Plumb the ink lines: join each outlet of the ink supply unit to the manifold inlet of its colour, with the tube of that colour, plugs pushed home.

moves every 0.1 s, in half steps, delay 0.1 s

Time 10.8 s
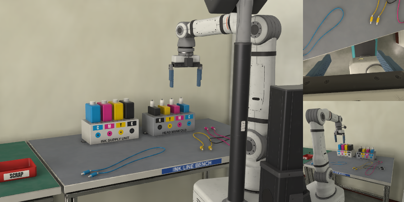C510 R535560674501600500596499528110e595500602

hold
B504500500
B514500500
B523500501
B525500501
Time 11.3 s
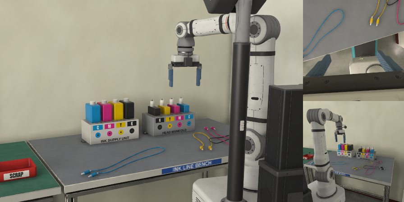C510 R533560679501600500596499528110e594500607

B519500501
hold
hold
hold
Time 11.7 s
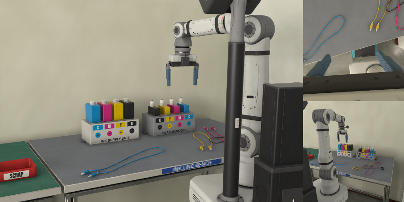C510 R532560683501600500596499528110e593500612

hold
hold
hold
R490504492509494502460 B500500500
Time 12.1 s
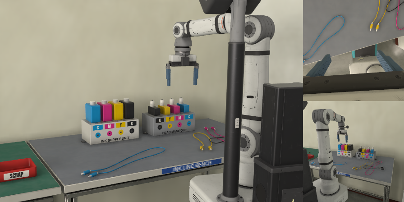C510 R532560683501600500596499528110e593500612

R476512485520484506460
R450524466527468511460
R426536452525454513460
R405546439516442509460
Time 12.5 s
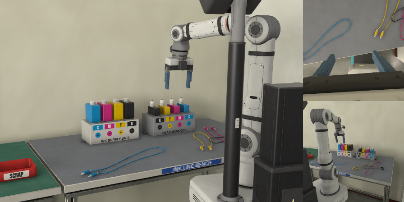C510 R523565677493599515588499547080e598500608

R395552431507436505460
R394556427502434502460
R397558428498432502466
R397558430498432502500
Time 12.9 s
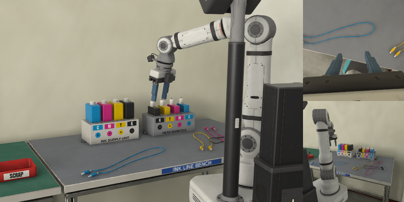C510 R502576662485598513558498581044e592500612

R396560434498432502500
R396562434498432500500
R400564434498432500500
R400566434498432500500
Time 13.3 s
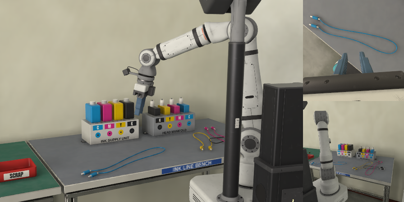C510 R481589648481598504514499599028e576501617

R402568435498434502500
R402572435498434502500
R404574433500434502500
R406580434500432500500
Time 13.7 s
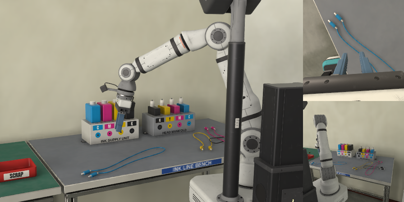C510 R462603635480598495468499595028e556508620

R411586437498434500500
R416586444498436500500
R424578451498440502500
R443560461498454502500
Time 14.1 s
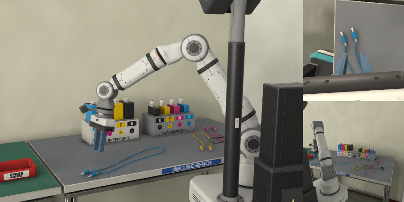C510 R445620623485598486430499571028e535519620

R460542476498470502500
R479520488500486502500
R491506496500494500500
R500500500
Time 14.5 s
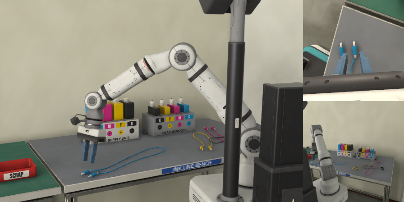C510 R440625620487598484420499560028e528524620

hold
hold
hold
R498518498
R495538495
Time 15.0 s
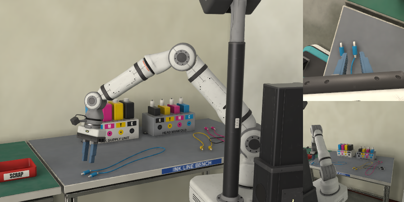C510 R440626620487598484420499560028e528525620

R494552493
R497550495
R499540496
R500528498
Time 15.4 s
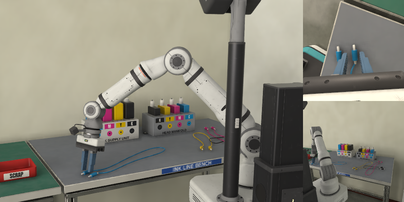C510 R439636619487598484420499560028e523529620

R500514500
hold
R500508500500500500472
hold
hold
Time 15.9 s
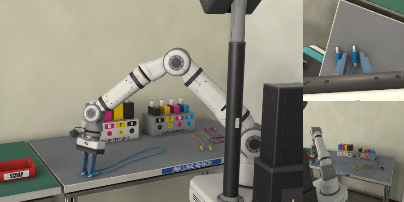C510 R439637619487598484420499560027e523529620

hold
hold
hold
R500506500
R498496500
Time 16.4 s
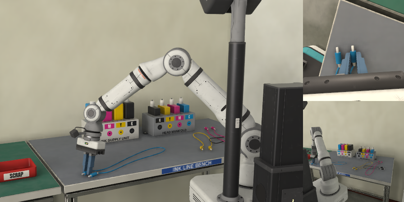C510 R439637619487598484420499560013e523529620

R498480500
R500456502
R502442502
R502460502
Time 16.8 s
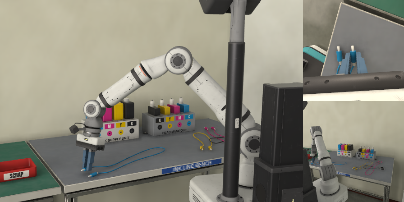C510 R439630619486598484420499560013e526526619

hold
R500500500
hold
R500498502500502500500
R501496516500512500500
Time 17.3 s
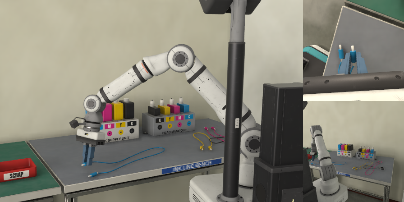C510 R439628619487598484420499560013e527526619

R506490536500526500500
R512480567500546500500
R518472594500566500500
R520472614500580500500
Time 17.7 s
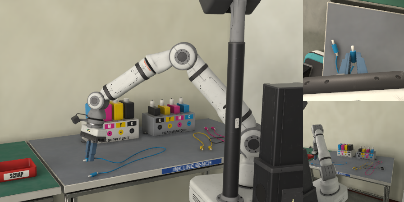C510 R441624631482598489442499582013e531523624

R522478620502586500500
R522484622502588500500
R520486622500588500500
R516492623500590500500
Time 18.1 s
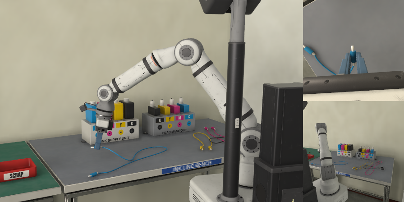C510 R445621656479598501501499600013e536520631

R510498623500590500500
R504504622502588500500
R498506625502588500500
R490512627502582498500
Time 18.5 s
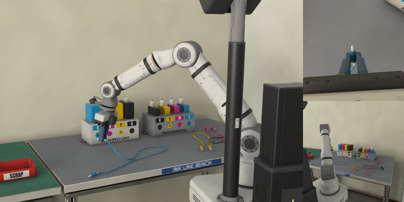C510 R445621682484598513560499580013e533525640

R484518624500574500500
R476524609500554500500
R474522587502532500500
R478518558502514500500
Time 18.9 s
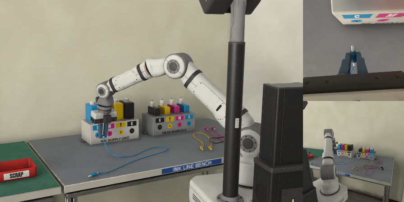C510 R441625705491598518586499550013e524539651

R486512532
R495504513
hold
hold
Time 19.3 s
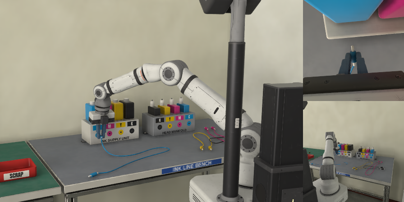C510 R439627710491598519587498548013e522543653

hold
R500502508
R499504515
R499504516
R499502513
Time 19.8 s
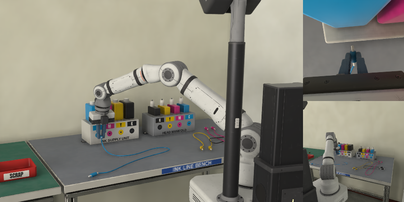C510 R439627712491598518587498549013e522545655

R496500511
R494500510
R492500512
R491498514
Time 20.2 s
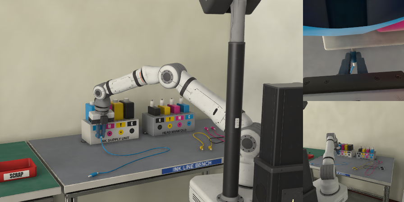C510 R438627714491598518587498549013e521547656

hold
R497498505500500502500
hold
hold
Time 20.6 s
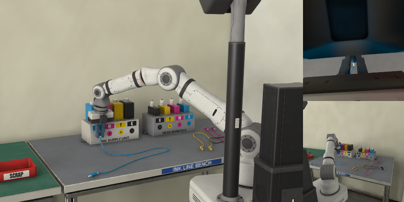C510 R437628715491598518587499548013e521548657

R496498509
R493498514
R492498518
R490498521
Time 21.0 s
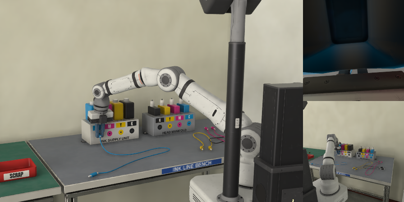C510 R437627716492598517587499548013e520551658

hold
hold
R499500504
R502500500
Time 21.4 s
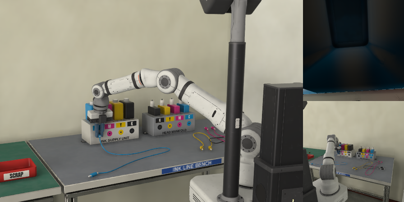C510 R436628717492598517587499548013e520551658

R503500497
hold
hold
R503498497500500498515
R503498497500500498509
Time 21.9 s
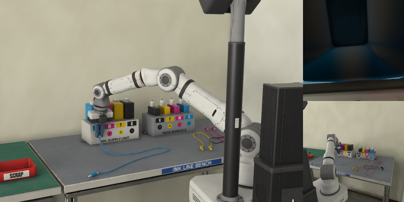C510 R436628717491598518587499549013e520550658

hold
hold
hold
hold
R505490487500496500506
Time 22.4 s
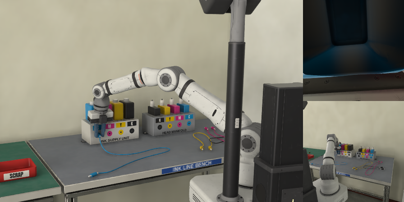C510 R437627717491598518587499549022e520550658

R510478469500490500500
R514462433500474500500
R516456404500456500500
R516464382500438500500
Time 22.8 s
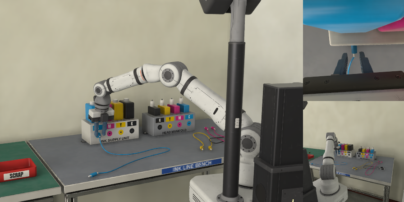C510 R439624710490598517583499556028e523543654

R513478372500428500500
R512492366500424500500
R513498360498422500500
R512500358498420498500
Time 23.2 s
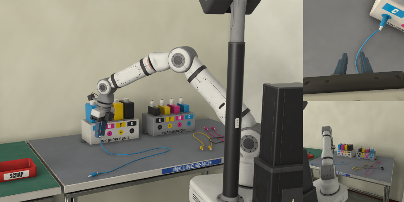C510 R442618681481598510541499591028e533525638

R509500359500420498500
R505506360500420500500
R501510363498420500500
R502514365498420498500
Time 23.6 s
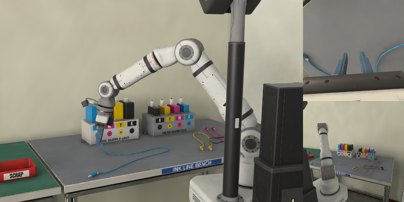C510 R444619651479598499485498599028e536520628

R501518363498422498500
R504524364498424500500
R504526374500430500500
R504522405500446500500
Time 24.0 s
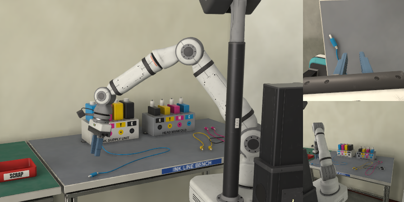C510 R445623624483598488435499576028e534520619

R503514440498464500500
R503506475498482500500
hold
R500500498
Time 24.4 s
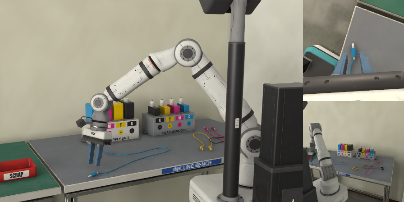C510 R446626613487598484420499560028e532521616

hold
R500502500
R502518500
R502536500
R502546498
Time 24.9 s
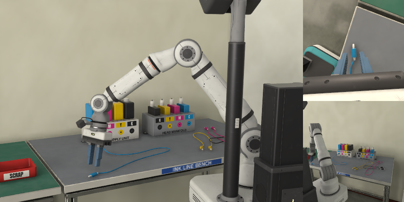C510 R446628613487598484420499560028e531522617

R500546498
R500536500
R498524502
R500512502
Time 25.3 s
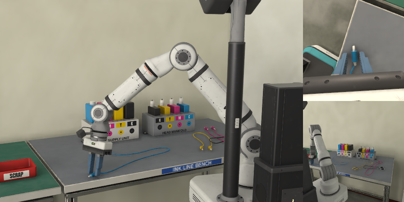C510 R446637613487598484420499560028e528524617

hold
hold
R500506502500500500472
hold
hold
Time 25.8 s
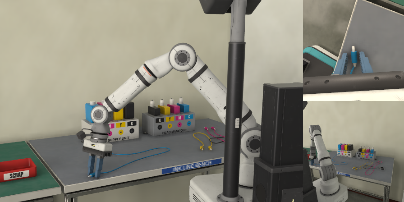C510 R446637613486598484420499560023e528524617

hold
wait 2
R497504503
R498492502
R498478500
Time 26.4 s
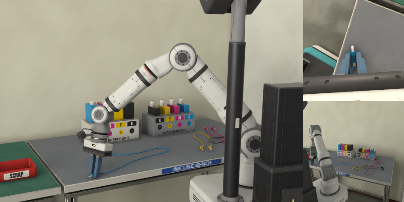C510 R446637613487598484420499560013e528524617

R500456498
R502446498
R500462500
R500486500
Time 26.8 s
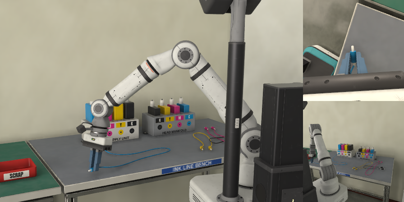C510 R446629613486598484420499560013e532521616

hold
hold
R513496512500506500500
R529492529500514500500
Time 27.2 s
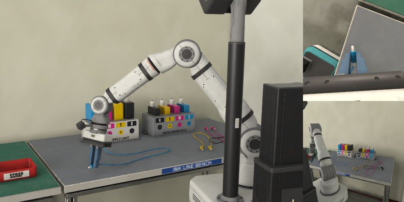C510 R446628613486598484420499560013e532521617

R551488557500524500500
R566486578500534500500
R577484592500540498500
R585482598500544498500
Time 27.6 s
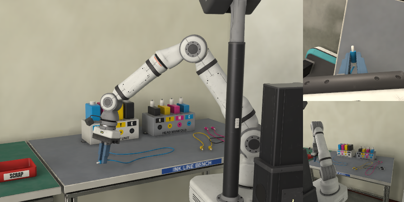C510 R457626625483598486433499575013e543514621

R588484604502544498500
R590488603502544500500
R590494603502544500500
R591496601502546498500
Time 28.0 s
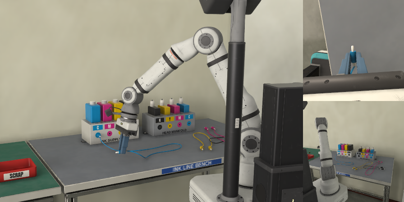C510 R475623646480598492460499592013e556508626

R589496601502546498500
R587494600502544498500
R585492602500544500500
R583492603500544500500
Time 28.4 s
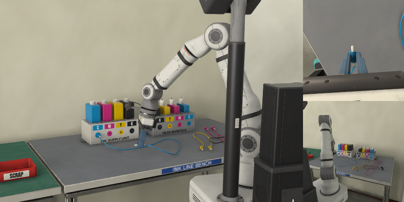C510 R493622666479598499491499600013e566505630

R588494606502546498500
R591496609502546498500
R589498610502546498500
R587500610502544498500
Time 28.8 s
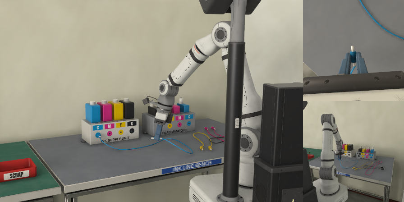C510 R510621688480598505523500597013e573505635

R585500609502544498500
R585498611502546500500
R583498611500546500500
R579498612500546498500
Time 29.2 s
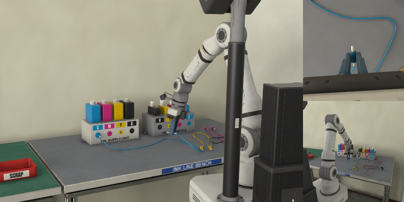C510 R528620710482598511552500585013e576506643

R576500617502544498500
R574500623502544498500
R572502626502542500500
R569504628502540500500
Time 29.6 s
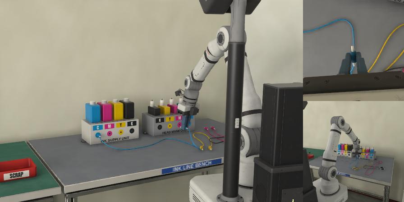C510 R543620734487598516576500565013e578511656

R559510624502530498500
R548516621502520498500
R530520610
R515520597502504500500
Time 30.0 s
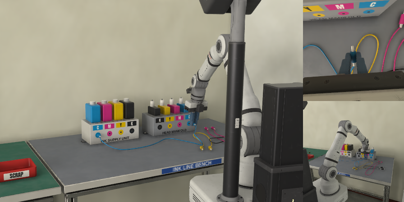C510 R554623759491598518587499549013e580522672

R502518567
R496514538
R497506515
hold
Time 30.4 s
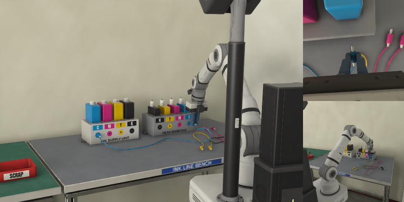C510 R555626771491598519588499548013e579528679

hold
hold
hold
R495504503
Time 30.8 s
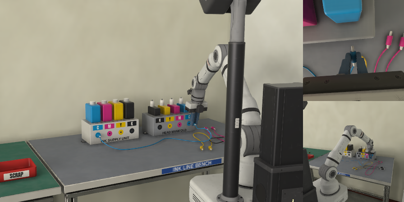C510 R555626772491598519588498548013e579528679

R491510508
R492508510
R494502510
R493498508
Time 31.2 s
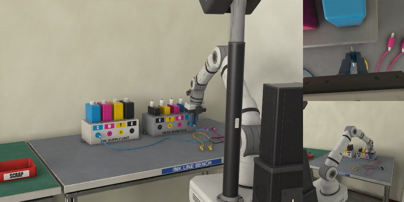C510 R554628773491598519588499548013e578530681

R492500510
R493500514
R495500513
hold
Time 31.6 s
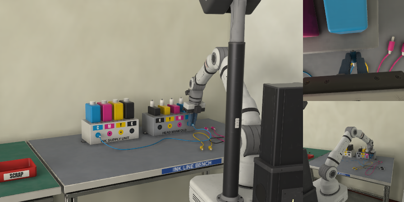C510 R553628776492598519588498548013e577532683

R497500503
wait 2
R494500510
R491500514
R490500519
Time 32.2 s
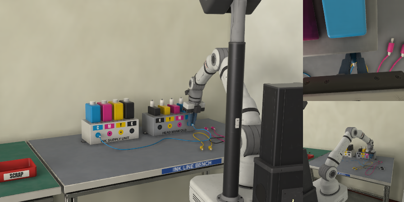C510 R552627777492598518588498548013e577533684

R490500519
hold
R494500510
R497500503
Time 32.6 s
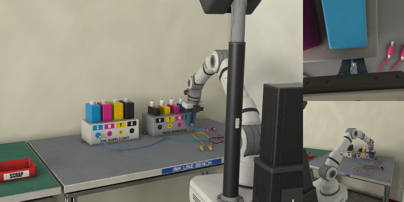C510 R551627778492598517588499548013e576534685

R500500498
R501500496
hold
hold
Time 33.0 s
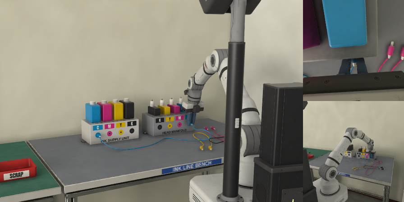C510 R551628778491598519588498548013e577533684

R501500496498500500515
R501500496498500500509
hold
hold
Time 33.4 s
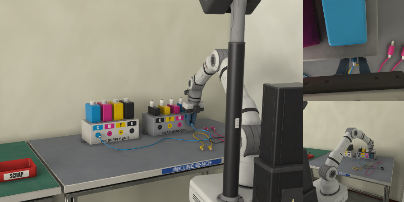C510 R551628777491598519588499548022e577533684

hold
hold
R504488489500492500506
R507476474500482500500
R514466450500462500500
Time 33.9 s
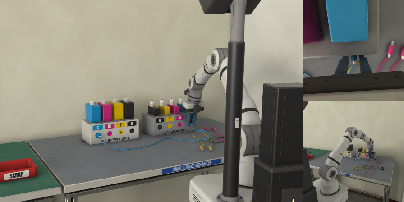C510 R552626775490598518585499553028e578531682

R516464431500442500500
R516470421500424500500
R513480415500414500500
R506490413498410500500
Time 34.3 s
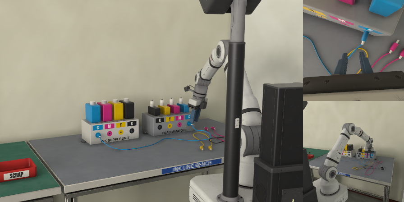C510 R555620759483598512549498587028e582521672

R503492411498408500500
R503494411500408500500
R505498409500410500500
R505502409498410500500
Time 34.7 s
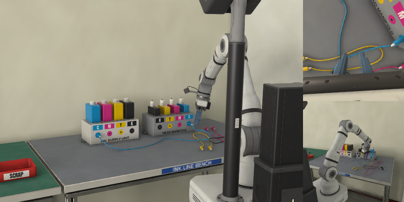C510 R556619743479598501494498600028e583516666

R505504411498408498500
R506508413500408498500
R506512413500408500500
R506514413498410500500
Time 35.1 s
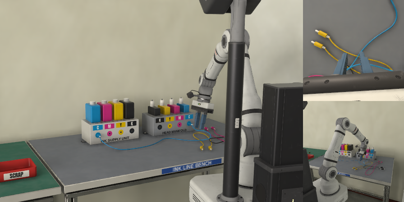C510 R558620723485598487429499570028e583511656

R504516413498410500500
R502518416500412500500
R504520421500420500500
R503516440500440500500
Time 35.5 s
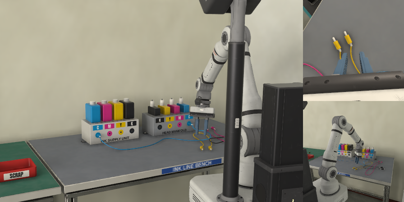C510 R560624706496598480401499516028e582508649

R500512461498460500500
R500506482498480500500
hold
hold
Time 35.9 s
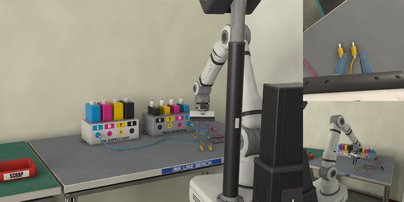C510 R560626701499598479400499498028e581507647

R502518498500498500500
R503536495500496500500
R503546495500494500500
R501544496
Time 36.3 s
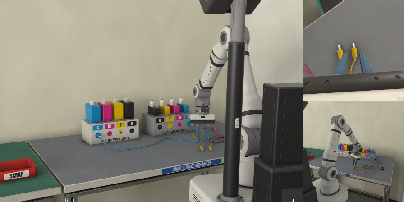C510 R560632700500598479400499495028e580509651

R500536498
R498524500
R500512500
R500504500
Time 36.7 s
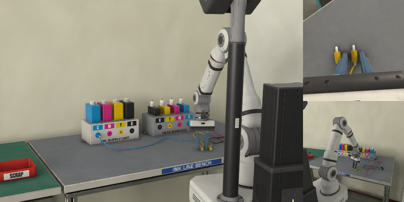C510 R560637700500598479400499494028e579510654

hold
R500502500500500500472
hold
hold
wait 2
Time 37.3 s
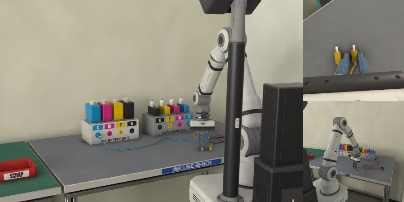C510 R560637700500598479400499494014e579511654

hold
R500500498
R500490498
R498474498
R498454500
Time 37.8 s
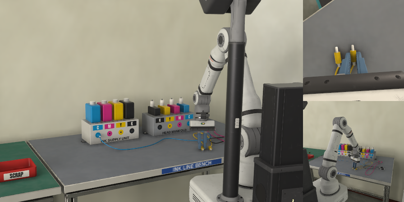C510 R560637700500598479400499494013e579510653

R498446502
R501460504
R500484502
hold
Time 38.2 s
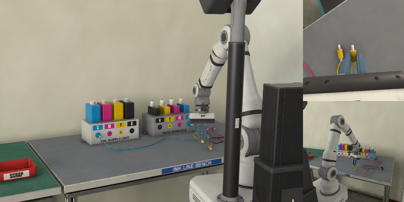C510 R560627701500598479400499494013e581507648

hold
R497496505500510500500
R493490514500526500500
R484484528500550500500
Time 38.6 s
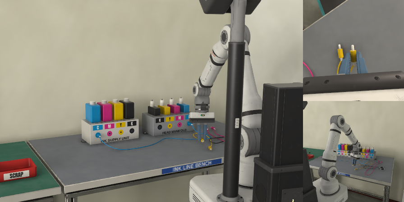C510 R559627701499598479400499499013e581508648

R476480542500570500500
R473480553500582500500
R470482560500588500500
R470486560500590500500
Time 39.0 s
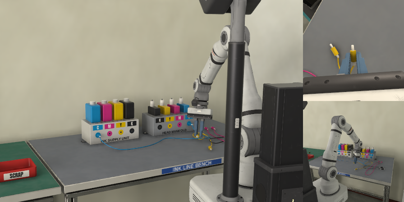C510 R554623710489598482412499548013e581509651

R469490558500590500500
R469492558502590500500
R469496558502590500500
R467500558500590500500
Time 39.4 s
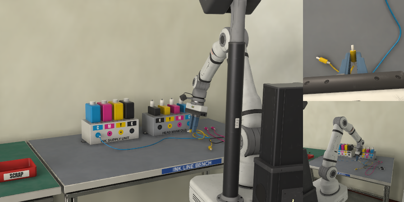C510 R547621722481598492459499591013e580511655

R468502562500590500500
R468502562500590500500
R470502562502590500500
R470506560502590500500
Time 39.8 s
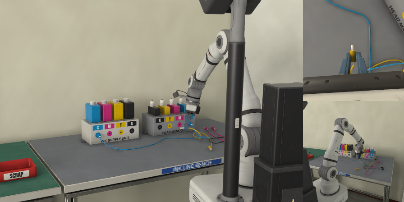C510 R540621734480598505521499598013e577514659

R470512560500588500500
R470516560500584500500
R470516560502576500500
R471516555502558500500
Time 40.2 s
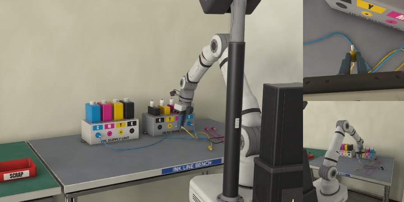C510 R534624747487598515573499568013e571519666

R472518549500538502500
R479516537500518502500
R487510525
R494502511
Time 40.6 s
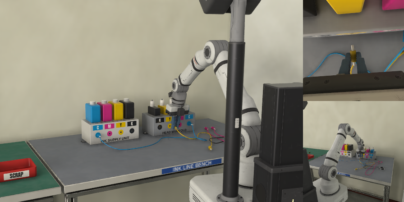C510 R528627756491598518587499549013e567525672

hold
R500500498500502500500
hold
hold
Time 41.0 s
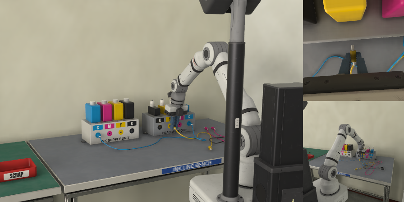C510 R528628757491598518588499548013e567525672

R497500507
R495500513500498500500
R493500516
R495498513
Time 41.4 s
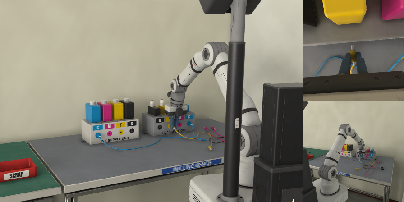C510 R527628759491598518587499549013e566527674

R492498512
R492498512
R493500508
hold
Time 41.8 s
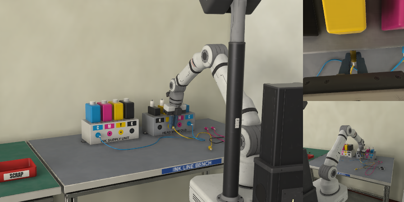C510 R526627761491598518587499549013e566528675

hold
R494500510
R491500516
R488500519
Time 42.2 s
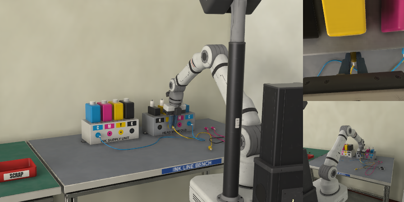C510 R526627762491598518587499548013e565528676

R488502519
R487502517
R492502510
R495502505
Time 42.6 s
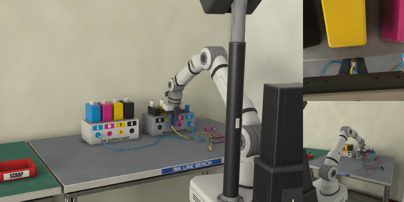C510 R525627764492598517587499549013e565530677

R500500498
R499500496
hold
hold
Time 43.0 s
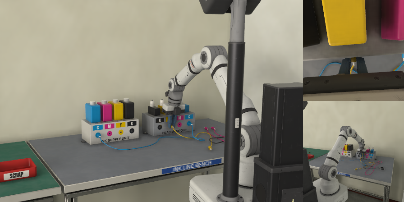C510 R525628764491598519587499549013e565529676

R499500496500500500514
R499500496500500500509
hold
hold
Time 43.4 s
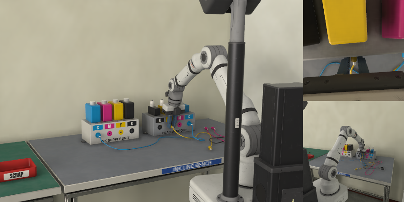C510 R525628763491598519588499548022e565529676

hold
hold
R508490490500494500506
R515480476500482500500
R525468456500462500500
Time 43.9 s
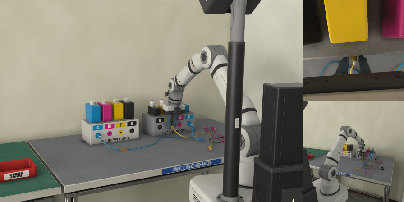C510 R526627762490598518586499551026e566527674

R533464442500442500500
R541468432500424500500
R546476427498414500500
R548484426498410498500
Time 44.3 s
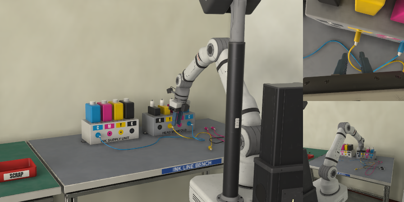C510 R533620749483598513556499583028e574518665

R548486426500408498500
R548492428500408500500
R550498428500408500500
R550506430498410500500
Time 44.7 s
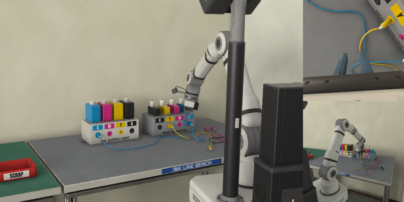C510 R543618734479598500494498600028e580512658

R550510430498408498500
R550512430500408498500
R550512428500408500500
R551514426500410500500
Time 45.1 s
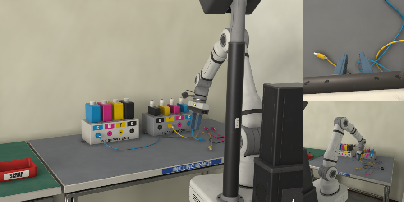C510 R554620720484598488435499576028e583509653

R552518427500410500500
R547520435500412498500
R541520444500420498500
R532518458498438498500
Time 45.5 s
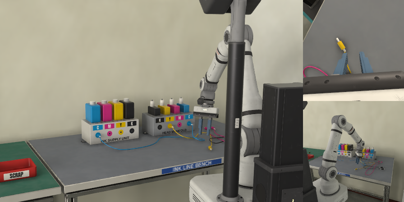C510 R565624706494598481403499523028e584507648

R525512472498460500500
R514506487500480500500
hold
hold
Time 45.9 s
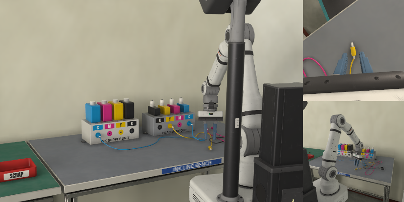C510 R569626701499598479400499498028e585506646

hold
R500518498
R501536496
R502548498
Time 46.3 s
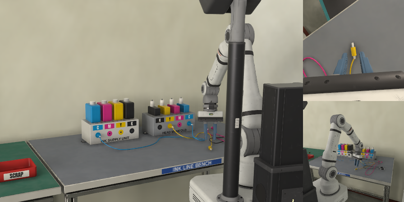C510 R569628701500598479400499498028e584507648

R502548498500502500500
R502538498
R500524498
R500510500
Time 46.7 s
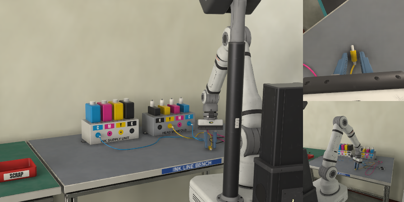C510 R569637700499598479400499499028e583510653

hold
hold
R500506500500500500473
hold
hold
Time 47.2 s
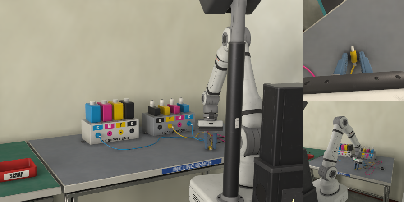C510 R569637700499598480400499499026e583510653

hold
hold
hold
R498500498
R498486498
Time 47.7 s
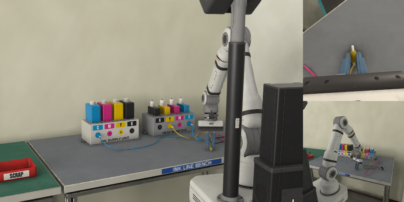C510 R570637700499598480400499499013e583510653

R500466500
R502444500
R502450500
R500472500
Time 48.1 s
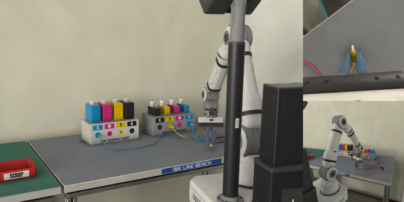C510 R570631700499598480400499499013e584508649

hold
hold
hold
R484496499500512500500
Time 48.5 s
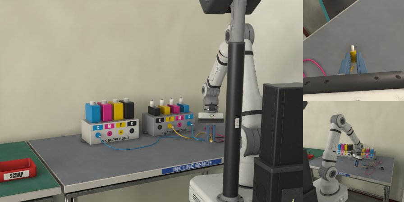C510 R570628700499598479400499499013e585507647

R461494500500528500500
R429486503500552500500
R405480506500572500500
R391480507500586500500
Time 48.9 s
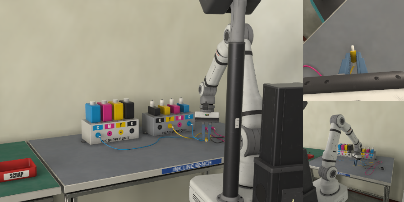C510 R559626701494598480403499525013e582507646

R387486506500592502500
R385488506500594502500
R383488507500594502500
R381490509500594502500
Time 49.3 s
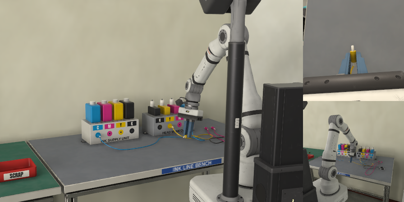C510 R536623701484598488438499578013e576507645

R382492511500592502500
R383496515500592502500
R385500517500594500500
R384504521500594500500
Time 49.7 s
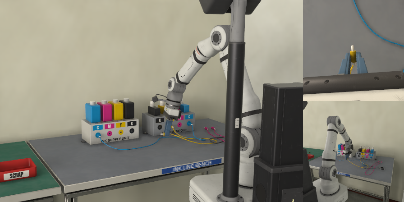C510 R511621704480598501499499600013e567510645

R385508527500594502500
R384510533500592502500
R388510538500590502500
R396512547502580502500
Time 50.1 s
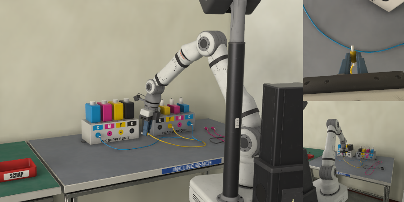C510 R487623710485598513560499580013e552517650

R411516552502566502500
R432518554500542500500
R449516550500520500500
R468512540
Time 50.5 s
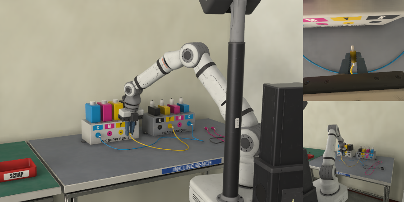C510 R470626721491598518587498550013e539529657

R481508525500502502500
R492504510
hold
R500500500
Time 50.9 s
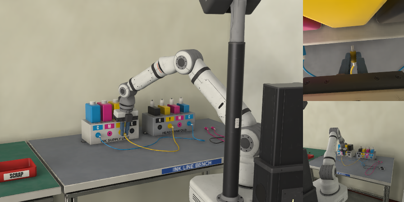C510 R466628725491598518587499548013e537533660

hold
hold
R497500505
R494498511
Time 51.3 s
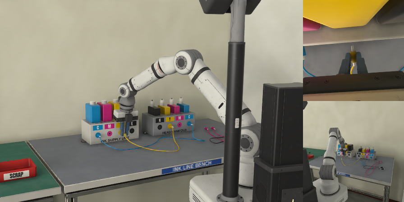C510 R466628726491598518587499548013e537533660

R493498514
R495498513
R496498511
R494500511
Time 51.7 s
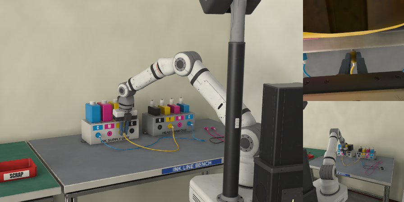C510 R464628728491598518587499548013e536535661

R496500509
hold
hold
hold
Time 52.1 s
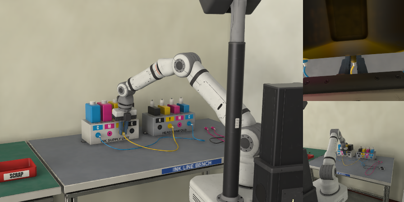C510 R464628729491598518587499549013e536536662

R498500509
R495500513
R492500518
R490500521
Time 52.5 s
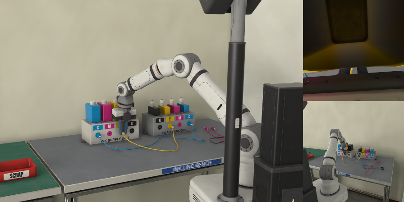C510 R463627730492598517587499549013e535537663

R490500519
hold
R497500507
R500500500
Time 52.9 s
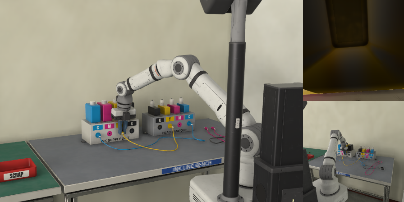C510 R463627731492598517587499548013e534538664

R502500500
hold
hold
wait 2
R502498500500500500514
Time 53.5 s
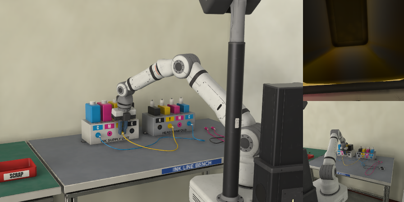C510 R463628731491598518587499549013e535537663

R502498500500500500509
hold
hold
hold
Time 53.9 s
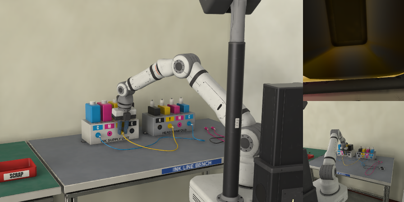C510 R463627731491598518587499549022e535537663

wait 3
R510494492500500500506
R527484484
R559472477500502500500
R588466479500504500500
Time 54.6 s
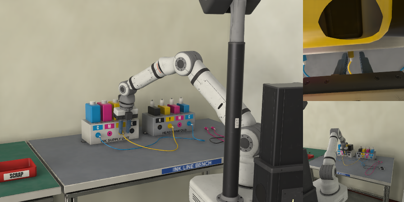C510 R469625728491598518588499548028e539531660

R609468491500504500500
R618472507500506500500
R627480522500506498500
R631486531500506498500
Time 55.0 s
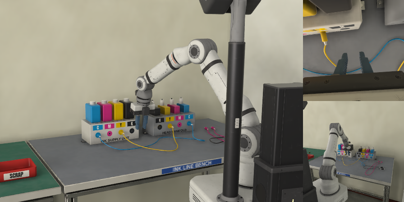C510 R493619729491598519589499545028e554519656

R629492540500506498500
R623496549500506500500
R620496556500506500500
R619496558500506498500
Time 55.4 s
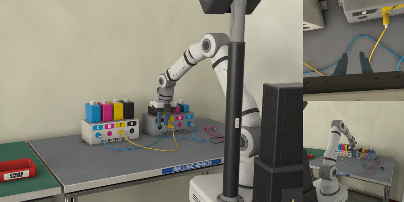C510 R519618739492598519591500541028e566515658

R617500557500508498500
R615504557
R614508563502506500500
R611508570502508500500
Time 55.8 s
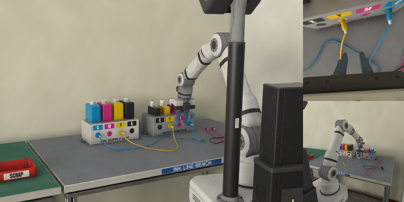C510 R542618751493598519593499537028e575516663

R608510575500508498500
R605508578500506498500
R598510585500506500500
R590512593502506500500
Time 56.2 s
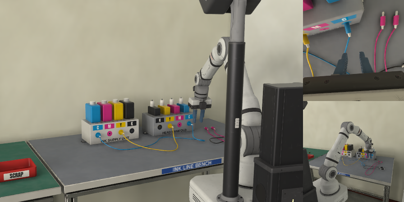C510 R564620767494598519595500533028e583522674

R575518601502506498500
R556518598502506498500
R535516576500504500500
R517512550500504500500
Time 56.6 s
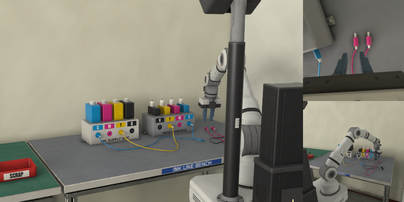C510 R576624786495598519596499529028e588535687

R505506523502502500500
hold
hold
hold
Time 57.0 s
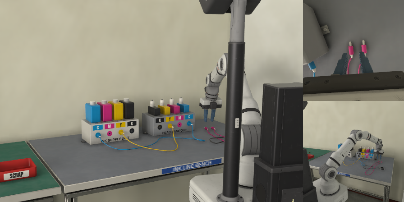C510 R577625789495598520596499528028e588538690

hold
R500500500
R498504500499500504496
R496510501496500511500
R494516501496498517500
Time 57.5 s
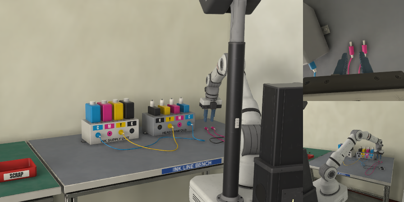C510 R577626789492598519596502528028e588539690

R494520501496498519506
R494522499495498515500
R494526499
R494526501
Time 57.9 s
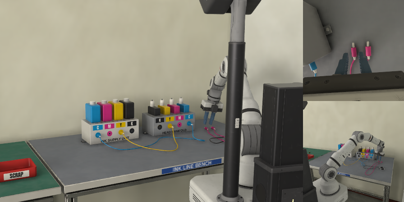C510 R575630789482597516595513529024e591542693

R496530499
R500528498
R500524498
R500514500
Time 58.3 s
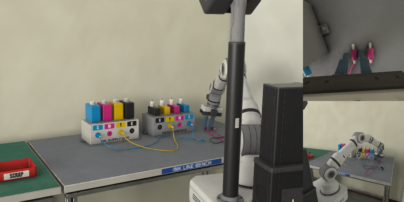C510 R575636789482597516595513530024e590543694

hold
hold
R500504500500500500476
hold
hold
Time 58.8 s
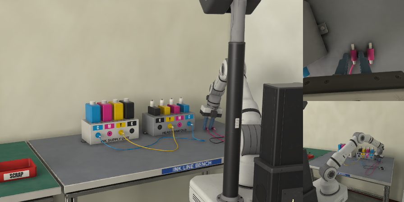C510 R575636789482597516595512530024e590544694

hold
hold
hold
R498500500
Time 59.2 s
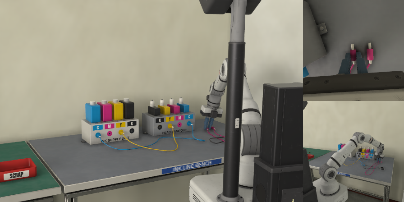C510 R575636789482597516595512530013e590544694

R498490500
R498476500
R500454500503500495500
R502442498504500489500
R501454496504500483500
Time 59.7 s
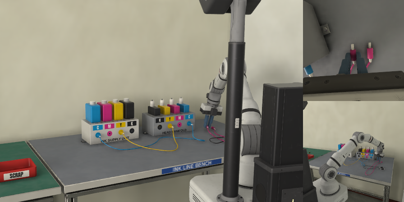C510 R575630789484597517595510530013e589540692

R502474498506500480500
R502492500505500485500
hold
hold
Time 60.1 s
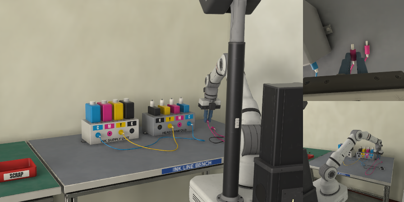C510 R575625789495598520595499530013e587538690

hold
hold
R496494482
R490488461500498500500
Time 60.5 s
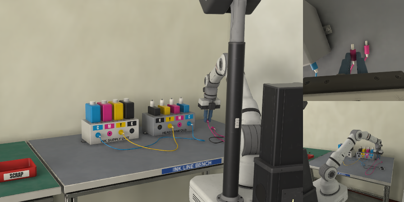C510 R575626788495598520595499530013e587537689

R472480428500496500500
R457478403498494500500
R437480397498494500500
R424482404500494500500
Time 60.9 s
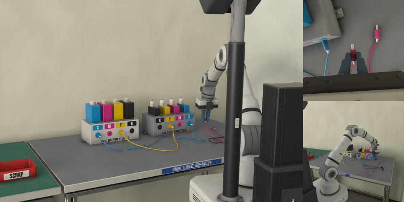C510 R567621771494598520594499533013e584524676

R409488409500494500500
R398490407498494500500
R393492411498494500500
R394494416498494500500
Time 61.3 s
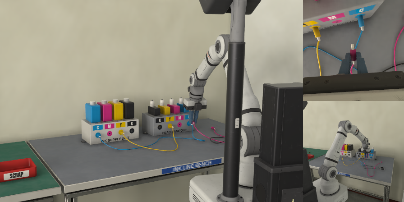C510 R547619752494598520593498537013e577516664

R395496420498494500500
R395496422
R392496427500494502500
R387498430500494502500
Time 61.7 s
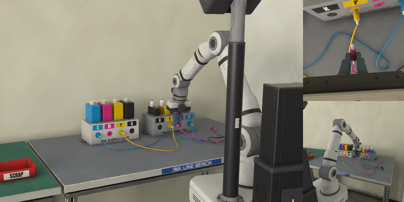C510 R525619736493598519592498540013e569513655

R380500436500494500500
R376504439498494500500
R375504441498494500500
R375504443498494502500
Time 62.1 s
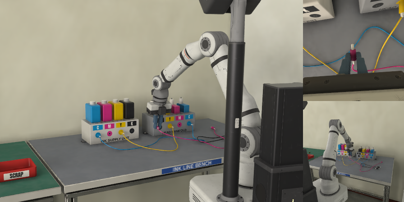C510 R500619723493598519590498544013e558515652

R375508449500494502500
R374512457500494502500
R371518470500494500500
R372524485
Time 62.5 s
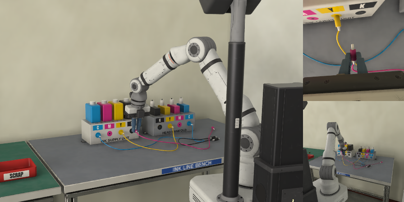C510 R474621714492598519588498548013e544522651

R388526502
R413522515
R445516520
R469512517
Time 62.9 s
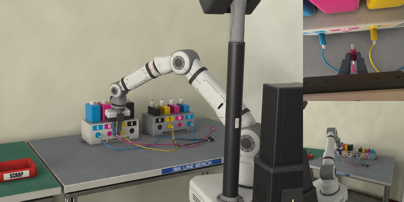C510 R455626716492598518588498548013e531535655

R486504509500498502500
hold
R500498502
hold
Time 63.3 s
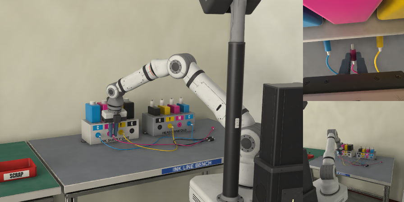C510 R453627717491598518587499549013e530536656

hold
hold
R497502507
R495504513
R493504516
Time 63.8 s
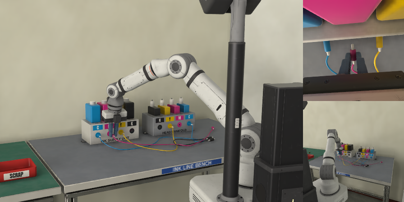C510 R453627718491598519587499549013e530538657

R495502513
R495498513
R495498513
R496500511
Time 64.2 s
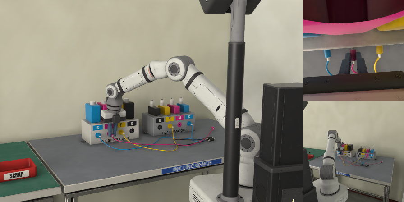C510 R452628720492598518587499549013e529540659

R496500511
hold
hold
R498500502
R503500495
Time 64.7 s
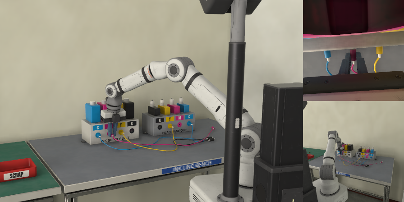C510 R452627720492598517587499549013e529540659

R503498493
hold
R498498500
R497500507
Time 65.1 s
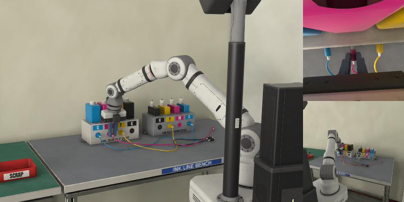C510 R452627720491598519587499549013e529539658

R496500511
R495500513
hold
hold
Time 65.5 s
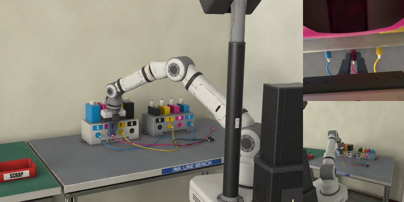C510 R451627721491598518587499549013e529540659

hold
R496502509
R493502514
R490502519
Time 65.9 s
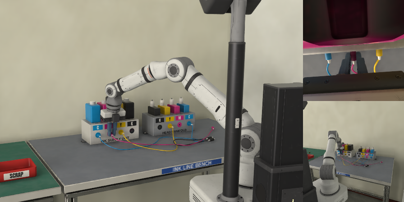C510 R451627722492598518587499549013e528542660

R488502521
hold
R494502511
R497502507
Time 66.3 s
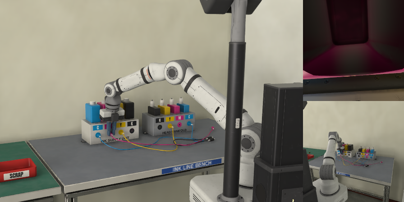C510 R450627723492598517587498549013e527543661

R500502500
R502502498
hold
hold
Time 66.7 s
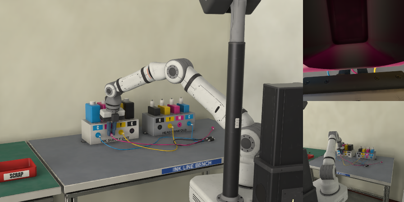C510 R450627723491598519587499549013e528542660

R502500500500500500514
R502500500500500500509
hold
hold
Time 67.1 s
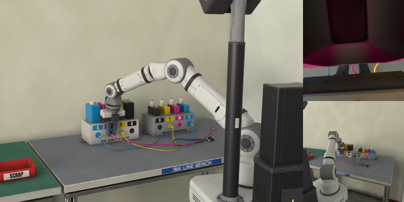C510 R450627723491598519587499549027e528541660

hold
hold
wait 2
R511490494500502500506
R528480490500504500500
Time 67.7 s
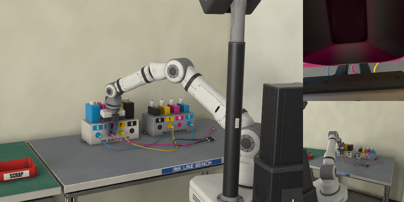C510 R451627723491598519588499548022e529541659

R561468487500512500500
R592466488500522500500
R612466496500532500500
R620474505500540500500
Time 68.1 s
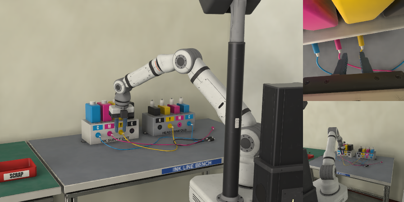C510 R468620721493598520594499535028e540528655

R623486512498544498500
R627492518498544498500
R629494519500544498500
R629496521500544498500
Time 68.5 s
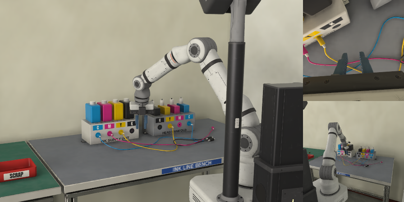C510 R493618725500598521600499505028e553518653

R630500525500546498500
R634504533500546500500
R635508536500544500500
R633508537500544498500
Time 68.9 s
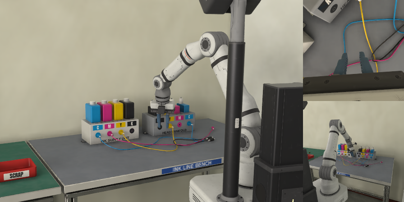C510 R521619731506598519596500473028e564514653

R628510532500544498500
R622512527500544498500
R624514526502544498500
R625518528502544498500
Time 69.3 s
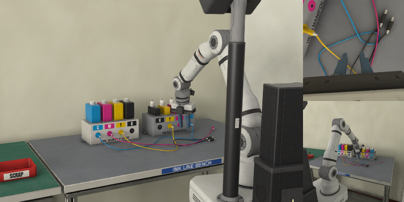C510 R547621737512598516583499445028e573513656

R618520528500542500500
R605518524500538500500
R578516518500528498500
R550512512500518498500
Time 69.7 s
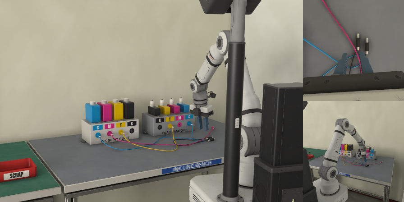C510 R569625742516598512566499425028e580514661

R524506507
R509500502502504500500
hold
hold
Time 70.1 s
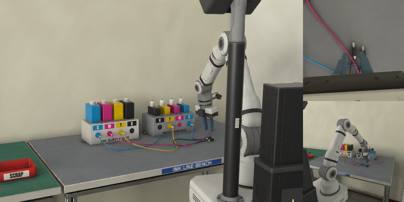C510 R572626743517598512562499422028e581514661

R500504500498498500491
R502510500
R502516500498500502500
R502518500498500502500
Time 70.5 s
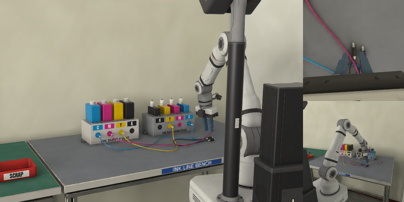C510 R572628743516598511563499422019e581515663

R504520499497498503500
R504522499
R502524500
R500524500
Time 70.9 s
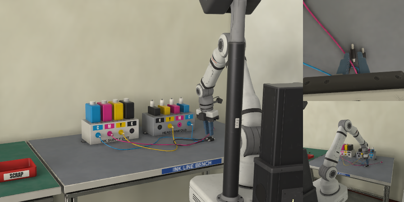C510 R573632743515598510563498423019e581516664

R500522500
R500518498500500502500
R500510498
hold
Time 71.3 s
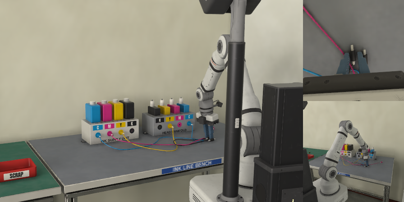C510 R573636743514599510564499423019e581518667

R500500500
R500500500500500500481
hold
hold
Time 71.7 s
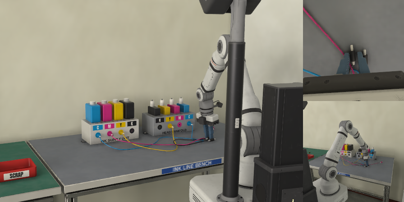C510 R573636743514599510564499423014e581518667

hold
hold
hold
R500494500
R500482500
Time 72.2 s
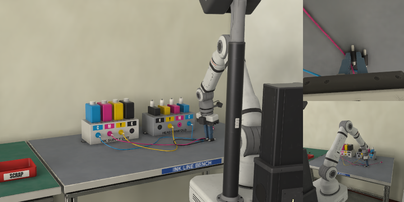C510 R573636743514599510564499423013e581518667

R498466500
R496448499
R496452499
R498472500
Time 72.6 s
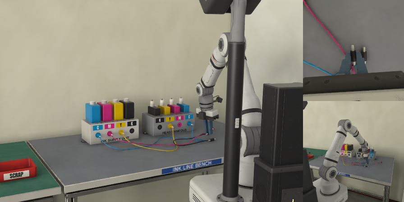C510 R572627743514599510564499423013e582515662

hold
hold
hold
R486490501500488500500
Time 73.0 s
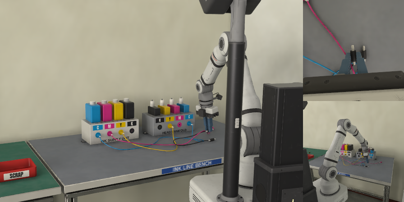C510 R572626743514599510564499423013e582514662

R467480501500474500500
R435466502500450500500
R408458499500432500500
R388464493498418500500
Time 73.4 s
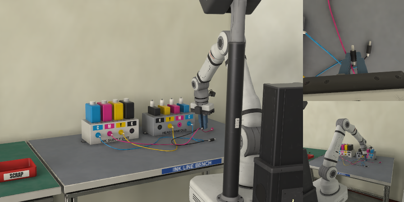C510 R560620743510598514585499447013e578513659

R381478489498412500500
R379500489498410502500
R379516497498412502500
R382528513498416502500
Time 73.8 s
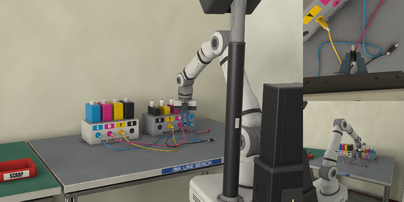C510 R535619741500599516600498507013e571515659

R392534529500424502500
R415534541500446502500
R439530542500466500500
R464522534500484500500
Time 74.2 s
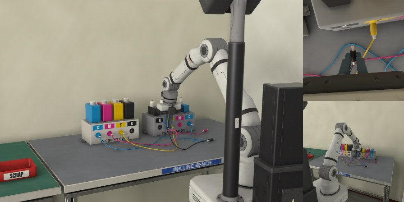C510 R516626748494599514589499546013e562524668

R481514525
R492504512
hold
hold
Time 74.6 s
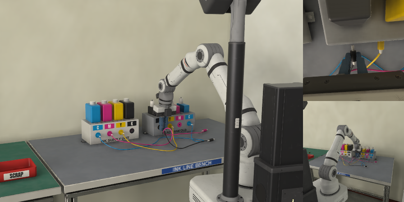C510 R514627751493599514587499548013e560527671

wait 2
R503498503
R502498508
R500498510
R498498509
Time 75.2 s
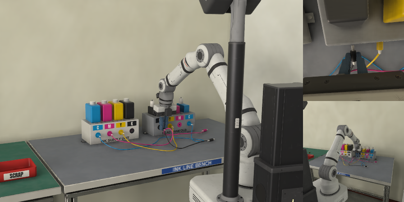C510 R514627752493599514587499548013e560527672

R498498509
R496498511
R495500513
R493502514
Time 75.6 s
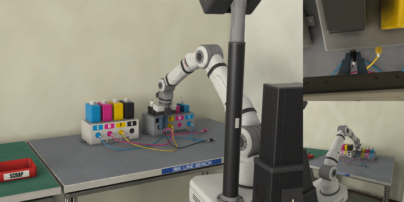C510 R513627754493599514588499548013e559529673

R494500511
hold
hold
hold
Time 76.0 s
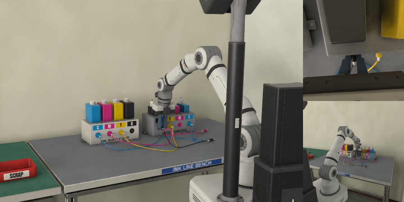C510 R512627755493599514587499549013e559530674

R498502509
R495502515
R494502520
R492502522502500502500
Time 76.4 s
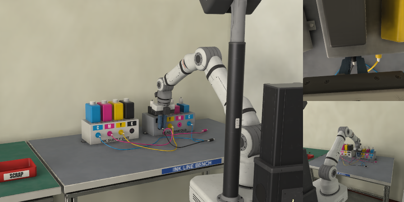C510 R512627756494599513587499549013e558531675

hold
hold
R500502508
R502502502
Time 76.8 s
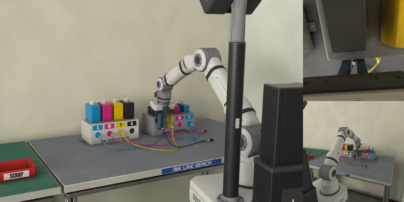C510 R512627757493599513587499549013e558532675

hold
R502502500
hold
hold
R502502502500500500514
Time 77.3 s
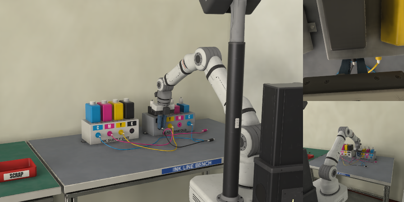C510 R512627757493599514587499549013e558531675

R502502502500500500509
hold
hold
hold
hold
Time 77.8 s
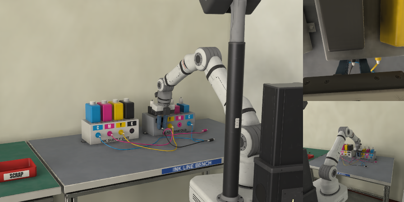C510 R512627757493599514587499549022e558531675

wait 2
R510490490502504500506
R522478479504512501500
R543464464507528503500
R566458453507544503500
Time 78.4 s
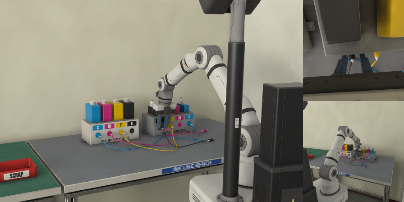C510 R515624754493598517590499544028e562525670

R590462450504560501500
R604474453500570500500
R614490459500576498500
R619502462500578498500
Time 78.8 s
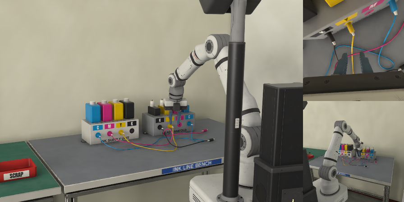C510 R533618745500598521600499501028e571514658

R622512466500578500500
R623520472500576500500
R616526477498572498500
R602528480498566498500
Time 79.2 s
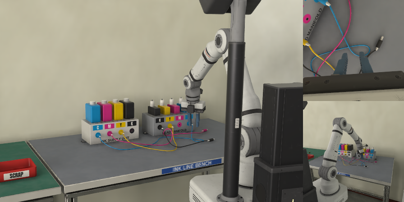C510 R558621739511598518586500449028e579511655

R576526484500550498500
R548518488500532498500
R523510493500516498500
hold
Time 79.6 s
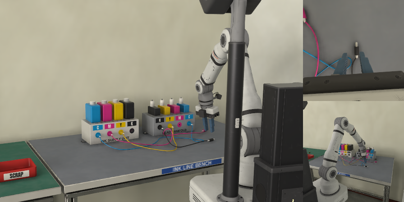C510 R573625736516598513566499425028e582511656

R502500500500500500500
hold
hold
R500518498
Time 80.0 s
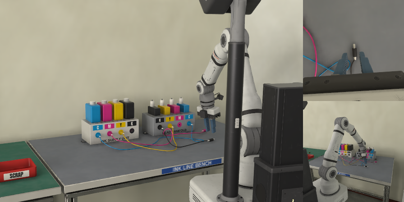C510 R573625736517598512565499424028e582511656

R499536494
R499548494500502500500
R499546496
R500536498
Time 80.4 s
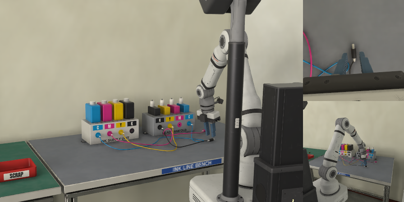C510 R573633735517598512564499424028e581513660

R500524500
R500510500
hold
hold
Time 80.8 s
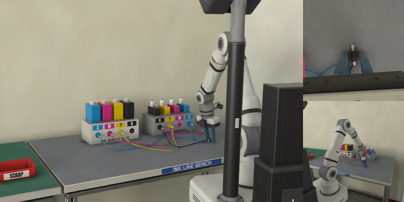C510 R573637735517598512564499423028e580515662

R500500500500500500472
hold
hold
hold
hold
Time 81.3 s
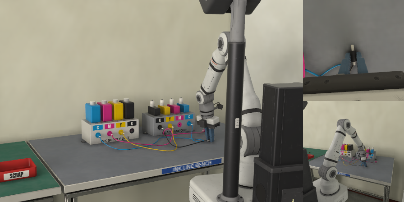C510 R573637735517598512564499424013e580515662

hold
R500498500
R500488500
R500474500
R500454500
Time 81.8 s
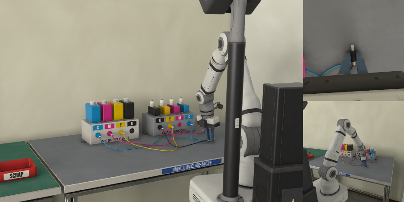C510 R573636735517598512564499423013e581514661

R502444500
R502460500
hold
hold
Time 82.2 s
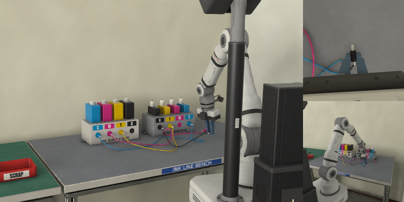C510 R573627735517598512564499424013e582511656

hold
R485492499500492500500
R465484499500484500500
R436476495500470500500
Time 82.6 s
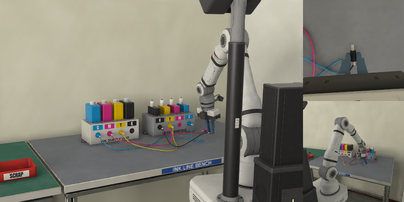C510 R571626735516598513567499426013e581511655

R410472491500458500500
R390468485500448500500
R382470482500446500500
R377476479498444502500
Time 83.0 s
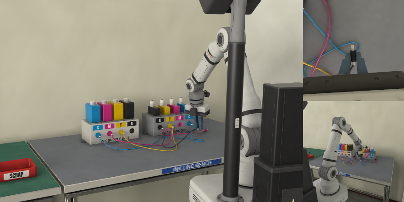C510 R552620732512598517586498450013e575510651

R376482476498444502500
R376490474500442502500
R377496471500442500500
R378504477498444500500
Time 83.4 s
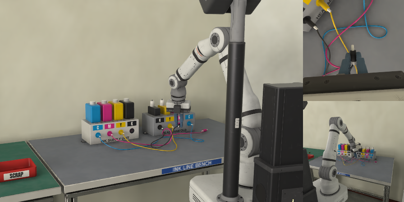C510 R526617727504598521599498488013e568511649

R378508485498444502500
R378514494500444502500
R378516502500446502500
R388524512500454502500
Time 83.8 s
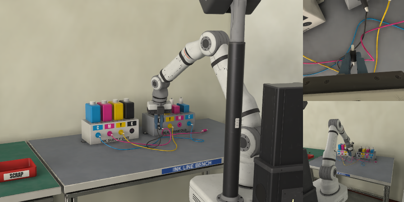C510 R501619724496598520596498528013e556516652

R405530523500464502500
R427530530500480502500
R446528534500490500500
R467522529
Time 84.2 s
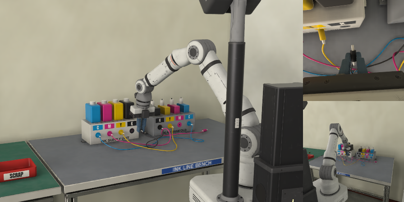C510 R483625728492598519588499548013e546526660

R484514520
R494504510500502502500
hold
hold
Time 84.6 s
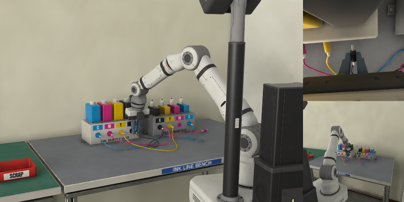C510 R479627732491598518588499548013e544529662

R502500500
hold
hold
R497500507
R492502512
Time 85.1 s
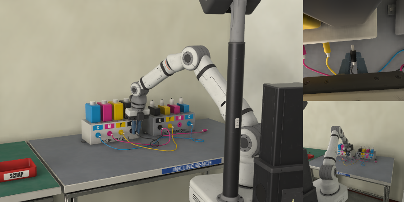C510 R479627732491598519588499548013e544529662

R491504514
R492502512
R492500512
R493500514
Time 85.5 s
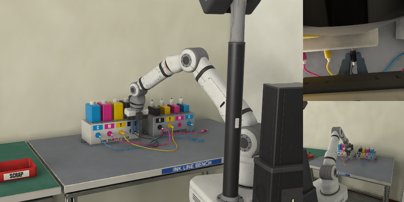C510 R478628735491598518588499548013e543531664

R494500511
hold
hold
hold
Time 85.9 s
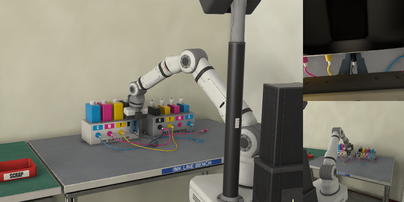C510 R477628736491598519588499548013e542532665

R495504507
R491502514
R490502519
R488504521
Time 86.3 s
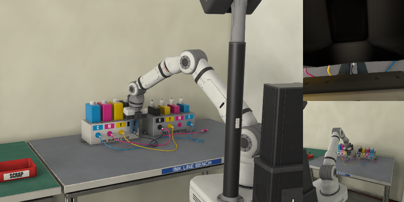C510 R476627737492598518588499548013e542534666

hold
R493502514
R497502507
R500502500
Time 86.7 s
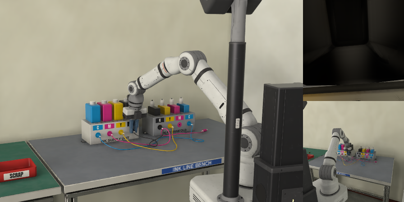C510 R476627738492598518588499548013e541534666

R502502498
hold
hold
R502502500500500500515
R502502500500498500509
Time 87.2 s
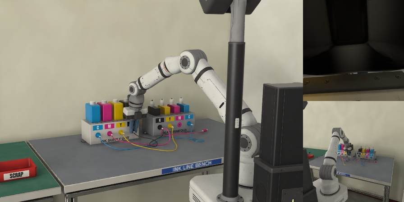C510 R476628738491598519588499548013e542533665

hold
R502502498498500498500
hold
hold
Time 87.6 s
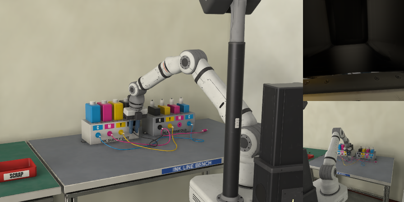C510 R477628737491598518587499549022e542533665

hold
R513488493500500500506
R529478483
R560466475502504500500
R587460475500510500540
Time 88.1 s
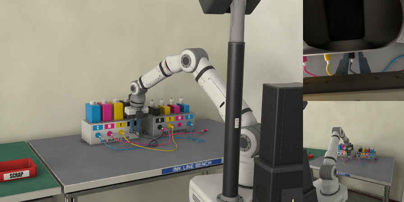C510 R481625735491598518587499549028e546528662

R612460488500522500538
R626464504500532500500
R630472517500542500500
R629478528500548500500
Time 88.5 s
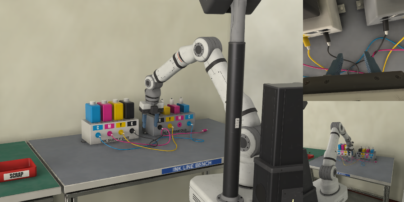C510 R504618734494598520594499533059e560517656

R627488538500550498500
R625496549500550498500
R625504557500550498500
R626508563500550498500
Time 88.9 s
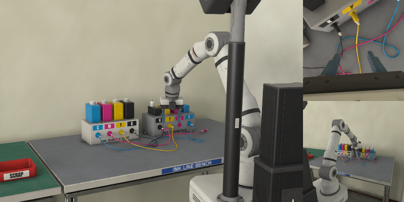C510 R530615743501598521600499498066e570515658

R622512564500550498500
R618516563500550500500
R609522571500548500500
R601526581500548500500
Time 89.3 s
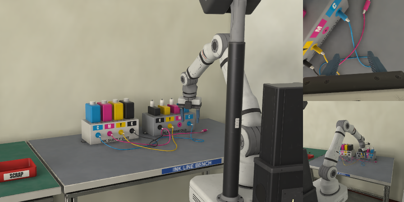C510 R555618756508598518593499463066e577519667

R586530586500548498500
R569530583502544498500
R545526568502532498500
R527518547502522500500
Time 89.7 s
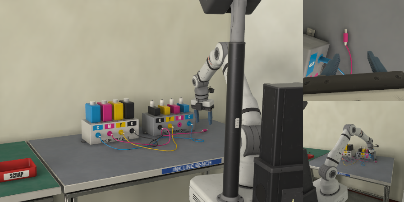C510 R572624773514598514576498435066e580530681

R511508524
hold
hold
R498498500
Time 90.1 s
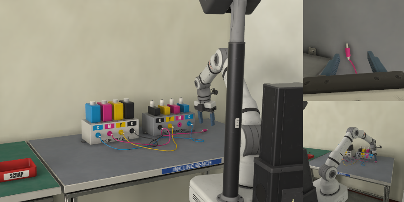C510 R574626778515598514572499430066e581532684

R498500500
R500504500
R503512497
R505518497
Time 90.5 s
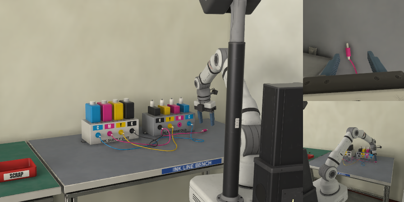C510 R574627778515598514572499431066e581532684

R503522495
R501524496500498500500
R501526496
R503526497
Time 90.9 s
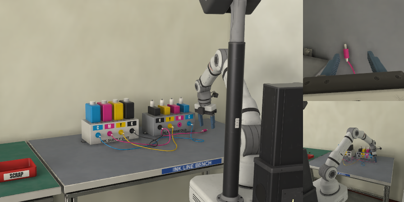C510 R574631777515598514573499431066e581533685

R502526498
R502524498
R500520498
R500510500
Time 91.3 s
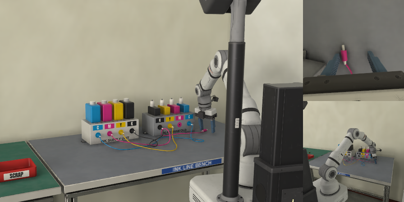C510 R575637776515598514573499431066e581535686

R500504500
hold
R500504500500500500460
R500504500500500500460
R500504500500500500460
hold
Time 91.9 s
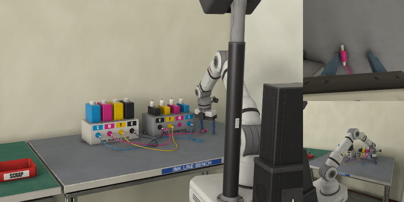C510 R575637776515598514573499431056e581535686

R500504502500500500460
R500504502500500500460
R500504502500500500461
hold
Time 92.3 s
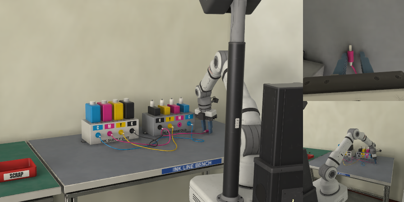C510 R575637777515598514573499431021e581535687

hold
hold
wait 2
R502496500
R502486500
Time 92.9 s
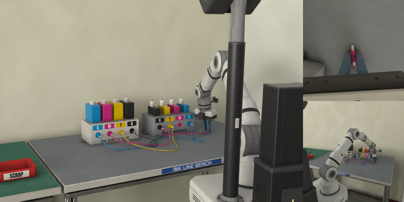C510 R575637777515598514573499431013e581535687

R502466500
R500446500
R500448500
R500472500
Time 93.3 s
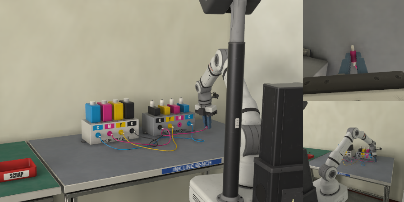C510 R575628777515598514573499431013e581532684

hold
hold
R500498500
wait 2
R500498500
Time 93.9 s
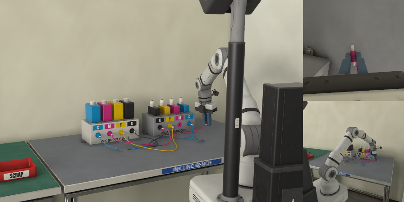C510 R575627777515598514573499431013e581532684

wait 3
R494488491500488500500
R486476481500472500500
R468462466500446500500
R451458455500426500500
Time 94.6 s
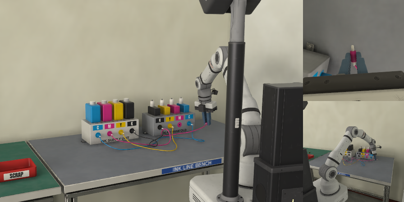C510 R573624774513598516581499442013e581527679

R432466449498414500500
R420482450498410500500
R412502464498408500500
R411518478500410500500
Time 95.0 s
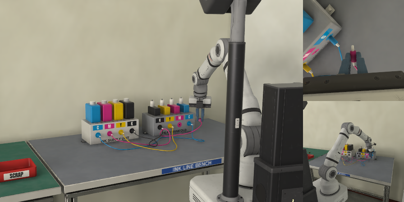C510 R558619764502598520600499499013e578520670

R420532497500426500500
R433540512500444500500
R457534519500468502500
R479522517500486502500
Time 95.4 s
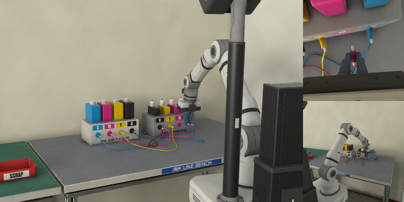C510 R543625763492598519589498546013e573525675

R493508508
hold
hold
R500498500
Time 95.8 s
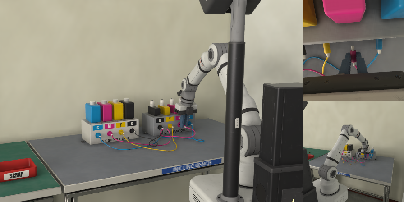C510 R541627765491598519587499549013e573526676

hold
R497500507
R497500513
R495498515
R495498513
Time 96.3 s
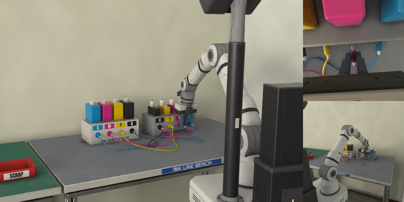C510 R541627767491598519587499549013e572528678

R492500512
R492502512
hold
hold
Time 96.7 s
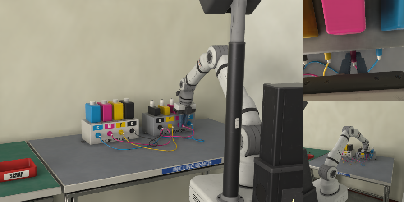C510 R539627769491598518587499549013e572530679

hold
R496500509
R491500516
R490500519
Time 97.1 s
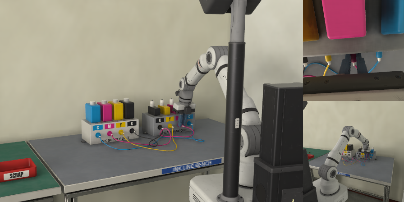C510 R539627770491598518587499549013e571530680

R490500519
R493500516
hold
R497502505
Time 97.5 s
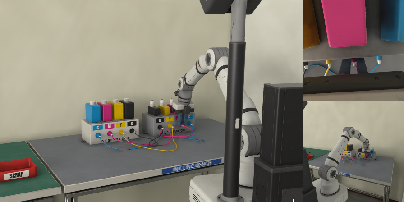C510 R538627771491598517587499549013e571532681

R500502498
R502502498
hold
hold
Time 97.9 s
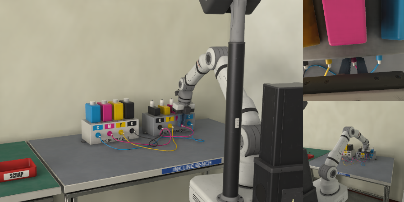C510 R538628771491598519587499548013e571531680

R502500498498500498515
R502500498498500498509
hold
R502500498500500500500
hold
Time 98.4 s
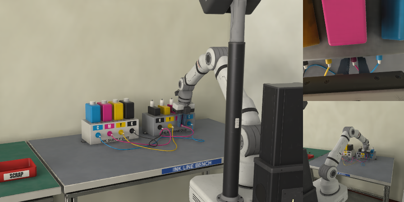C510 R538628770491598518587499549022e571531680

hold
hold
R500500500
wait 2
R504484491500500500528
R512466481
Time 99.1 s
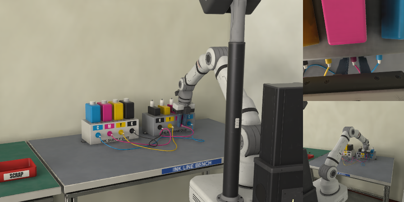C510 R539627770491598518587499549022e571530679

R525442464
R536426447
R543418433
R545420425
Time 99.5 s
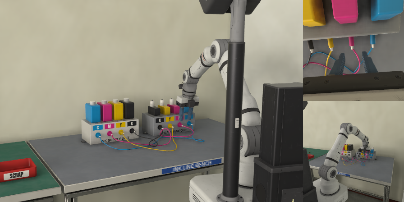C510 R545613760491598519587499549049e576519668

R542426419
R536432421
R527448435
R517468457
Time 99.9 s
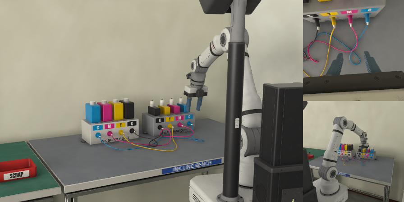C510 R553599745491598519587499549050e582508651

R508488480
hold
hold
hold
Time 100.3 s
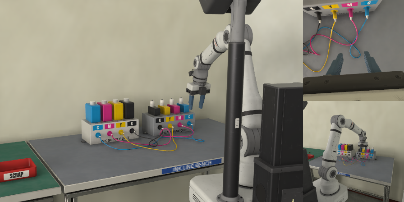C510 R554598742491598519587499549050e583507648

hold
hold
hold
hold
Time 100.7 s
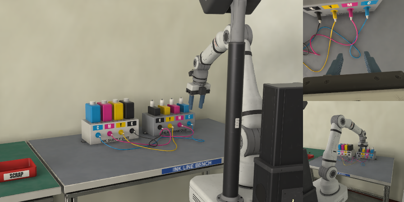C510 R554598742491598518587499549050e583507648

hold
hold
hold
hold
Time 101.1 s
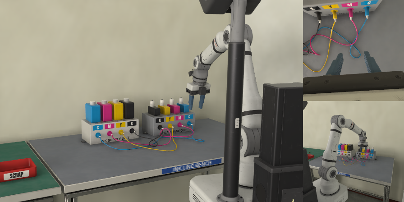C510 R554598742491598518587499549050e583507648

done
